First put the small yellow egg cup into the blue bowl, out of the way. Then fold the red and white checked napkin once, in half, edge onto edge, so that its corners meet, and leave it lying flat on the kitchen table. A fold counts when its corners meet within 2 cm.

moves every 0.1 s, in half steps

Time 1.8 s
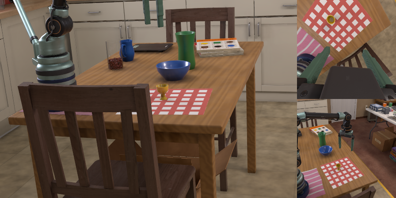C517 R496557658500600500545500411080

hold
R501506507
R501514516500500500497
R504530533
R506548552500500500495
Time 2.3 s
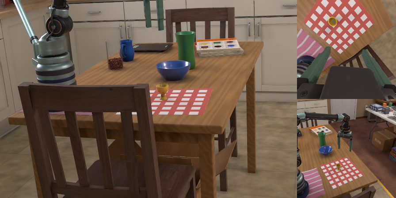C517 R497562663500600500545500411075

R507566563
R508578566
R508584562
R507588554
R505592545
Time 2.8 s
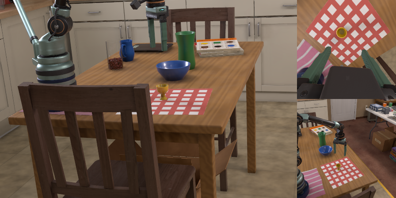C517 R499584679499600500545500411075

R503594535500500500497
R503590526
R502588519
R501572512
R502550505
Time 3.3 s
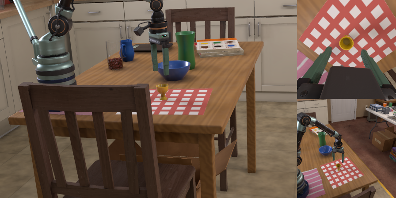C517 R499606684499600500545500411072

R502526501
R500510500
hold
hold
R500500500
R500508500
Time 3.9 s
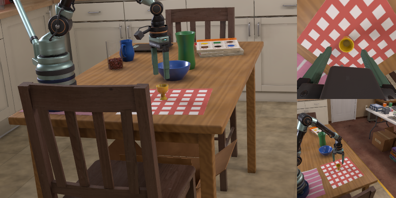C517 R499608684500600500545500411072

R500520500500500500496
R502536501
R502546501501500498493
R502550501
R502548501500500500500
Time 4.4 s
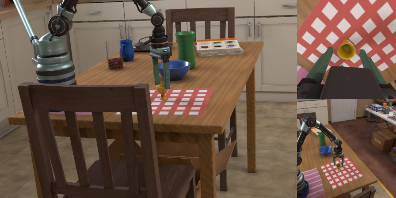C517 R499619685500600500545500411065

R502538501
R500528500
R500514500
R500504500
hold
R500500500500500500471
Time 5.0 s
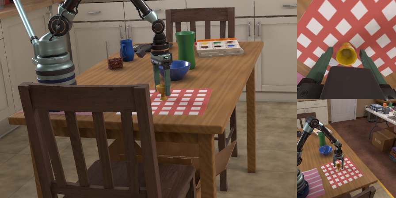C517 R499624685500600500545500411065

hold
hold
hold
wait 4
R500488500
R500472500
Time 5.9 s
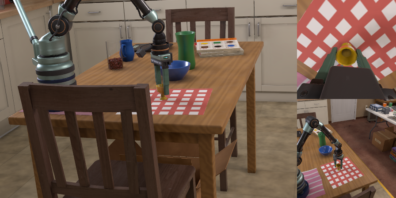C517 R499623685500600500545500411044

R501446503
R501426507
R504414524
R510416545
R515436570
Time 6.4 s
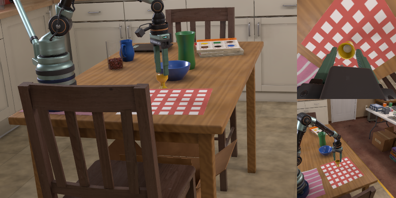C517 R500604690500600500545500411046

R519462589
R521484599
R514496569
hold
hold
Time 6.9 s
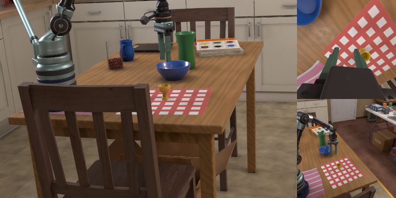C517 R504599708500600500545500411036

R501500498500500500504
R499500493
R496504480500500500516
R492506461
R491510445500500500515
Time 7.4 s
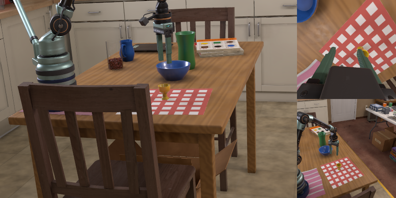C517 R503600703499600500545500411052

R488516432
R487526425500500500505
R490538438
R493544454
R495536473
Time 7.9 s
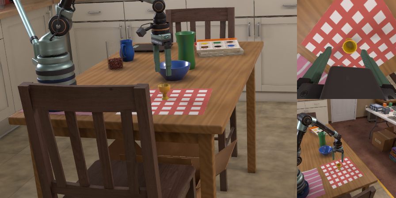C517 R501606688500600500545500411072

R497524488
R499512497
hold
R500500500
hold
R500502500500500500497
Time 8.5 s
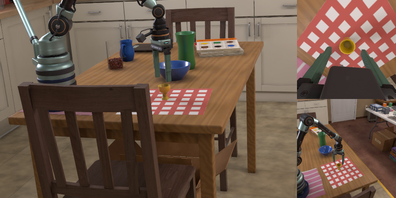C517 R500611685500600500545500411072

R500512500500500500497
R502526501
R503544499500500500497
R503552499500500500495
R503546499
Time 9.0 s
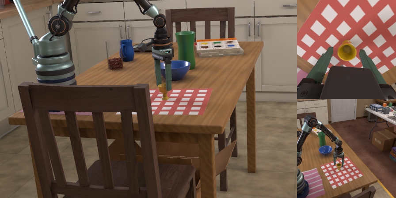C517 R501620685499600500545500411064

R503534499
R503518499
R500506500
hold
R500500500500500500472
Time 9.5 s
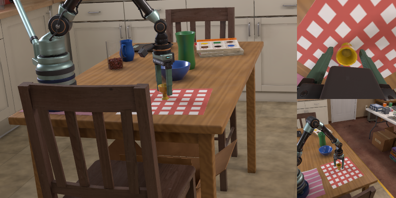C517 R501624685499600500545500411064

hold
hold
hold
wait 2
R500488500
R500472500
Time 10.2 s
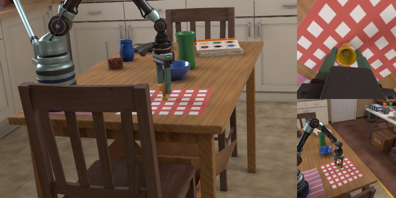C517 R501622685499600500545500411044

R501448503
R501428507
R504416524
R508416544
R514434569
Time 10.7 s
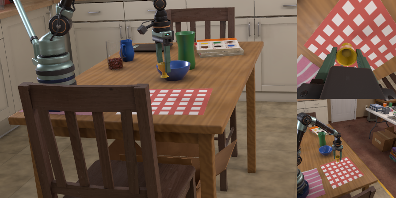C517 R502602692500600500545500411044

R516460587
R517482599
R520496603
R520502603
R520502603
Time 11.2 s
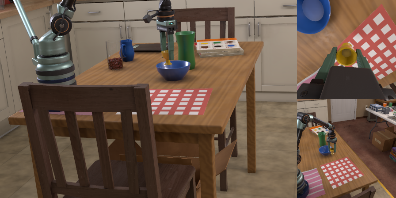C517 R507599718499600500545500411044

R521502603
R521502603
R520502603
R519504600
R517518590
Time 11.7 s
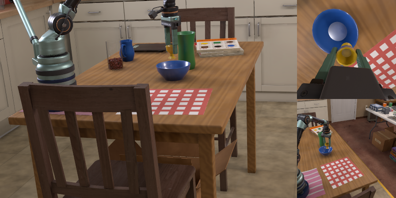C517 R511599743499600499545500411044

R516530574
R511534547
R504528520
R503516504
R500506500
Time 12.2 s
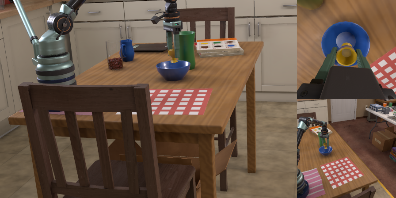C517 R513606754499600500545500411044

hold
hold
R500508500
R498518499
R496532498
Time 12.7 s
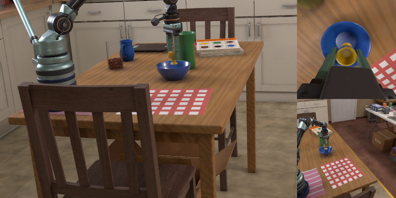C517 R513609753499600500545500411044

R496544500
R496550500
R496548500
R497536501
R497524501
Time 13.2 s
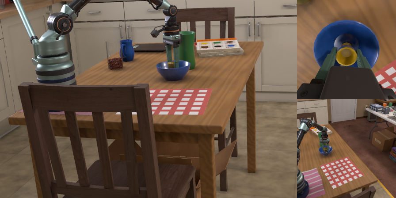C517 R512620753499600500545500411044

R498512499
hold
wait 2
R500502500
R500506500
R500510500
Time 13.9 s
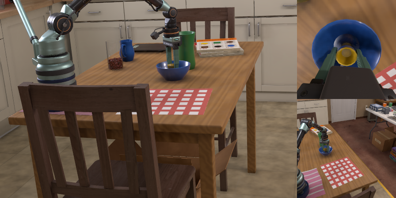C517 R512622753499600500545500411044

R500512500
R500510500
R500500500
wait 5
R500500500500500500514
hold
hold
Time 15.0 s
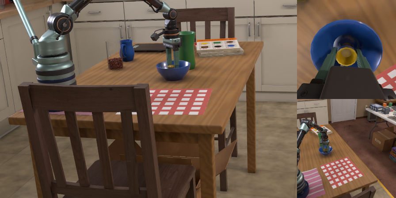C517 R512623753499600500545500411044

hold
hold
R500492500
R500480500
R500458500
R500436500
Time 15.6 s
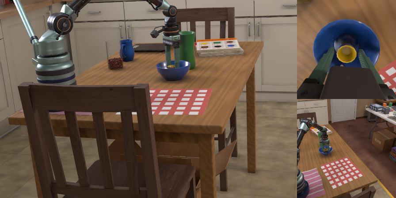C517 R512618753500600500545500411058

R495420496500496500500
R486416487500488500497
R474434476500478500500
R465462467500470500500
R458484462499464502500
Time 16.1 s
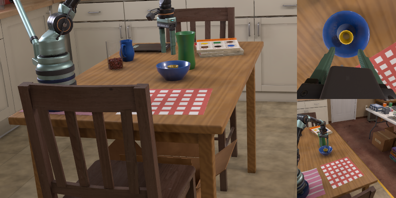C517 R507601749500600500558500418055

R457498460499464502497
R457504460500464500500
R459506460500464500500
R459506460500464500500
R457508460499464502497
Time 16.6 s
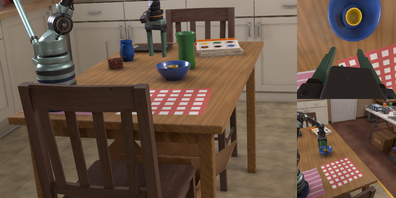C517 R496601738500600500581500442052

R455514459499464502500
R454522458500464500500
R453538455500466500500
R453554455500468500500
R459566460499476502500
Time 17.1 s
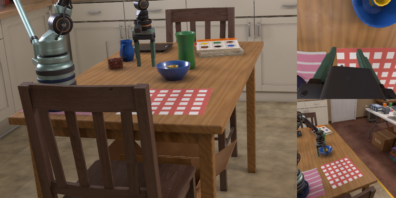C517 R484610726501600500596500471049

R467574471499486502500
R478564481500494500500
R486544487500498500500
R494524495
R498510499
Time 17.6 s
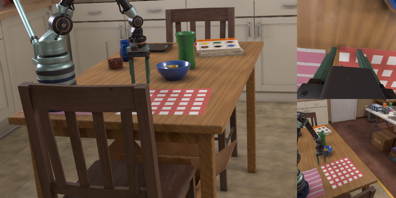C517 R478623721500600500597500477049

hold
hold
R500500500
R499508497
R497516496
R495518496
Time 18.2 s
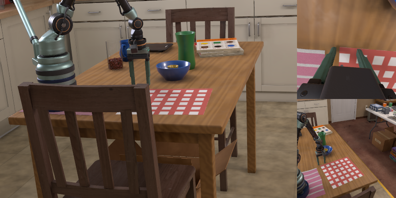C517 R478625721500600500597500477049

R497516496
R499510497
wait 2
R500500500
hold
R500502500
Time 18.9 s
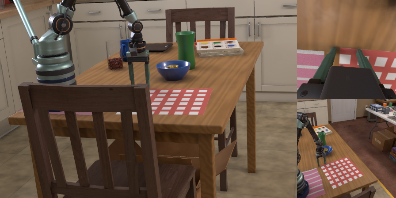C517 R478628721500600500597500477049

R500504500
R500504500
R500504500
R500504500
R500504500
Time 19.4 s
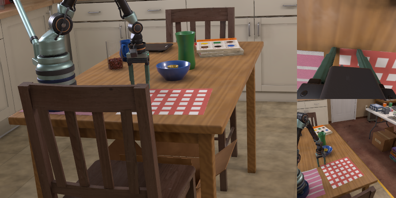C517 R478629721500600500597500477049

R500504500
R500506500500500500491
R503504499
R505504498
hold
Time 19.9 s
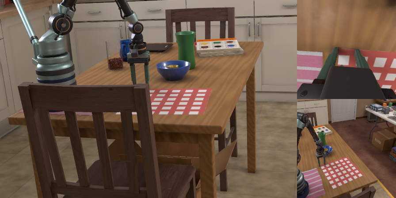C517 R479629720500600500597500477040

R503504499
hold
hold
R498504499
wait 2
R501502498
hold
R504500497
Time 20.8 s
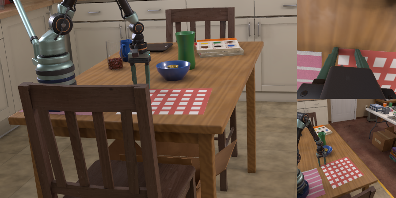C517 R479629720500600500597500477040

R506498496
R508496497
R510496498
R510494498
R508494497
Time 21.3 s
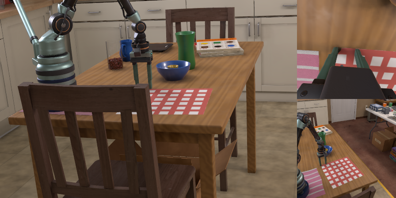C517 R481628720500600500597500477040

R510494498
R510496498
hold
hold
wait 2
R500500500500500500494
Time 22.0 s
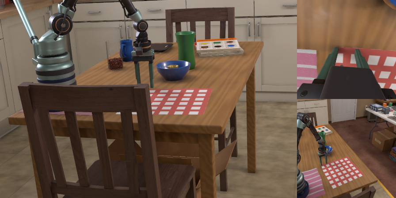C517 R483627719500600500597500477040

R502500501500500500487
R503502499
R503504499500500500494
R500504500
hold
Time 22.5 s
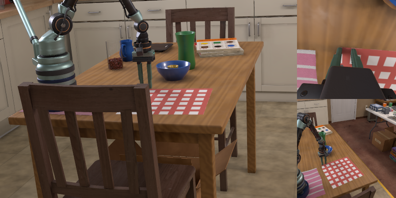C517 R483628719500600500597500477021

R497502501
hold
hold
hold
R500492500500500500509
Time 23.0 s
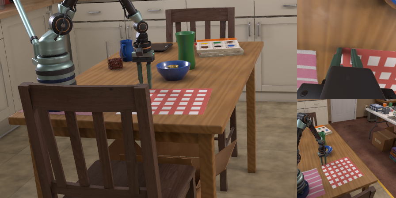C517 R483628719500600500597500477021

R497486501500500500527
R490488502
R488494503
R493496501
R496500500
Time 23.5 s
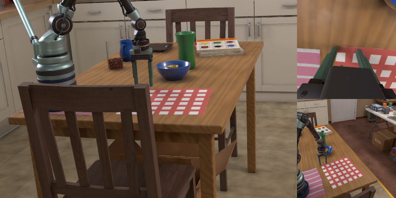C517 R481625720500600500597500477048

hold
R500500500
hold
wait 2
R492504503500500500489
R485508504500500500478
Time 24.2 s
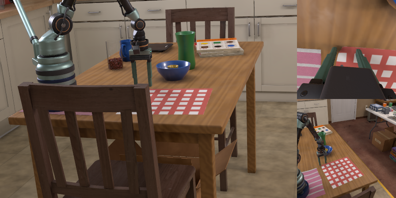C517 R480626720500600500597500477031

R480508504
R481508502
R488504503
hold
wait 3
R500502500
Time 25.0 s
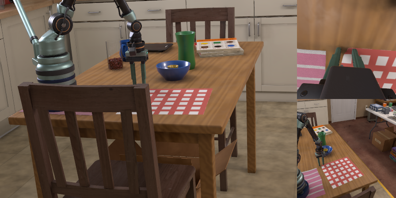C517 R477627721500600500597500477026

R500504500
R500504500
R500504500
R500504500
R500504500
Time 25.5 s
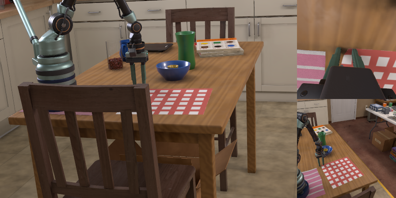C517 R477628721500600500597500477026

R500504500
R503504499500500500495
hold
R505502498500500500491
R505504498
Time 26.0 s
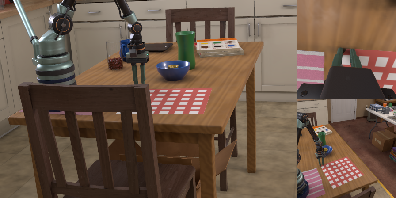C517 R478629720500600500597500477017

R505504498500500500493
R505502498
R507502499500500500495
R511504496500500500495
R511504496
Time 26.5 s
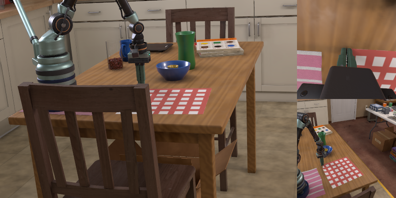C517 R479629720500600500597500477002

hold
hold
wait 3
R500502500
R503496499
R503486499
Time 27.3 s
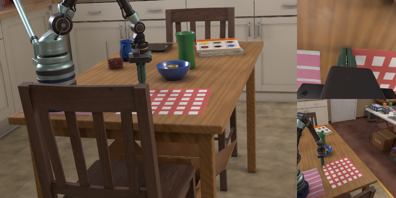C517 R480628720500600500597500477002

R505472498
R508462497
R510466498
R507476499
hold
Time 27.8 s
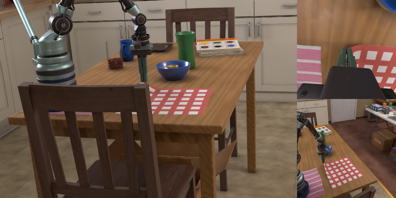C517 R482620719500600500597500477002

R500496500
hold
hold
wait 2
R508492497
R520480496
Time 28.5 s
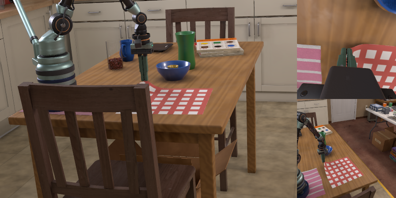C517 R483619719500600500597500477002

R535464492
R550454488
R560450487
R565452485
R570460485
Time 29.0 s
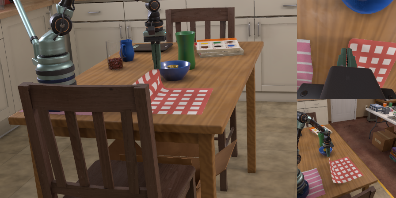C517 R498607716500600500597500477002

R575468483
R579480483
R580490481500500500500
R582500482
R582508482
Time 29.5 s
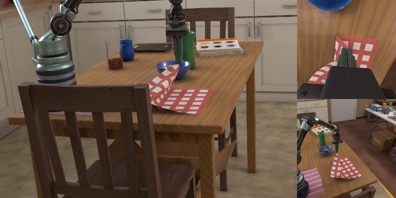C517 R519604711499600500597501477002

R579518483
R577528484
R572536484
R562540486
R546534491
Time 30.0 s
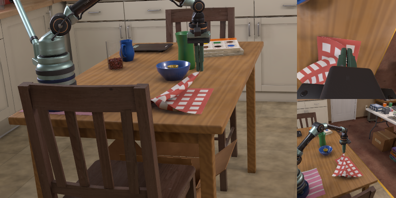C517 R537612707499600500597501477002

R529524494
R515512496
hold
hold
hold
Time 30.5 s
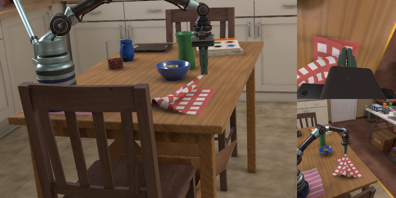C517 R540614707500600500597500477002

hold
hold
hold
hold
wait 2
R507508499
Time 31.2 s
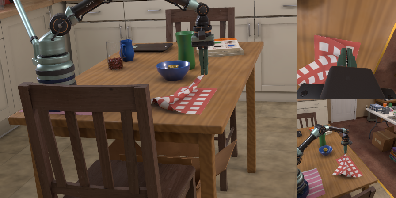C517 R540614707500600500597500477002

R517516497
R528528493
R534534490
R531540491
R526540492
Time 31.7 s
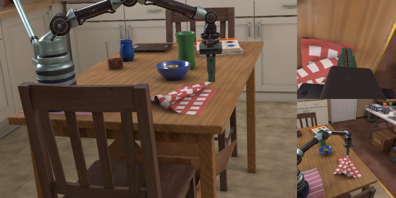C517 R547623705499600500597501477002

R515536496
R507528499
R503514499
hold
R500500500
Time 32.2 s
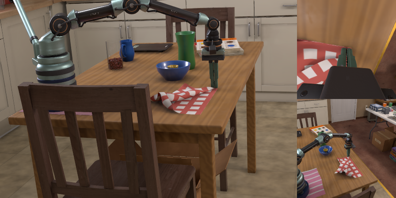C517 R549628705500600500597500477002

hold
hold
hold
hold
hold
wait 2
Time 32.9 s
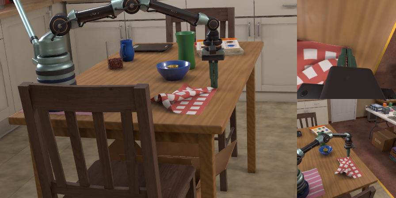C517 R549628705500600500597500477002

hold
hold
hold
hold
hold
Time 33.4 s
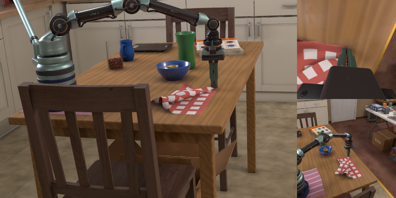C517 R549628705500600500597500477002

hold
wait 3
R505500498500500500513
R509498495500500500520
R509490495
R507476499
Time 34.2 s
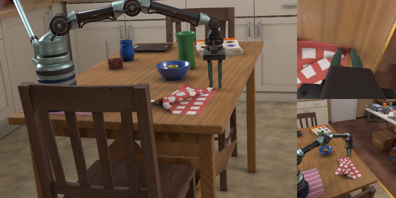C517 R550627704500600500597500477022

R504456500
R502438501
R496428498500502500500
R489430495500506500503
R470448488500514500500
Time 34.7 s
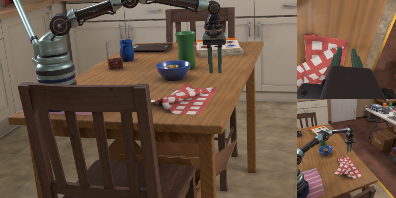C517 R550611704500600500597500475022

R453468482500520500500
R441482476499526502500
R432492472499532502500
R424500468499534502505
R421502466500536500500
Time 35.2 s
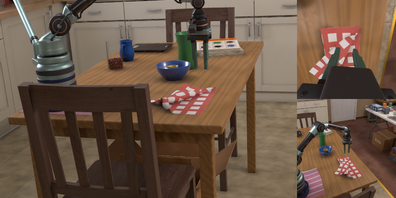C517 R534607697500600500588500452030

R422502469499536502500
R422502469501536503500
R422502469501534503505
R423502467499534502500
R423502467499534502500
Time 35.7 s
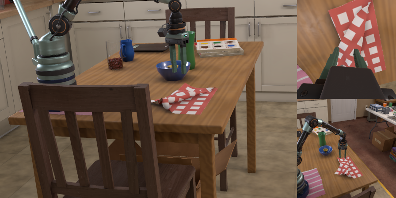C517 R514607688501600500568500427035

R422500469499536502500
R422504469499536502504
R421512466499534502500
R423524467499530502500
R433540472500522500500
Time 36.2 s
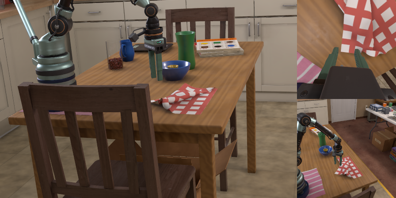C517 R493610680500600500542500409039

R450548480500514500500
R470540488
R485524495
R495510497
hold
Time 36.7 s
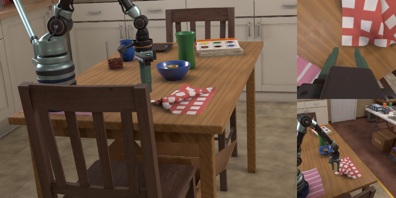C517 R485618677501600500536500407039

hold
hold
R502510501499498502503
R504522502500496500504
R506532501500496500500
R506538501500494500500
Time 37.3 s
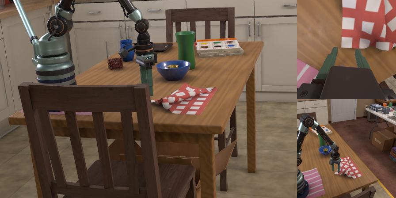C517 R486622677500600500538500408043

R504536500500494500500
R504526502500496500500
R502514501
hold
hold
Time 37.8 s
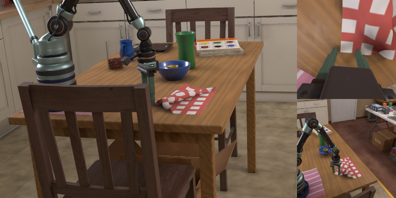C517 R487628677500600500541500409043

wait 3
R500502500
R500504500
R500506500
hold
R500504500
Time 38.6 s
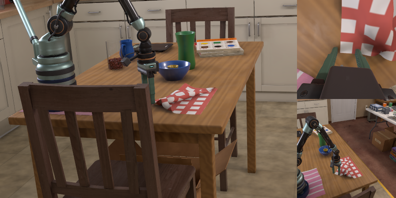C517 R487629677500600500541500409043

R500504500
R500506500
R501506498500500500497
R501504498
R502504496500500500493
R502504496
R500504496500500500495
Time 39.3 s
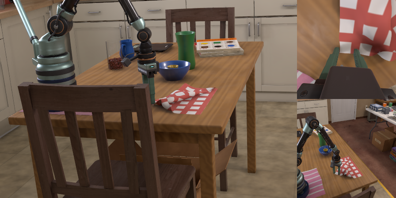C517 R487629676500600500541500409035

R501504494
R500504496499500502497
R502504496
R502504496
hold
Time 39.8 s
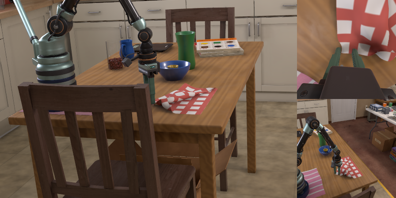C517 R488629675500600500541500409027

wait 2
R498502499
R499500497
R499498497
R502496496500500500500
R502494496
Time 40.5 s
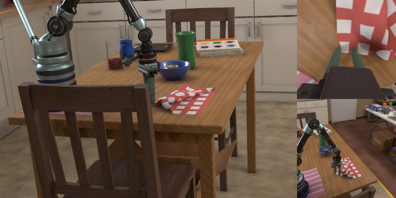C517 R488628675500600500541500409027

R502494496
R502494496
R502494496
R499496502
R497498507
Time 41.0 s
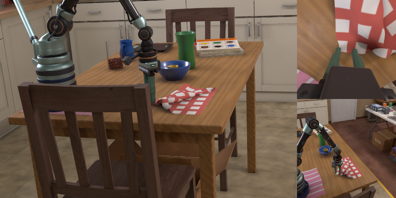C517 R488627674500600500541500409027

hold
R498500504
hold
R500500500
R500500500500498500511
R496502503
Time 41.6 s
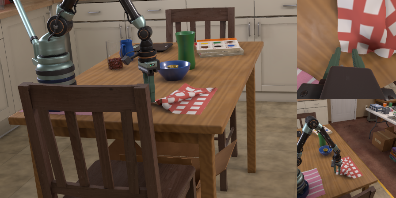C517 R488627675500600500541500409027

R493502505
R494502504
hold
hold
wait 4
R500502500
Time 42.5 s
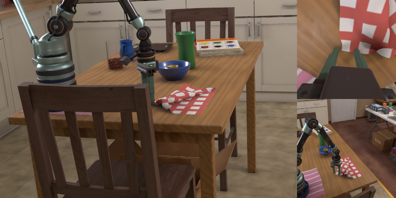C517 R487627675500600500542500409038

R500504500
R500506500
hold
R502504501
R502504501
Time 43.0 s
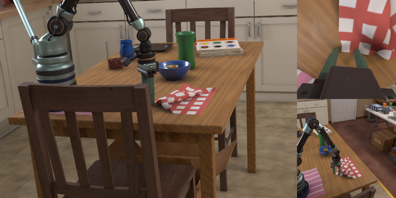C517 R487629675500600500542500409038

R500504500
R501502498500500500492
R503502495
R501502494
R500502496
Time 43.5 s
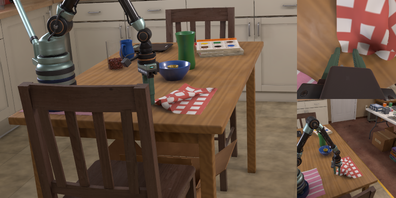C517 R487629675500600500542500409030

hold
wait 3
R501502498
R502500496
R502498492
R503498490
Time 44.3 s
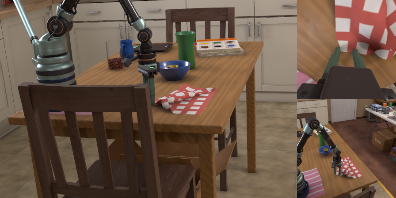C517 R488628673500600500542500409030

R504496491
R504496491
R504496491
R504496491
R505494489
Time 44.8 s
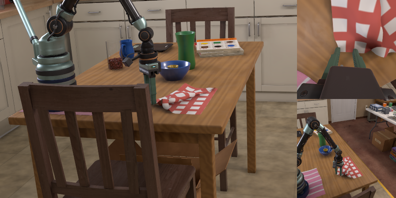C517 R489628671500600500542500409030

R505494489
hold
hold
hold
R497500505500488500506
R497500510500478500512
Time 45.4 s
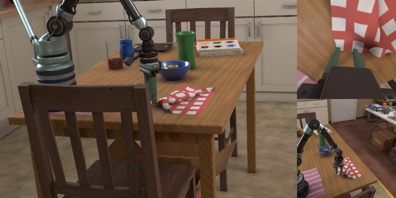C517 R489627671500600500547500411040

R498500513500474500500
R498500513500474500500
R498500508500484500500
hold
hold
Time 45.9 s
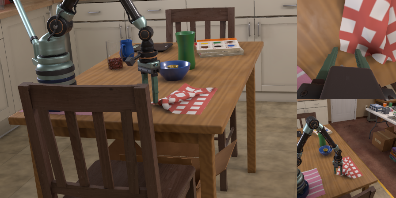C517 R489627673500600500559500419042

R500498500500490500500
R502498501500480500500
R501496503500472500500
R501496503500466500500
R501498503500462500500
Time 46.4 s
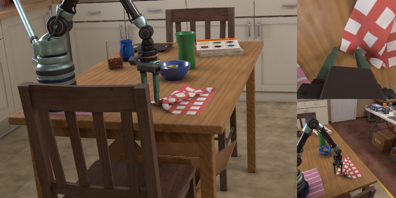C517 R489626673500600500575500434042

R501498503500462500500
R500498504500464500500
R500498504500464500500
R501500503500464500500
R501500503500464500500
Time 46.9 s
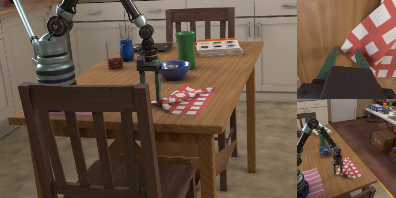C517 R489626674500600500593500463042

R501500503500464500500
R501500503500464500500
R501500503500464500500
R501500503500464500500
R501500503500464500500
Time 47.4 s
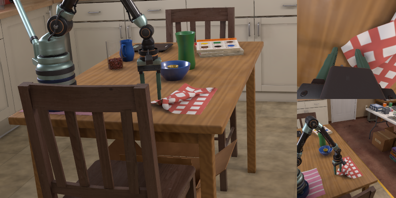C517 R489626675500600500600500496042

R500500504500464500500
R500502504500462500500
R501502503500464500500
R501502503500468500500
R501502503500474500500
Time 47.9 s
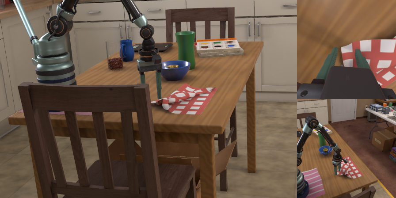C517 R489626676500600500596500527042

R502502501500486500500
R500500500
hold
hold
R498502499500500500496
R495504497500500500490
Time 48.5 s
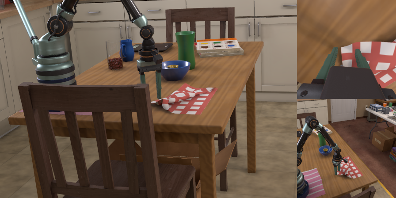C517 R489626676500600500595500531042

R492504498
R492504498
hold
hold
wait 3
R500502500
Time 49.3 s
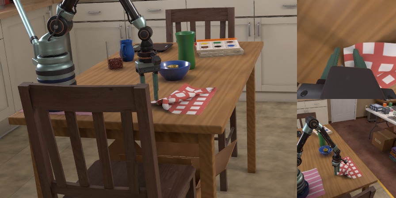C517 R488627675500600500595500531032

hold
R500504500
R500504500
R500504500
R500504500
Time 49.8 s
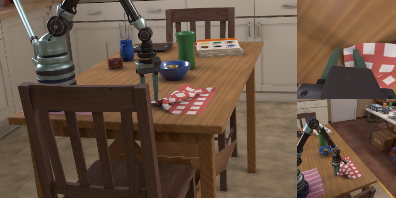C517 R488628675500600500595500531032

R500506500
hold
R500504500500500500496
R503506499
R504504500500500500493
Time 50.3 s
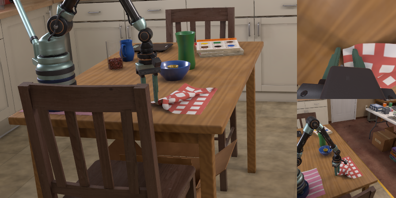C517 R488629675500600500595500531028

R504504502
R504504502500500500495
R505504503
R505504503500500500496
R505504503
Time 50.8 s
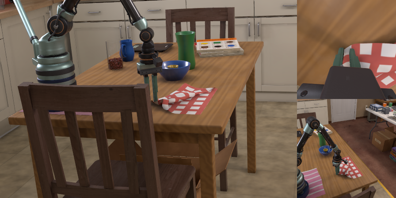C517 R489629676500600500595500531014

R504504502
hold
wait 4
R502500501
R502496501500500500493
R502496501500500500493
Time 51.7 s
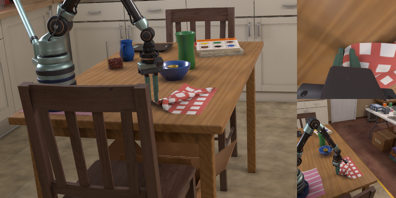C517 R490628676500600500595500531008

R500498500500500500492
hold
hold
hold
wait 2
R500498500
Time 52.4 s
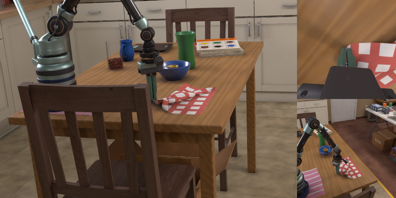C517 R490628676500600500595500531002

R503492499500502500500
R504482497500506500500
R507468495500510500500
R509460495499514502500
R509464495499512502500
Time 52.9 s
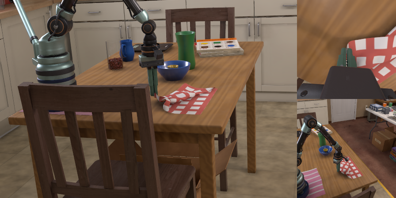C517 R492621675500600500597500523002

R506476496500508500500
R504488497500504500500
R500496500
hold
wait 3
R504496497500506500500
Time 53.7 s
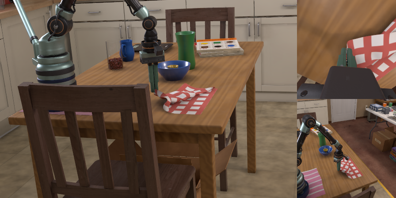C517 R492619675500600500598500521002

R510490494500514500500
R517482488500524500500
R522478486500530500500
R526476483500534500500
R526476483500536500500
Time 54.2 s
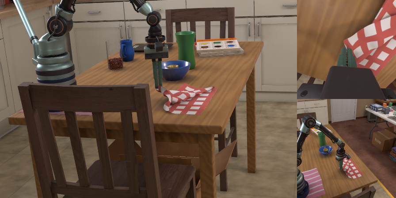C517 R497614672500600500600500499002

R523478484500538500500
R523480484500538500500
R523482484500536500500
R523484484500536500500
R523486484500536500500
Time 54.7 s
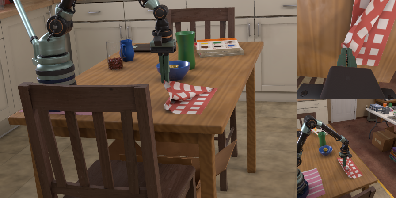C517 R503609668499600500594501466002

R523488484498536499500
R521490484499536497500
R520492485500536500500
R520494485500536500500
R521496484500536500500
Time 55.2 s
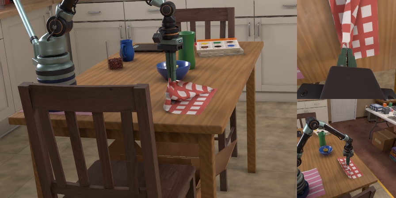C517 R509607664500600500578500437002

R519496483500536500500
R519498483500536500500
R519500483499536497500
R518502482499536497500
R518504482500536500500
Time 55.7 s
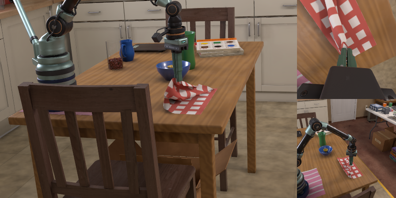C517 R514606659500600500553500415002

R518506482500536500500
R518508482500536500500
R518508480500536500500
R518510480500536500500
R518514480501536498500
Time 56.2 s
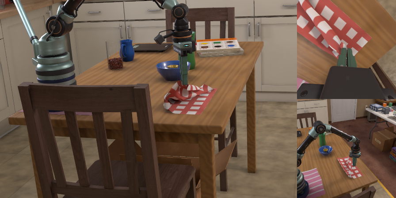C517 R519608654500600500523500403002

R518516477499536497500
R518516477501536498500
R519518478500536500500
R519520478500536500500
R518522477500536500500
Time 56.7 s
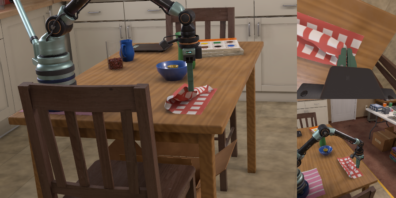C517 R524613648500600500490500401002

R515524478500534500500
R512520484499526497500
R510512489499518497500
R504506495500510500500
hold
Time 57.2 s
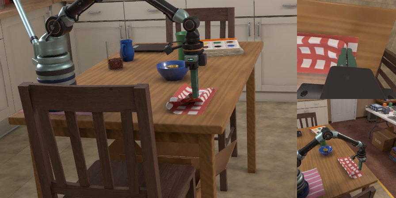C517 R526617645500600500469500405002

hold
R500500500
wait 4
R504506495
R510512489500498500500
R516520481500496500500
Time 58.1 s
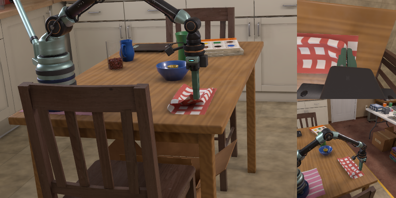C517 R527619644500600500470500405002

R520524476500496500500
R518528477500496500500
R514530480498496499500
R509526486499496497500
R504520491
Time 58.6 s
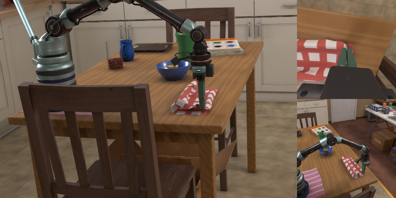C517 R531626638500600500473500404002

R502510496
R501504498
hold
hold
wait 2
R501502498
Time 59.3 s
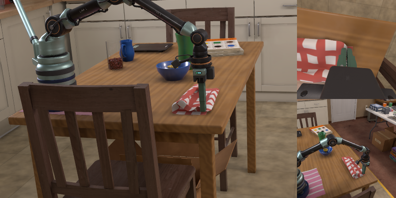C517 R532627638501600500474500404002

R501502494
R502502492
R502500492
hold
hold
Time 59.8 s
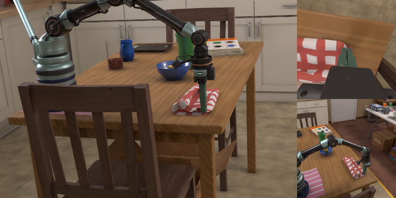C517 R532627636501600500474500404002

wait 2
R499500497500500500510
R497500492500500500516
R497500488
R495500487
R495492487
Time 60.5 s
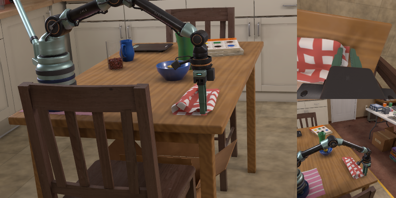C517 R531627634501600500474500404018

R497478488
R499454493
R502436505500500500509
R505440536
R509456564501498503511
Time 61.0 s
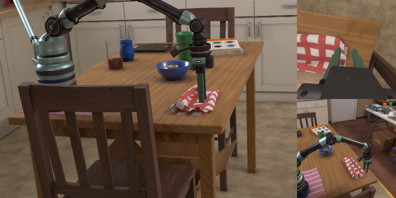C517 R531616635501600500474500404027

R512478586
R513492597500500500510
R515500603
R515502603500500500511
R515502603
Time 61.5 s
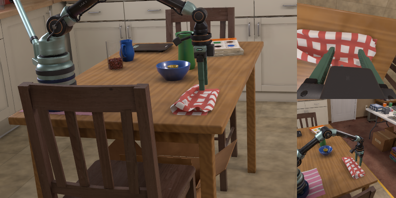C517 R535613660501600500474500403057

R516502601500500500509
R516502596
R513502588500500500503
R510500567
R506500543
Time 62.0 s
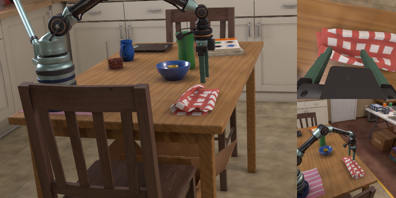C517 R538613683500600500474500403069

R503500521
hold
hold
hold
hold
R501510498500506500495
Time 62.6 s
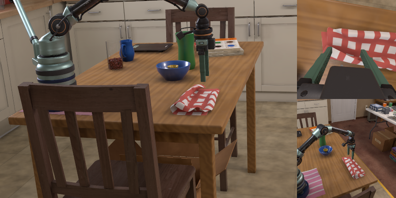C517 R538613687501600500474500403069

R501524498500514500482
R504540497500524500500
R505550498500530500483
R500552500500522500500
R494542504500510500500
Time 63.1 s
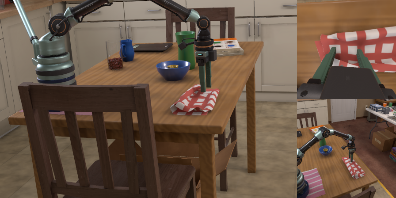C517 R539625686500600500456500410050

R484524506500504500500
R479508508
R473496509
R472492513
R472492513
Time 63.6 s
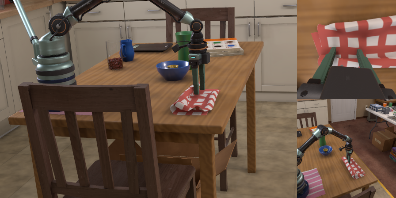C517 R532626689500600500455500411050

R472492513
R475492510
R478492509
R487496505
R495498502
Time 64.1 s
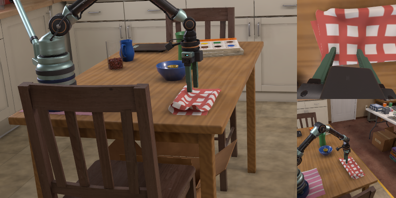C517 R527624691500600500455500411050

hold
hold
hold
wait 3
R495504502500492500500
R488506506500484500500
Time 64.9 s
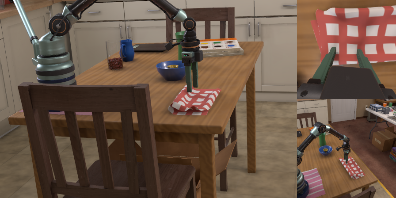C517 R527624691500600500457500410050

R484508510500482500500
R481508511500484500500
R481508511500488500500
R484506510
R485494508
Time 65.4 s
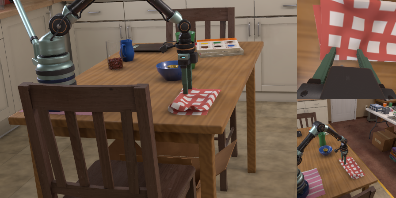C517 R522626694500600500468500405050

R486480506
R491462505
R496450503
R500454500
R500470500
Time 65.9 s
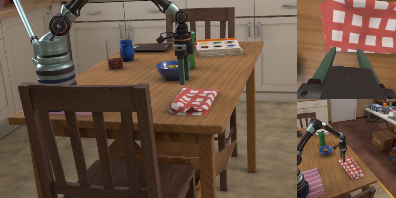C517 R520617695500600500468500405050

R500486500
hold
hold
hold
R500500487
R499500469500498500506
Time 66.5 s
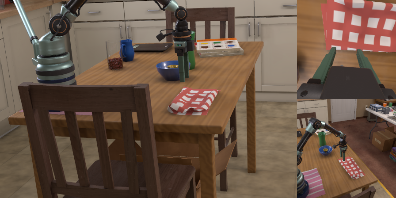C517 R520615694500600500468500405050

R498500444
R497502423500496500506
R495502409500496500500
R496502403500496500506
R497502401500496500500
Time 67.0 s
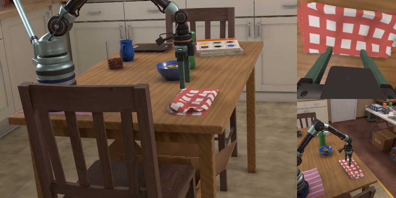C517 R520615674500600500471500404068

R496504403500496500500
R494514424500496500500
R495526451
R493536477
R490540493500500500503
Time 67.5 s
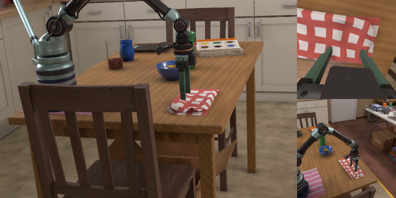C517 R518620657500600500473500404068

R484532501
R478520505
R477510507
R475508506
R475506506
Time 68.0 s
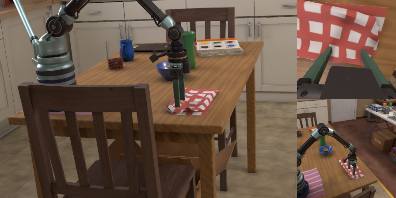C517 R513626658500600500473500404071

R476504504500500500497
R476500504
R478490505
R486466502
R495448502
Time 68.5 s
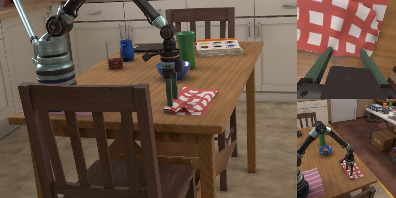C517 R507623659500600500473500404068

R500450500
R500464500
R500480500500500500503
hold
hold
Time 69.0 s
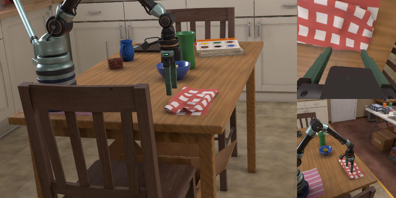C517 R507615659500600500473500404071

hold
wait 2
R503500495500494500496
R508500488500488500489
R515502478500478500500
R521502470500470500492
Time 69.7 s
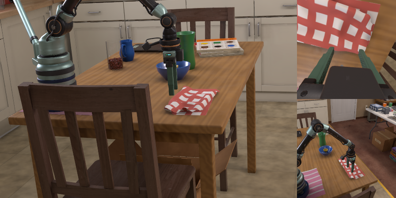C517 R509615656500600500482500402060

R524500463500466500500
R526500464500464500492
R526502464500462500500
R526502464500462500492
R525502461500462500500
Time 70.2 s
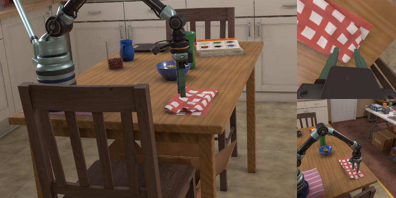C517 R515615648500600500512500401036

R524502463500464500494
R523510467500466500500
R520518472499472497500
R512526484499484497500
R504526495
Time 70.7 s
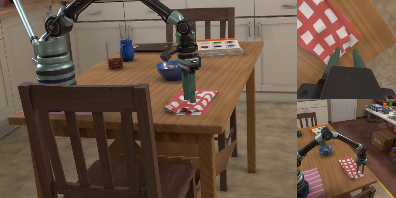C517 R521619639500600500541500409030

R500518500500500500500
hold
hold
hold
R502506501
R502514501
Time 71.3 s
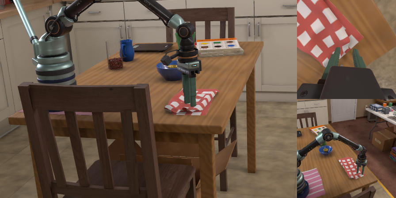C517 R521622639500600500541500409030

R502522501
R502526501
R502524501
R502518501500500500494
R501508503
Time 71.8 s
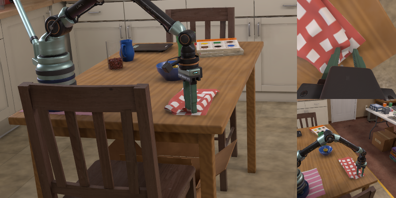C517 R522627639500600500541500409030

R499502506500500500489
R497500507
R497500505500500500493
R497500505
R498500504
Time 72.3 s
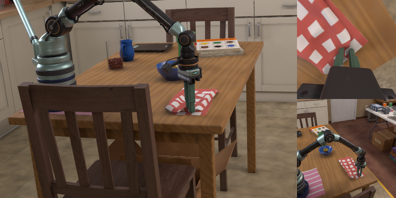C517 R521628641500600500541500409012

R499500502
hold
hold
R500500500500500500494
R500500500500500500494
hold
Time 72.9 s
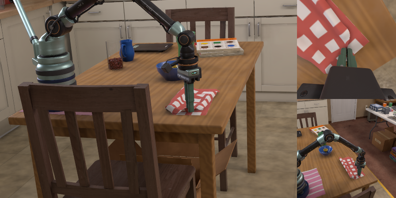C517 R521628641500600500541500409002

R500500500500500500495
hold
hold
hold
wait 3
R504496497500488500500
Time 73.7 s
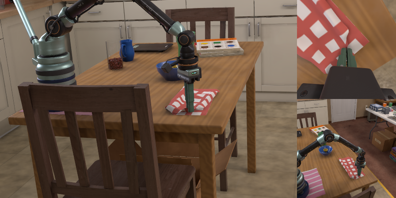C517 R521628641500600500542500409002

R508492493500478500500
R510490489500470500500
R511492490500466500500
R513494491500466500500
R515498492500466500500
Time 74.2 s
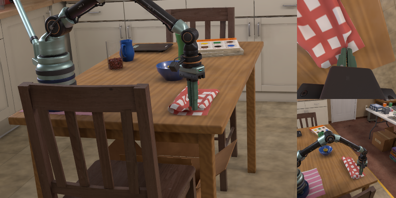C517 R524626639500600500566500425002

R515500492500464500500
R517500493500464500500
R516500494500466500500
R516500494500466500500
R514502494500464500500
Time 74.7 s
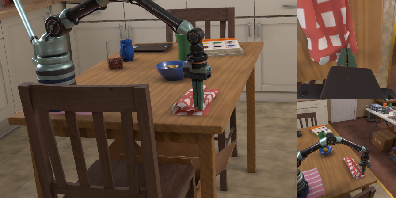C517 R528626637499600500586501449002

R514504494500466500500
R512504494500468500500
R512502494498474499500
R508502497498484499500
R503500499500494500500
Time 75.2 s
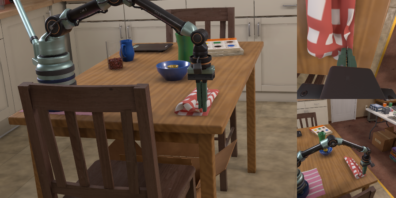C517 R531626636500600500595500470002

hold
hold
hold
hold
hold
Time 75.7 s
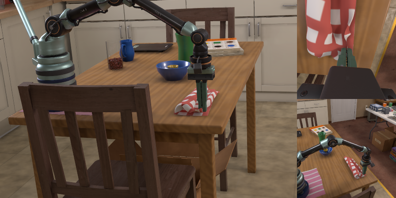C517 R531626636499600500595501470002

hold
hold
hold
hold
hold
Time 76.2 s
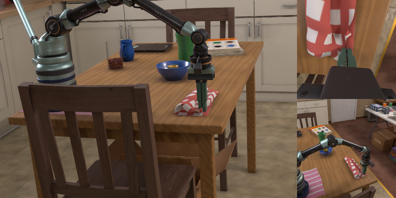C517 R531626636499600500595501470002

hold
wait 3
R502502501
R505502504
R505502509
R506504510
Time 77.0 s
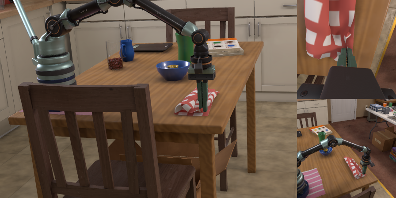C517 R532627636499600500595501470002

R507504508
R506502505
hold
hold
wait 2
R504500500500500500512
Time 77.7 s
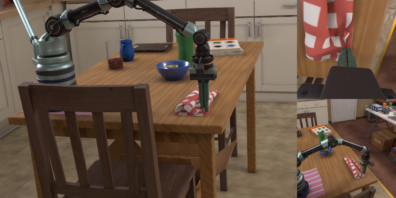C517 R533627638499600500595501470002

R508496497500500500516
R508486497
R505472498
R504450502500504500500
R503436508500508500504
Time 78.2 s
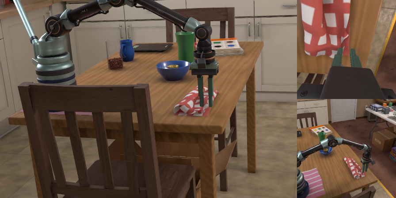C517 R534621637500600500595500469018

R504448520500520500500
R504470529500530500503
R504488533500536500500
R506494534500536500503
R505500536500536500500
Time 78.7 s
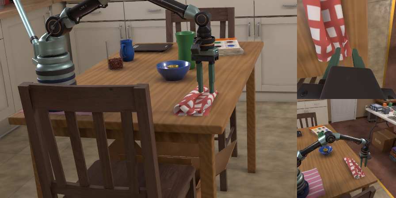C517 R535613645500600500584500445028

R506500534500536500503
R506500534500536500500
R504500533500536500503
R504500533500536500500
R506500534500536500503
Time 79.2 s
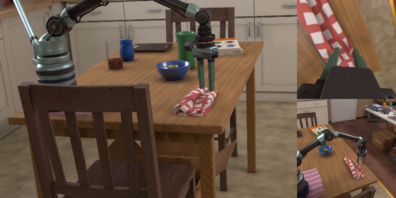C517 R537613654500600500561500421034

R507502532500536500500
R506500534500536500503
R506500534500536500500
R506500534500536500503
R506500534500536500500
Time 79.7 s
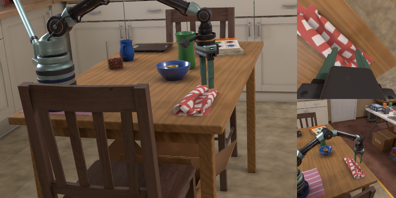C517 R538614663500600500532500405043

R506500534500536500503
R506500534500536500500
R505502531500536500503
R504500533500536500500
R504500533500536500503
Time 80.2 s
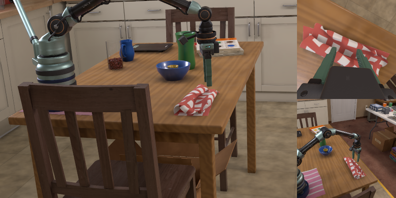C517 R540614671500600500499500400049

R506500534500536500500
R506500534500536500503
R507500532500534500500
R506500529500532500500
R503502521500524500500
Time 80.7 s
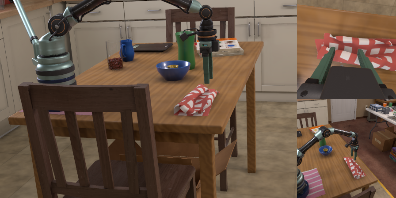C517 R541614680500600500468500405055

R501502516500516500500
hold
hold
hold
R498512499
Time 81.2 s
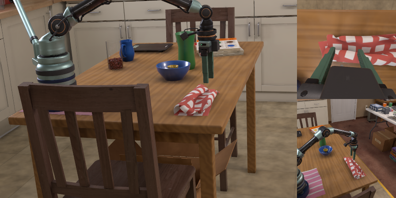C517 R541614682500600500461500408055

R496528498500498500500
R494548499500496500500
R491556500500494500500
R488546503
R484530506
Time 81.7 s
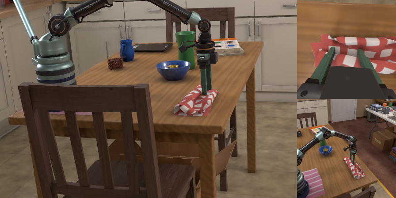C517 R539625682500600500464500407055

R480514508
R475502510
R472494513
R471494515
R473494516
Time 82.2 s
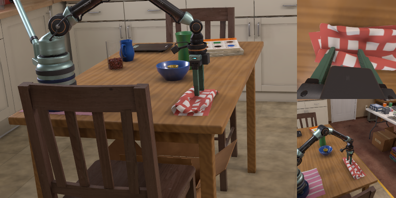C517 R532626685500600500464500407055

R473496516500500500500
R472496517
R472498517
R474500517
R475504515
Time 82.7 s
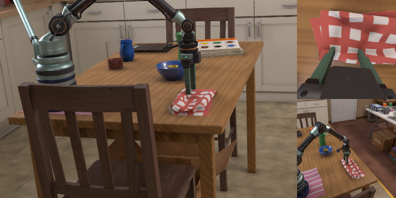C517 R525625690501600500464500407055

R477504516
R480506515
R480502515
R481494513
R487470509
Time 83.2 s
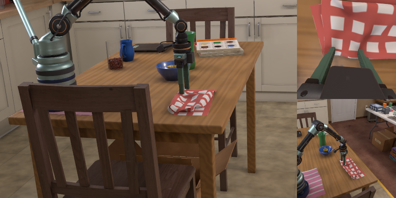C517 R519625693500600500464500407055

R495448502
R498448499
R500462500
R500480500
hold
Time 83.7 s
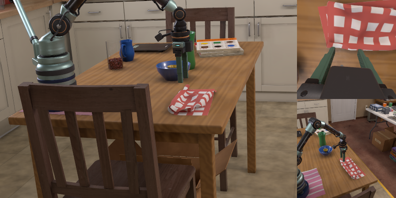C517 R519615693500600500464500407055

hold
R500500500
hold
R500500496500494500500
R499500488500488500497
R495500478500478500500
R492500470500470500500
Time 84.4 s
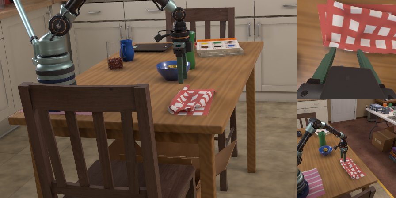C517 R519615691500600500472500404052

R492500465500466500500
R492498465500464500496
R493498463500462500500
R491500463500462500497
R491500463500464500500
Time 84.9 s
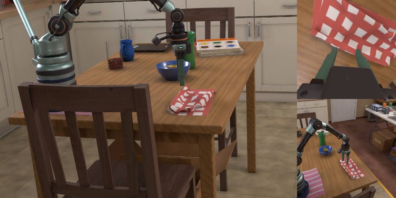C517 R516615680500600500509500400045

R492500465500464500500
R492500465500462500500
R490498464500462500495
R491498463500462500500
R493500463500462500500
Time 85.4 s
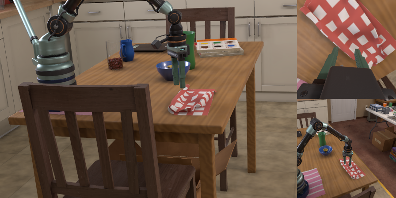C517 R514615671500600500542500409040

R492500465500464500500
R491500463500464500495
R491500463500462500500
R491500463499462502500
R492498465499464502500
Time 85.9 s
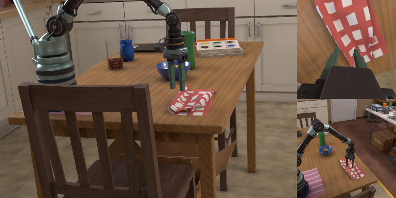C517 R512615661500600500570500429035

R492500465500464500495
R493500463500462500500
R491500463500462500500
R493498463500462500500
R492498465500464500495
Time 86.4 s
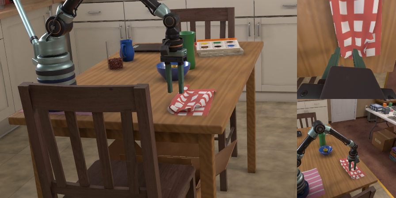C517 R510614653500600500588500453030

R492500465500464500500
R493500468500466500500
R494500475500474500500
R496500485500484500500
R497500492500492500500
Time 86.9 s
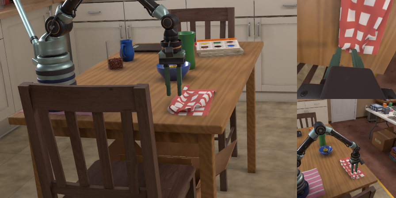C517 R509614645500600500598500478025

hold
hold
hold
R502508505
R504518511
R502530514
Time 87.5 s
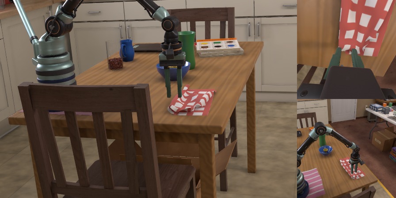C517 R509617646499600500598501479025

R501538512
R501542507
R501538503
R500530500
R500522500
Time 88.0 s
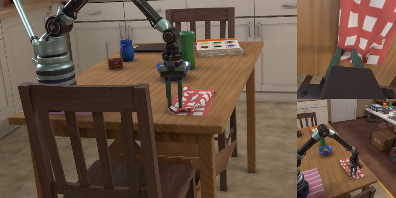C517 R509626648499600500598501479025

R500512500
R500504500500500500497
R500500500500500500509
R500500500
hold
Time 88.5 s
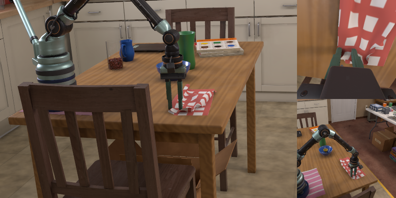C517 R509627648500600500598500479024

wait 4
R500502500
R500504500
R500504500
R500504500
hold
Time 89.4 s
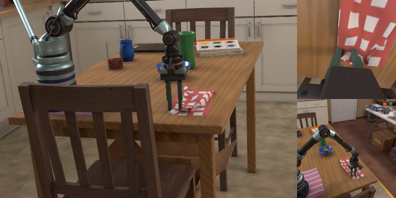C517 R509628648500600500598500479024

R503502499500500500508
R507502499
R509504500500500500511
R507504499
R508504497500500500508
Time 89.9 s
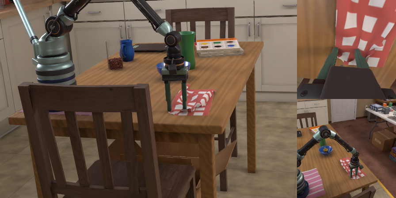C517 R511629647500600500598500479040

R510504498
R510504498500500500508
R510504498
R508504497500500500508
R507502499
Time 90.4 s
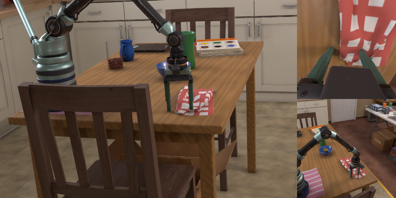C517 R513629647500600500598500479064

R507502499500500500508
R510504498
hold
R503504499
hold
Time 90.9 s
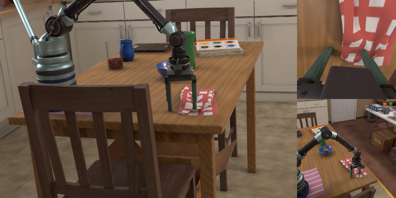C517 R515629646500600500598499479071

hold
hold
R498504499501500503500
R497498501
R497492501
R500478500
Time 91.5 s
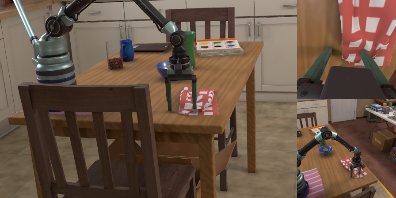C517 R515628646500600500598500479072

R501460498
R500450500
R500448500
R500456500
R500470500
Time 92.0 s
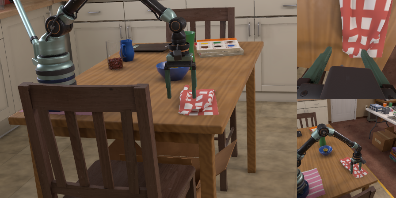C517 R515616646500600500598500479072

R500482500
hold
hold
hold
R508504497500506500489
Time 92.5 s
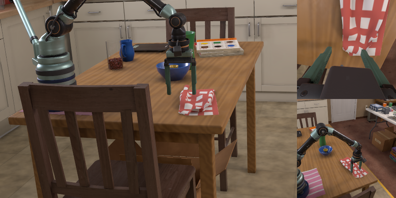C517 R515614646499600500598501478072

R517508493500512500460
R531516486500520500468
R540522481500528500485
R536532484500526500500
R525538490500518500500
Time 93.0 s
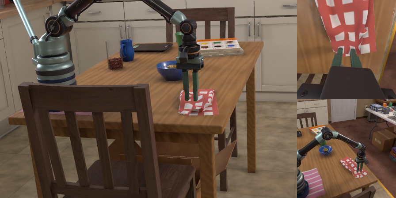C517 R523620643499600500592501460018

R514540494500510500500
R505538498
R500532500
R500526500
R500516500
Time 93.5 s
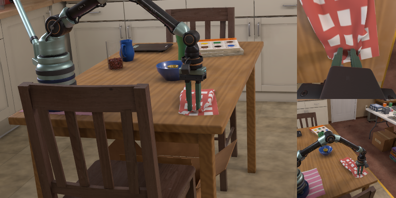C517 R524629642499600500590501457018

R500506500500500500507
R503502499
R505502498500500500515
R508502497
R508502497500500500508
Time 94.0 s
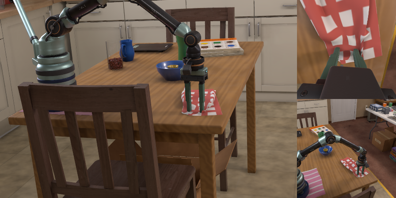C517 R526629642499600500590501457040

R508502497
R509502495500498500507
R507502495
R506502496500500500508
R506502496
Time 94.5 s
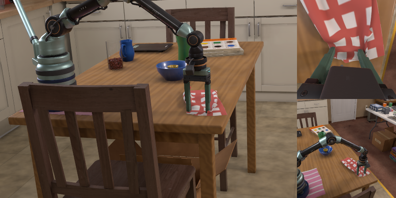C517 R528629641499600500590501457055

R508502497500500500508
R509502495
R508502497500500500507
R506502496
R506502496500500500508
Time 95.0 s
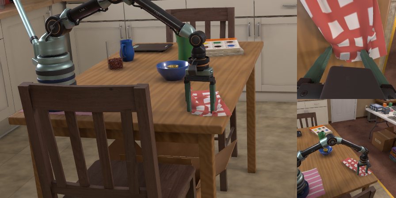C517 R530629640500600500591500457078

R507502495
R508502497
hold
hold
R500502500
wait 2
R500490500
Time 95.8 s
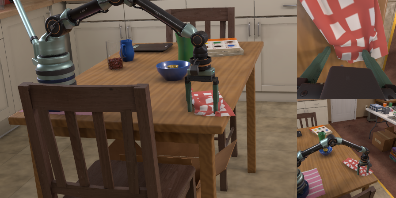C517 R531629639500600500591500457078

R500474500
R500454500
R497442501
R500448500
R500462500
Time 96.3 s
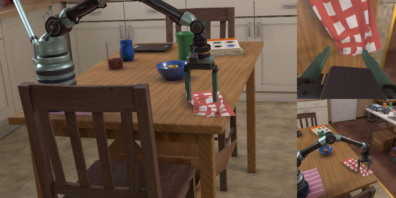C517 R531618639500600500591500458078

R500482500
R500494500
hold
hold
R499500502500504500500
R498502504500510500497
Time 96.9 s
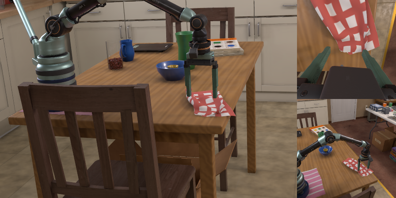C517 R531615639500600500590500457078

R498502508500520500500
R497502512500528500500
R496502513500532500500
R496502513500534500496
R493504514500534500500
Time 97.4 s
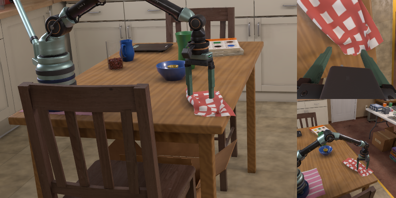C517 R530616642500600500577500436071

R493504514500534500497
R495502515500534500500
R495502515500534500500
R495504515500536500500
R496504513500536500495
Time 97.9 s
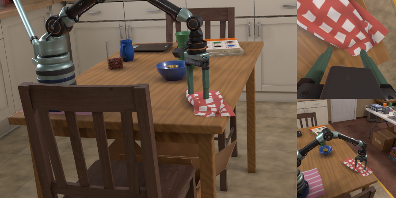C517 R529617646500600500553500415068

R496502513500534500500
R495502515500534500500
R495506515500534500500
R496512513500534500497
R495520511500526500500
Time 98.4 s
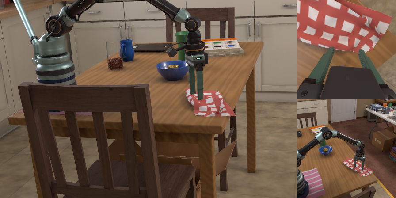C517 R527618650500600500523500403060

R497530507500518500500
R498534504500510500500
R499534502
R500530500
R500524500
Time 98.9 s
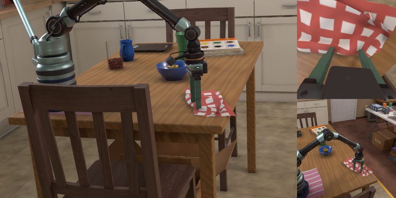C517 R527626651500600500515500401060

R500514500
hold
hold
hold
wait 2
R500502500
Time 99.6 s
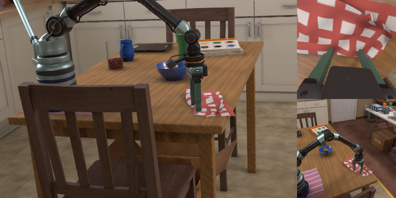C517 R527628651500600500515500401060

R500504500
R500506500
R500506500
hold
R496506500500502500500
R488504503500506500500
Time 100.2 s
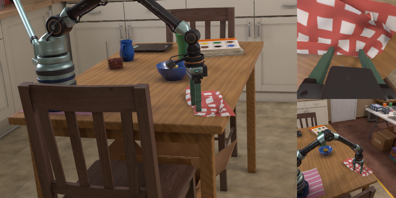C517 R527629651500600500514500401060

R479504508500508500500
R472504511500510500500
R470504512500514500500
R467506513500516500500
R464506516501516503500
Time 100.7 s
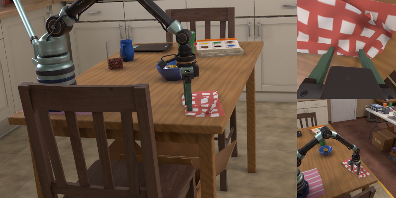C517 R520629654501600500502500400060

R463506518501514503500
R463504518500514500500
R462504519500516500500
R465504518501516503500
R467504518501514503500
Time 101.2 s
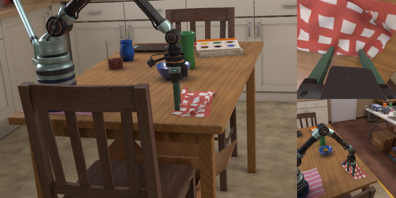C517 R512629657501600500490500401060

R473506516500512500500
R475504515500510500500
R481504511501508503500
R490504506
hold
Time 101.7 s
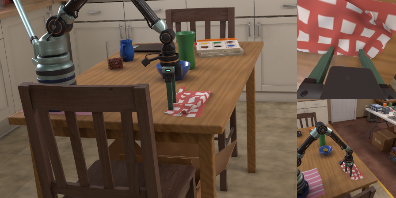C517 R507629660500600500482500402060

hold
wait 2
R497492501
R497478501
R500456500
R500442500
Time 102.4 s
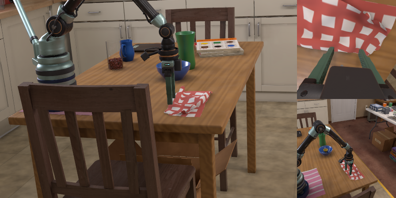C517 R507622660500600500482500402060

R500448500
R500464500
R500482500
hold
hold
hold
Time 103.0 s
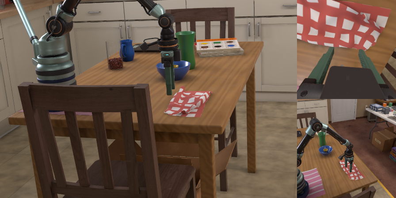C517 R506616660500600500482500402060

R503504488500502500496
R509510473500504500485
R512518452500506500500
R515524441500508500497
R515532450500508500500
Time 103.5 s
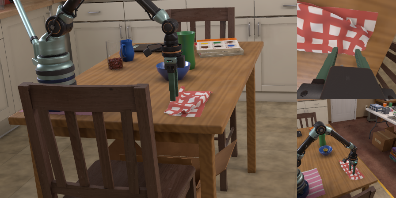C517 R509620650500600500477500403042

R513536468
R511538486
R513536495
R519524498
R521510497
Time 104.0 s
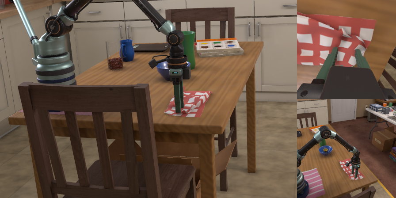C517 R513628647500600500476500403042

R524502496
R526500497
R526498497
R524500496
R524500496
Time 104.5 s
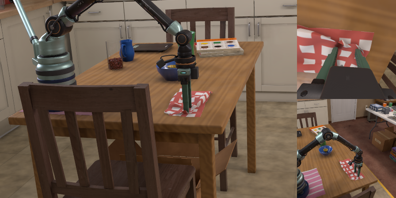C517 R520628646500600500476500403042

R526500497
R528496498
R526490497
R517468497
R507448499
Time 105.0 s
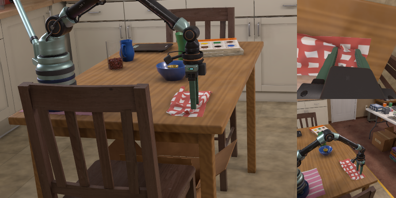C517 R525624645500600500476500403042

R504448500
R503462499500502500500
R501480498
R500494500
hold
hold
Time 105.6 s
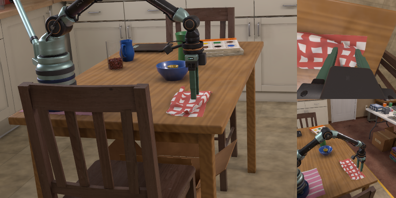C517 R526617645500600500475500403042

R498502513
R497502530500500500506
R496502556
R493504574500500500511
R492506587
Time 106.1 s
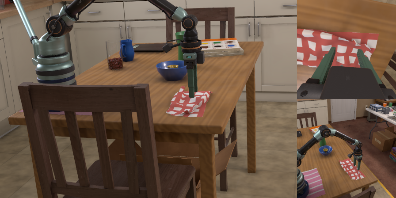C517 R525617656500600500475500403053

R491506593500500500504
R491504593
R492506591500500500505
R490506591
R491508584
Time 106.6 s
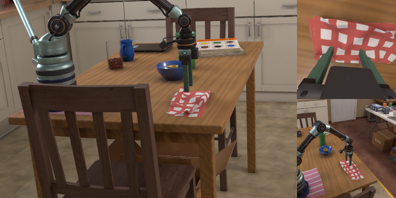C517 R522619680500600500475500403062

R492520558
R492534531
R489540514
R486536511
R482520509
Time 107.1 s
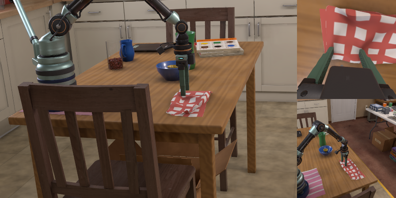C517 R519627689500600500475500403062

R478506509
R479500508
R479502508
R479504508
R481504507
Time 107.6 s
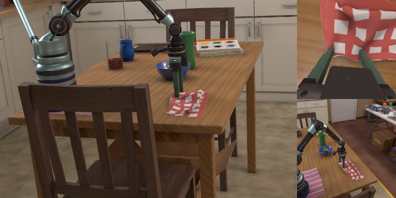C517 R514628692500600500475500403062

R487506505
R488508503
R492506503
hold
hold
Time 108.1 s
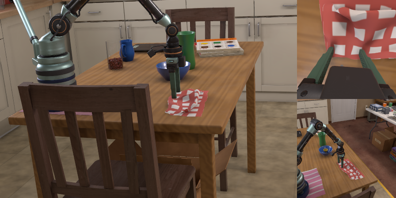C517 R512629692501600500475500403062

hold
R497494501
R497480501
R500460500
R500448500
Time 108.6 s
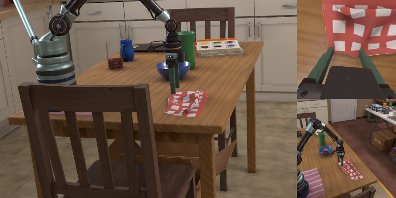C517 R511623692500600500475500403062

R501452498
R500466500
R500484500
hold
hold
R511502492500500500497
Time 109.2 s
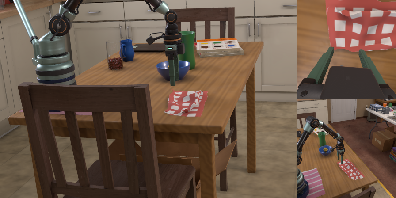C517 R511617692500600500475500403062

R521506484500500500487
R539510470
R556514458500500500491
R564518451
R560520453
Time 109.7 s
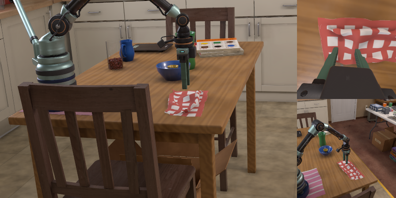C517 R522620684500600500475500403040

R544524468
R527528484
R517528493
R512526494
R508522497501500498497
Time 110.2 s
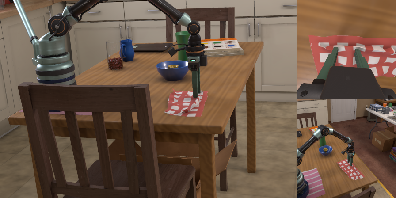C517 R530627679500600500475500403040

R507516499500500500496
R504506500500500500508
R502498501
R500480500
R500462496
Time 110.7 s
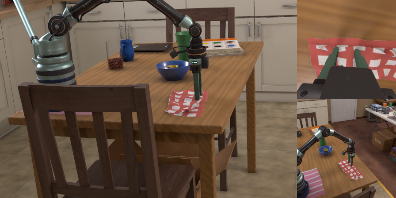C517 R531627679500600500475500403038

R491462472
R484478446
R477490427
R475498419
R477504423
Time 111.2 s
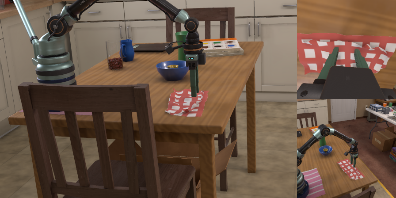C517 R527622665500600500475500403038

R484512437
R494520462
R506526483
R512526494
R510522498
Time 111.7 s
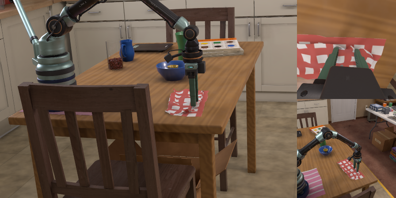C517 R526627655500600500475500403038

R507516499
R504510500
R502496501
R500482500
R500462500
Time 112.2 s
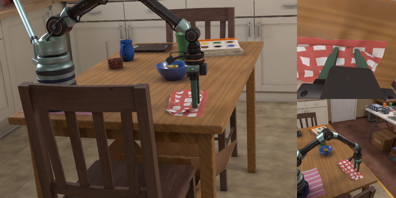C517 R527628655500600500475500403038

R500448500
R500452500
R500464500
R500482500
R500494500
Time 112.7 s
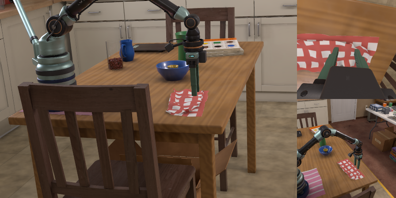C517 R527617655500600500475500403038

hold
hold
R499500497500494500500
R498500495500488500497
R496502489500478500500
R494502486500468500500
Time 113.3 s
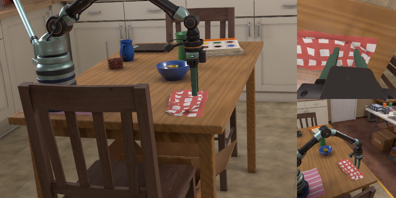C517 R527617654500600500484500401035

R493502483500464500500
R493502483500464500497
R493502483500462500500
R493502483500462500500
R493500483500462500500
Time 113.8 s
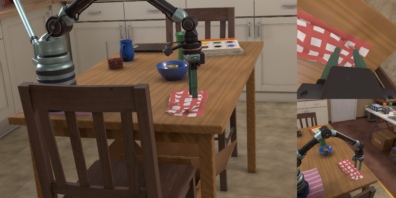C517 R525618650500600500518500402032

R493500483500462500496
R493502481500462500500
R492502480500464500500
R491502482500464500500
R493502483500462500496
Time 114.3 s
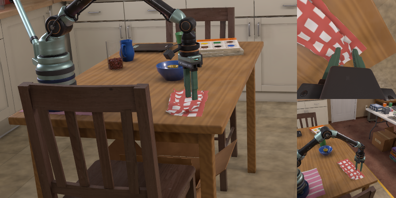C517 R523618645500600500550500413028

R493506483500462500500
R492512485500466500500
R495522491500478500500
R499526497
R500518500500498500500
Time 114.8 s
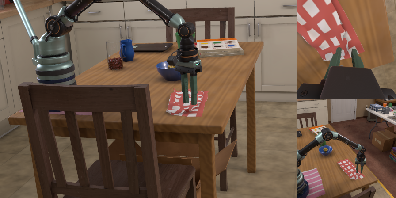C517 R521622642500600500569500428024

R500506500
hold
hold
R498512499
R498522499
R497526496
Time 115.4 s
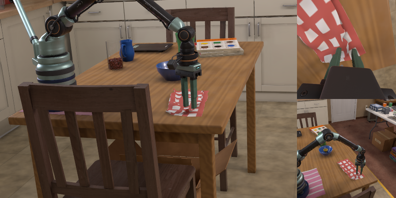C517 R521625642500600500569500428024

R499522497500500500494
R497516501
R496506503500500500493
R496500503
R498498504
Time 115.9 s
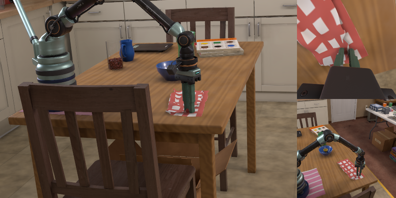C517 R520628642499600500569501428011

hold
hold
R498500499500500500494
R498500499500500500494
R500500500500500500495
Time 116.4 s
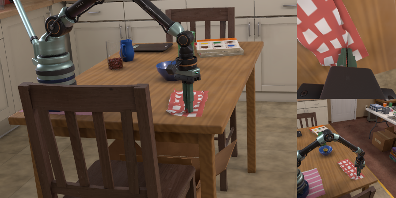C517 R520628642500600500569500428002

hold
hold
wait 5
R503498495
R506496492
R510496489
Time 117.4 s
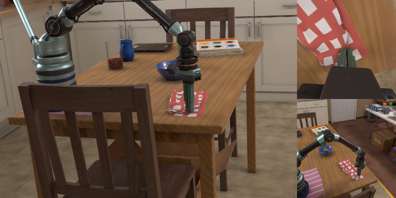C517 R521628641499600500569501428002

R511496487
R510498485
R511500486
R511500487
R509498491
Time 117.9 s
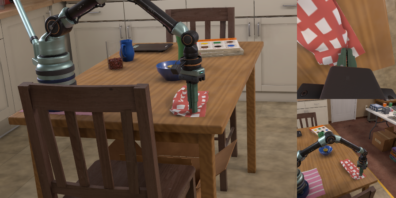C517 R524627638499600500569501428002

R505500494
hold
hold
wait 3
R499500502
R496502505
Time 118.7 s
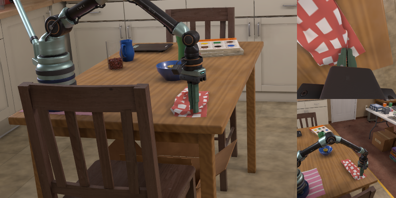C517 R524627637499600500569501428002

R496502505
R497502505
hold
R499500502
hold
hold
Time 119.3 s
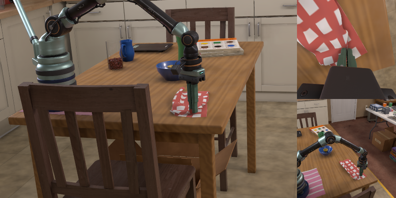C517 R524628638500600500569500428002

hold
R502500496500500500510
R505498494500500500513
R504486495
R503472499
R502452505500504500500
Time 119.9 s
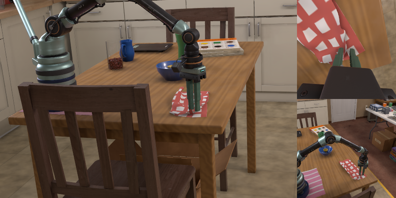C517 R524625637500600500569500428015

R501442516500512500506
R502456532500522500500
R503480544500530500504
R503496550500534500500
R504500551500534500504
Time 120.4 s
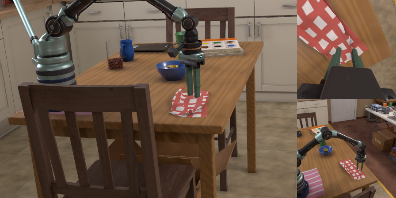C517 R525616646500600500553500415025

R504504553500534500500
R504504553500536500504
R504502551500536500500
R504502551500536500504
R504502551500534500500
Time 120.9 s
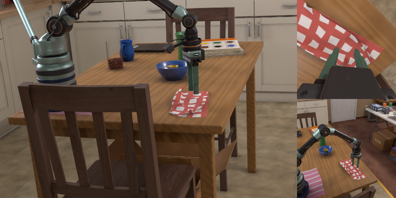C517 R526617658500600500526500403037

R505504554500534500504
R505504554500534500500
R504502553500536500504
R504502551500536500500
R504502551500534500504
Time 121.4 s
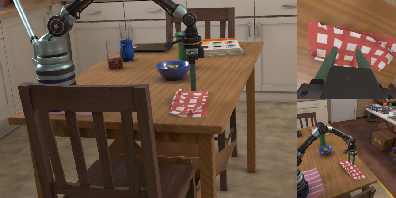C517 R527617674500600500491500400045

R503504548500532500500
R503502544500530500500
R502502532500522500500
R501502521500514500500
R499502511
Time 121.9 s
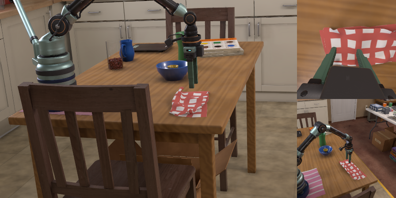C517 R528618683500600500469500405049

R501500503500502500500
hold
hold
R499500493500496500503
R498498486500490500504
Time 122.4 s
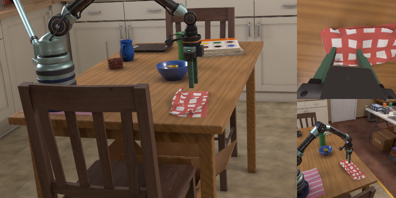C517 R528618683500600500469500405049

R500498473500480500500
R499498460500472500503
R499498451499466502500
R497496445499464502503
R497496445499462502500
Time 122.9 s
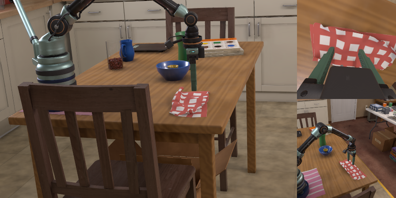C517 R527617673499600500494500400059

R499496446500462500503
R499498446500462500500
R497498445501464503503
R497496445501462503500
R498496448500462500500
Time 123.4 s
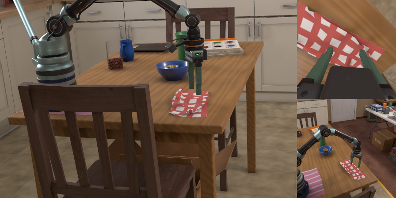C517 R527617658498600500528501404065

R499496446500462500500
R499498446500464500505
R497500445502464501500
R498502444500464500500
R499518442500468500500
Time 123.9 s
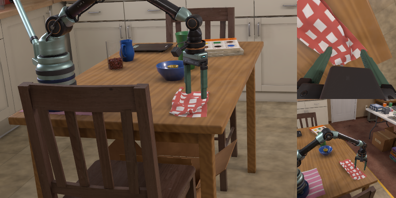C517 R527616644498600501558502419070

R498534444500474500500
R498538457500486500500
R500530473500496500503
R501516489
hold
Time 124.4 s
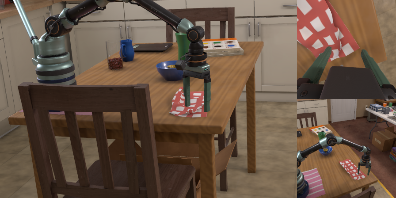C517 R526624634497600501568503426073

hold
hold
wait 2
R502506501
R503514499
R503518499499502497500
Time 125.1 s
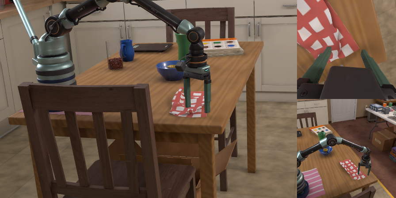C517 R527625634497600501567503426073

R502518501
R502512501
hold
hold
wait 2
R500502500
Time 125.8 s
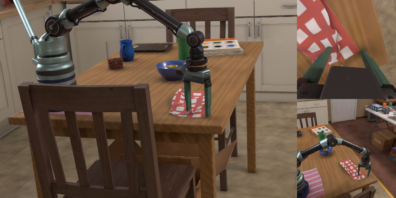C517 R527628634499600501567501426073

R500506500
R500506500
R500506500
R500506500
R500506500
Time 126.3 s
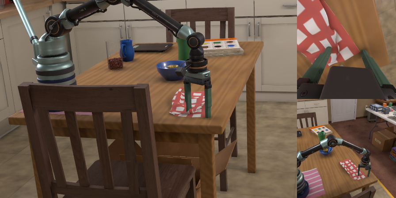C517 R527629634498600501567502426073

R498508499
R497506501500500500495
R496506503
R496506505500500500491
R496506505
R496506505500500500495
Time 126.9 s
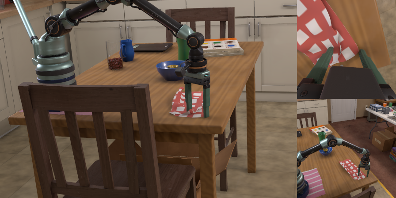C517 R527629635498600501567502426059

R496506505
R496506505500500500496
R495506506
R496506505500500500496
R495506506
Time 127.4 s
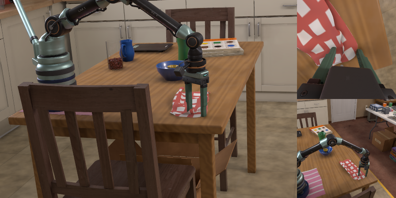C517 R526629636498600501567502426050

R496506505500500500496
R495506506
hold
hold
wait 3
R496506503500500500496
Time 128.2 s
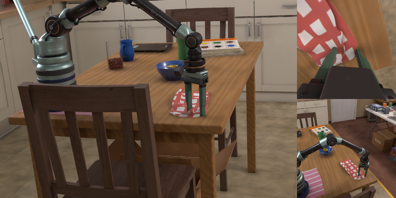C517 R525629636498600501567502426046

R495506506
R495506506500500500494
R495506506
R496506505500500500496
R495506506
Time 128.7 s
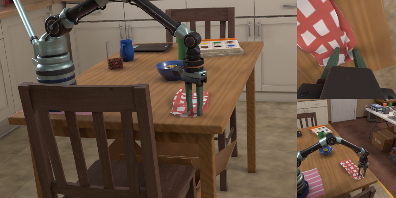C517 R525629637498600501567502426032

R495506506
hold
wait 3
R496506503500500500496
R496506505
R493506505500500500490
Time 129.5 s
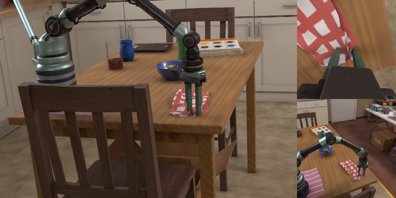C517 R524629638498600501567502426028

R495506506
R496506505500500500503
hold
hold
hold
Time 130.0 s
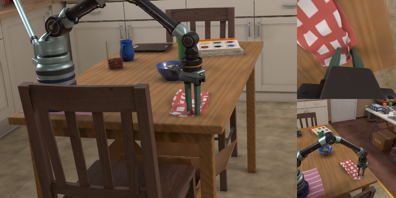C517 R524629638499600500567501426025

hold
hold
R500502500500502500506
R501496498500502500508
R501480498
R501462498
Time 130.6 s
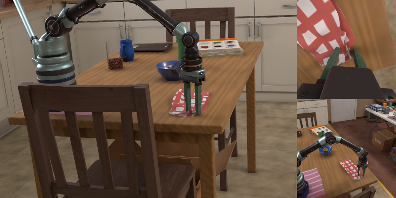C517 R524627638499600500566501425033

R500448500
R500444500500498500503
R500454500
R499470502500500500500
R499484502
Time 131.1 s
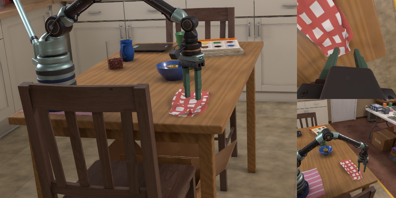C517 R524615638499600500567501426036

hold
hold
hold
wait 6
R502500505500504500500
R506500516500510500505
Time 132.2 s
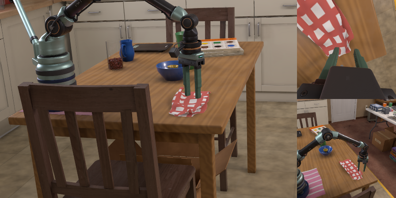C517 R524615639499600500565501424036

R509500531500520500500
R512500544500528500510
R515500552500532500500
R517500557500536500505
R518500560500538500500
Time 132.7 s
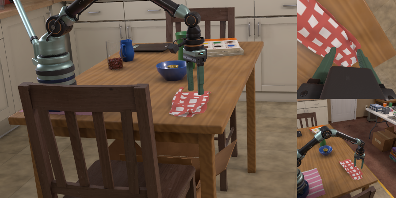C517 R528615652499600500542501409051

R518500560500536500504
R517500557500536500500
R517500557500538500505
R517500557500538500500
R518500560501538498505
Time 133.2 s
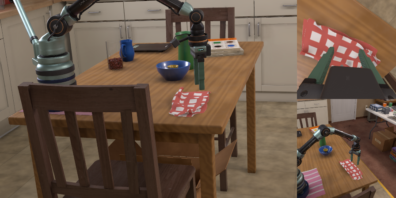C517 R532615667499600500509500400065

R518500560501536498500
R518502560500536500505
R517504561500538500500
R518510564500536500500
R519528562500530500500
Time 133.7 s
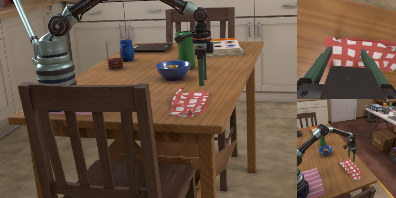C517 R537616684500600500476500403070

R518542560501522498500
R512542544
R508530524501502498503
R504516511500500500500
hold
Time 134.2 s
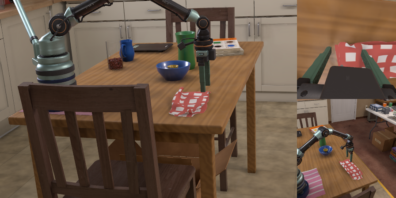C517 R539624692500600500469500405073

hold
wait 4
R500508500
R500516500
R500520500
R500518500
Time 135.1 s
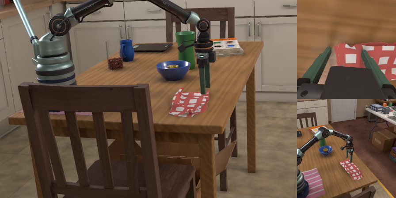C517 R539627692500600500469500405073

R500512500
hold
hold
hold
R500502500
hold
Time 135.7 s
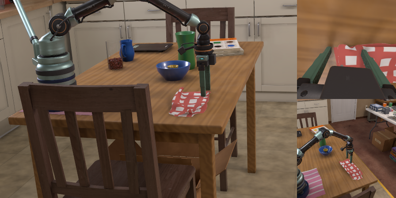C517 R539628692500600500469500405073

R500504500
R500504500
R500506500
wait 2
R500506500500500500495
R499504497
R497504496500500500491
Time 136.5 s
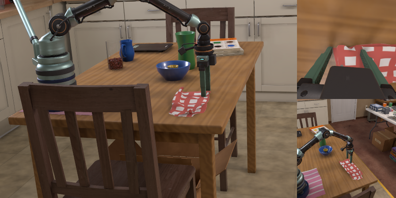C517 R539629691500600500469500405068

R497504496
R497504496500500500496
R498506495
R498506495
hold
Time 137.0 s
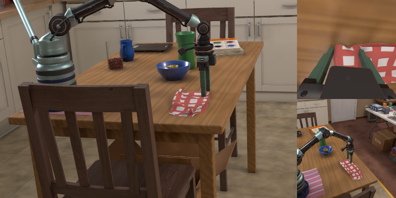C517 R539629691500600500469500405060

hold
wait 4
R498506499500500500506
R499506502
R499506506500500500508
R499506506
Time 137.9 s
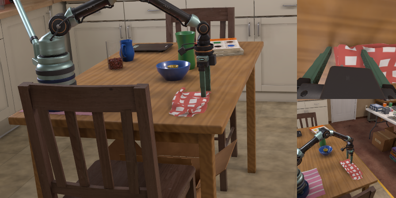C517 R539629691500600500469500405073

R499506506501500503500
R500506504499500506500
R499506502499500511500
R497506501499500511500
R497506501500500509500
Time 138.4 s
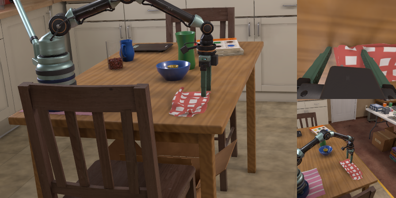C517 R539629692494600500469498405072

hold
R498506499499498502495
R497508496
R495508496500500500489
R495506493
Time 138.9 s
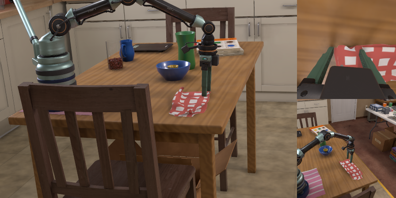C517 R539629691493600500470498405062

R495506493499502502492
R495506493
R495508496
R495508496
hold
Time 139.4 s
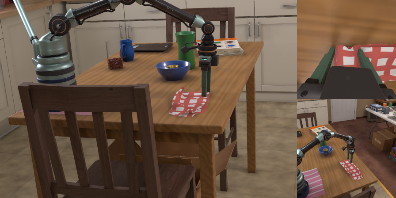C517 R539629690493600500469498405055

hold
R496508498499500502503
hold
hold
hold
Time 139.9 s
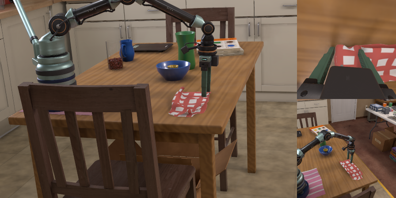C517 R539629690493600500470498405058

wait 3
R498500504501502503503
R497490505500502504508
R500474504500500500500
R499456502500500496515
R497434501499500493500
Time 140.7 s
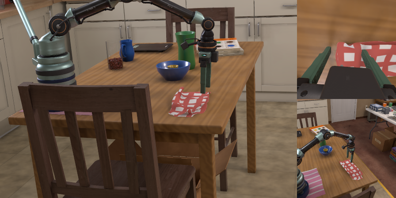C517 R539625690493600500469498405075

R491416500500500491505
R476408499500500491500
R459408498
R443412499
R432418498
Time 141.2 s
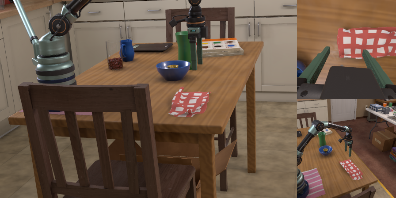C517 R532603690499600500469500405080

R429424499
R436432498
R452450499
R470468499
R487486500
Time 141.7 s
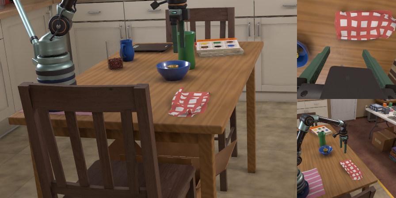C517 R517585690499600500469500405080

R496496500
R498500499500500500500
hold
hold
R500514500500498500500
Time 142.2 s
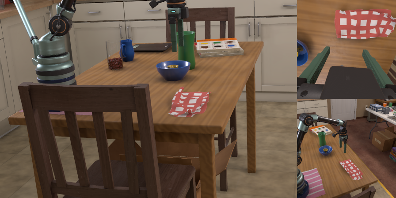C517 R516585690499600500469500405080

R499530502500498500493
R498558504500498500500
R498580504500496500487
R496594503500496500500
R496600503500496500495
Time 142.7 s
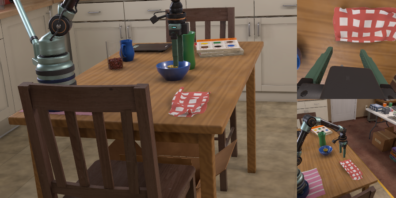C517 R515598690499600500471500404067

R496598503500496500500
R496592503500496500500
R496572503501496498500
R496552503
R496536500
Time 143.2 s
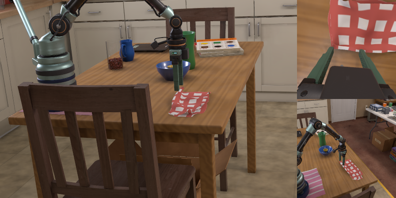C517 R514621691499600500475500403062

R496528500500500500497
R497526501
R497520501
R498512499
hold
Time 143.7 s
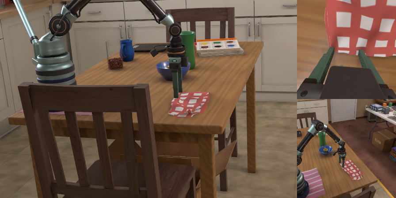C517 R513628691499600500475500403059

R500500500
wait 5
R500502500
R500504500
R500506500
hold
hold
R500504500
hold
hold
hold
R500492500
R500478500500500500503
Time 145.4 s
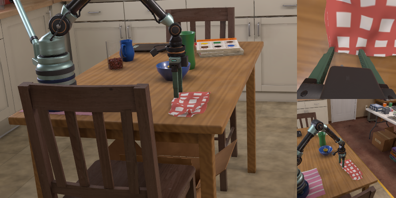C517 R514627691499600500475500403059

R500462500501500498503
R500448500501500498508
R500430500
R500414500500500500506
R500402500
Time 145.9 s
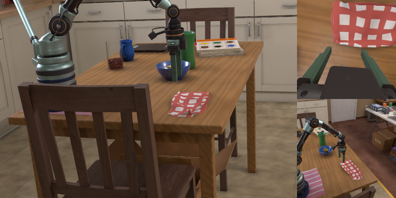C517 R514610691500600500475500403073

R500398500499500502505
R498402499
R500412500
R500438500500500500500
R500462500
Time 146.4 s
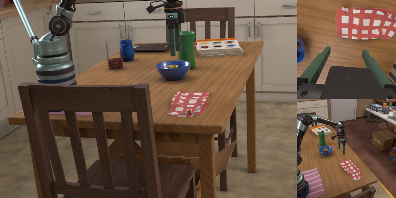C517 R513588691500600500475500403078

R500482500
R500494500
hold
hold
hold
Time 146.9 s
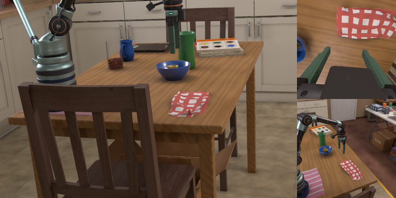C517 R513587691500600500475500403078

hold
hold
hold
hold
hold
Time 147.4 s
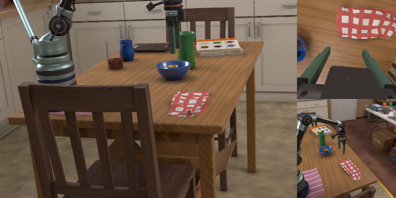C517 R513587691500600500475500403078

done
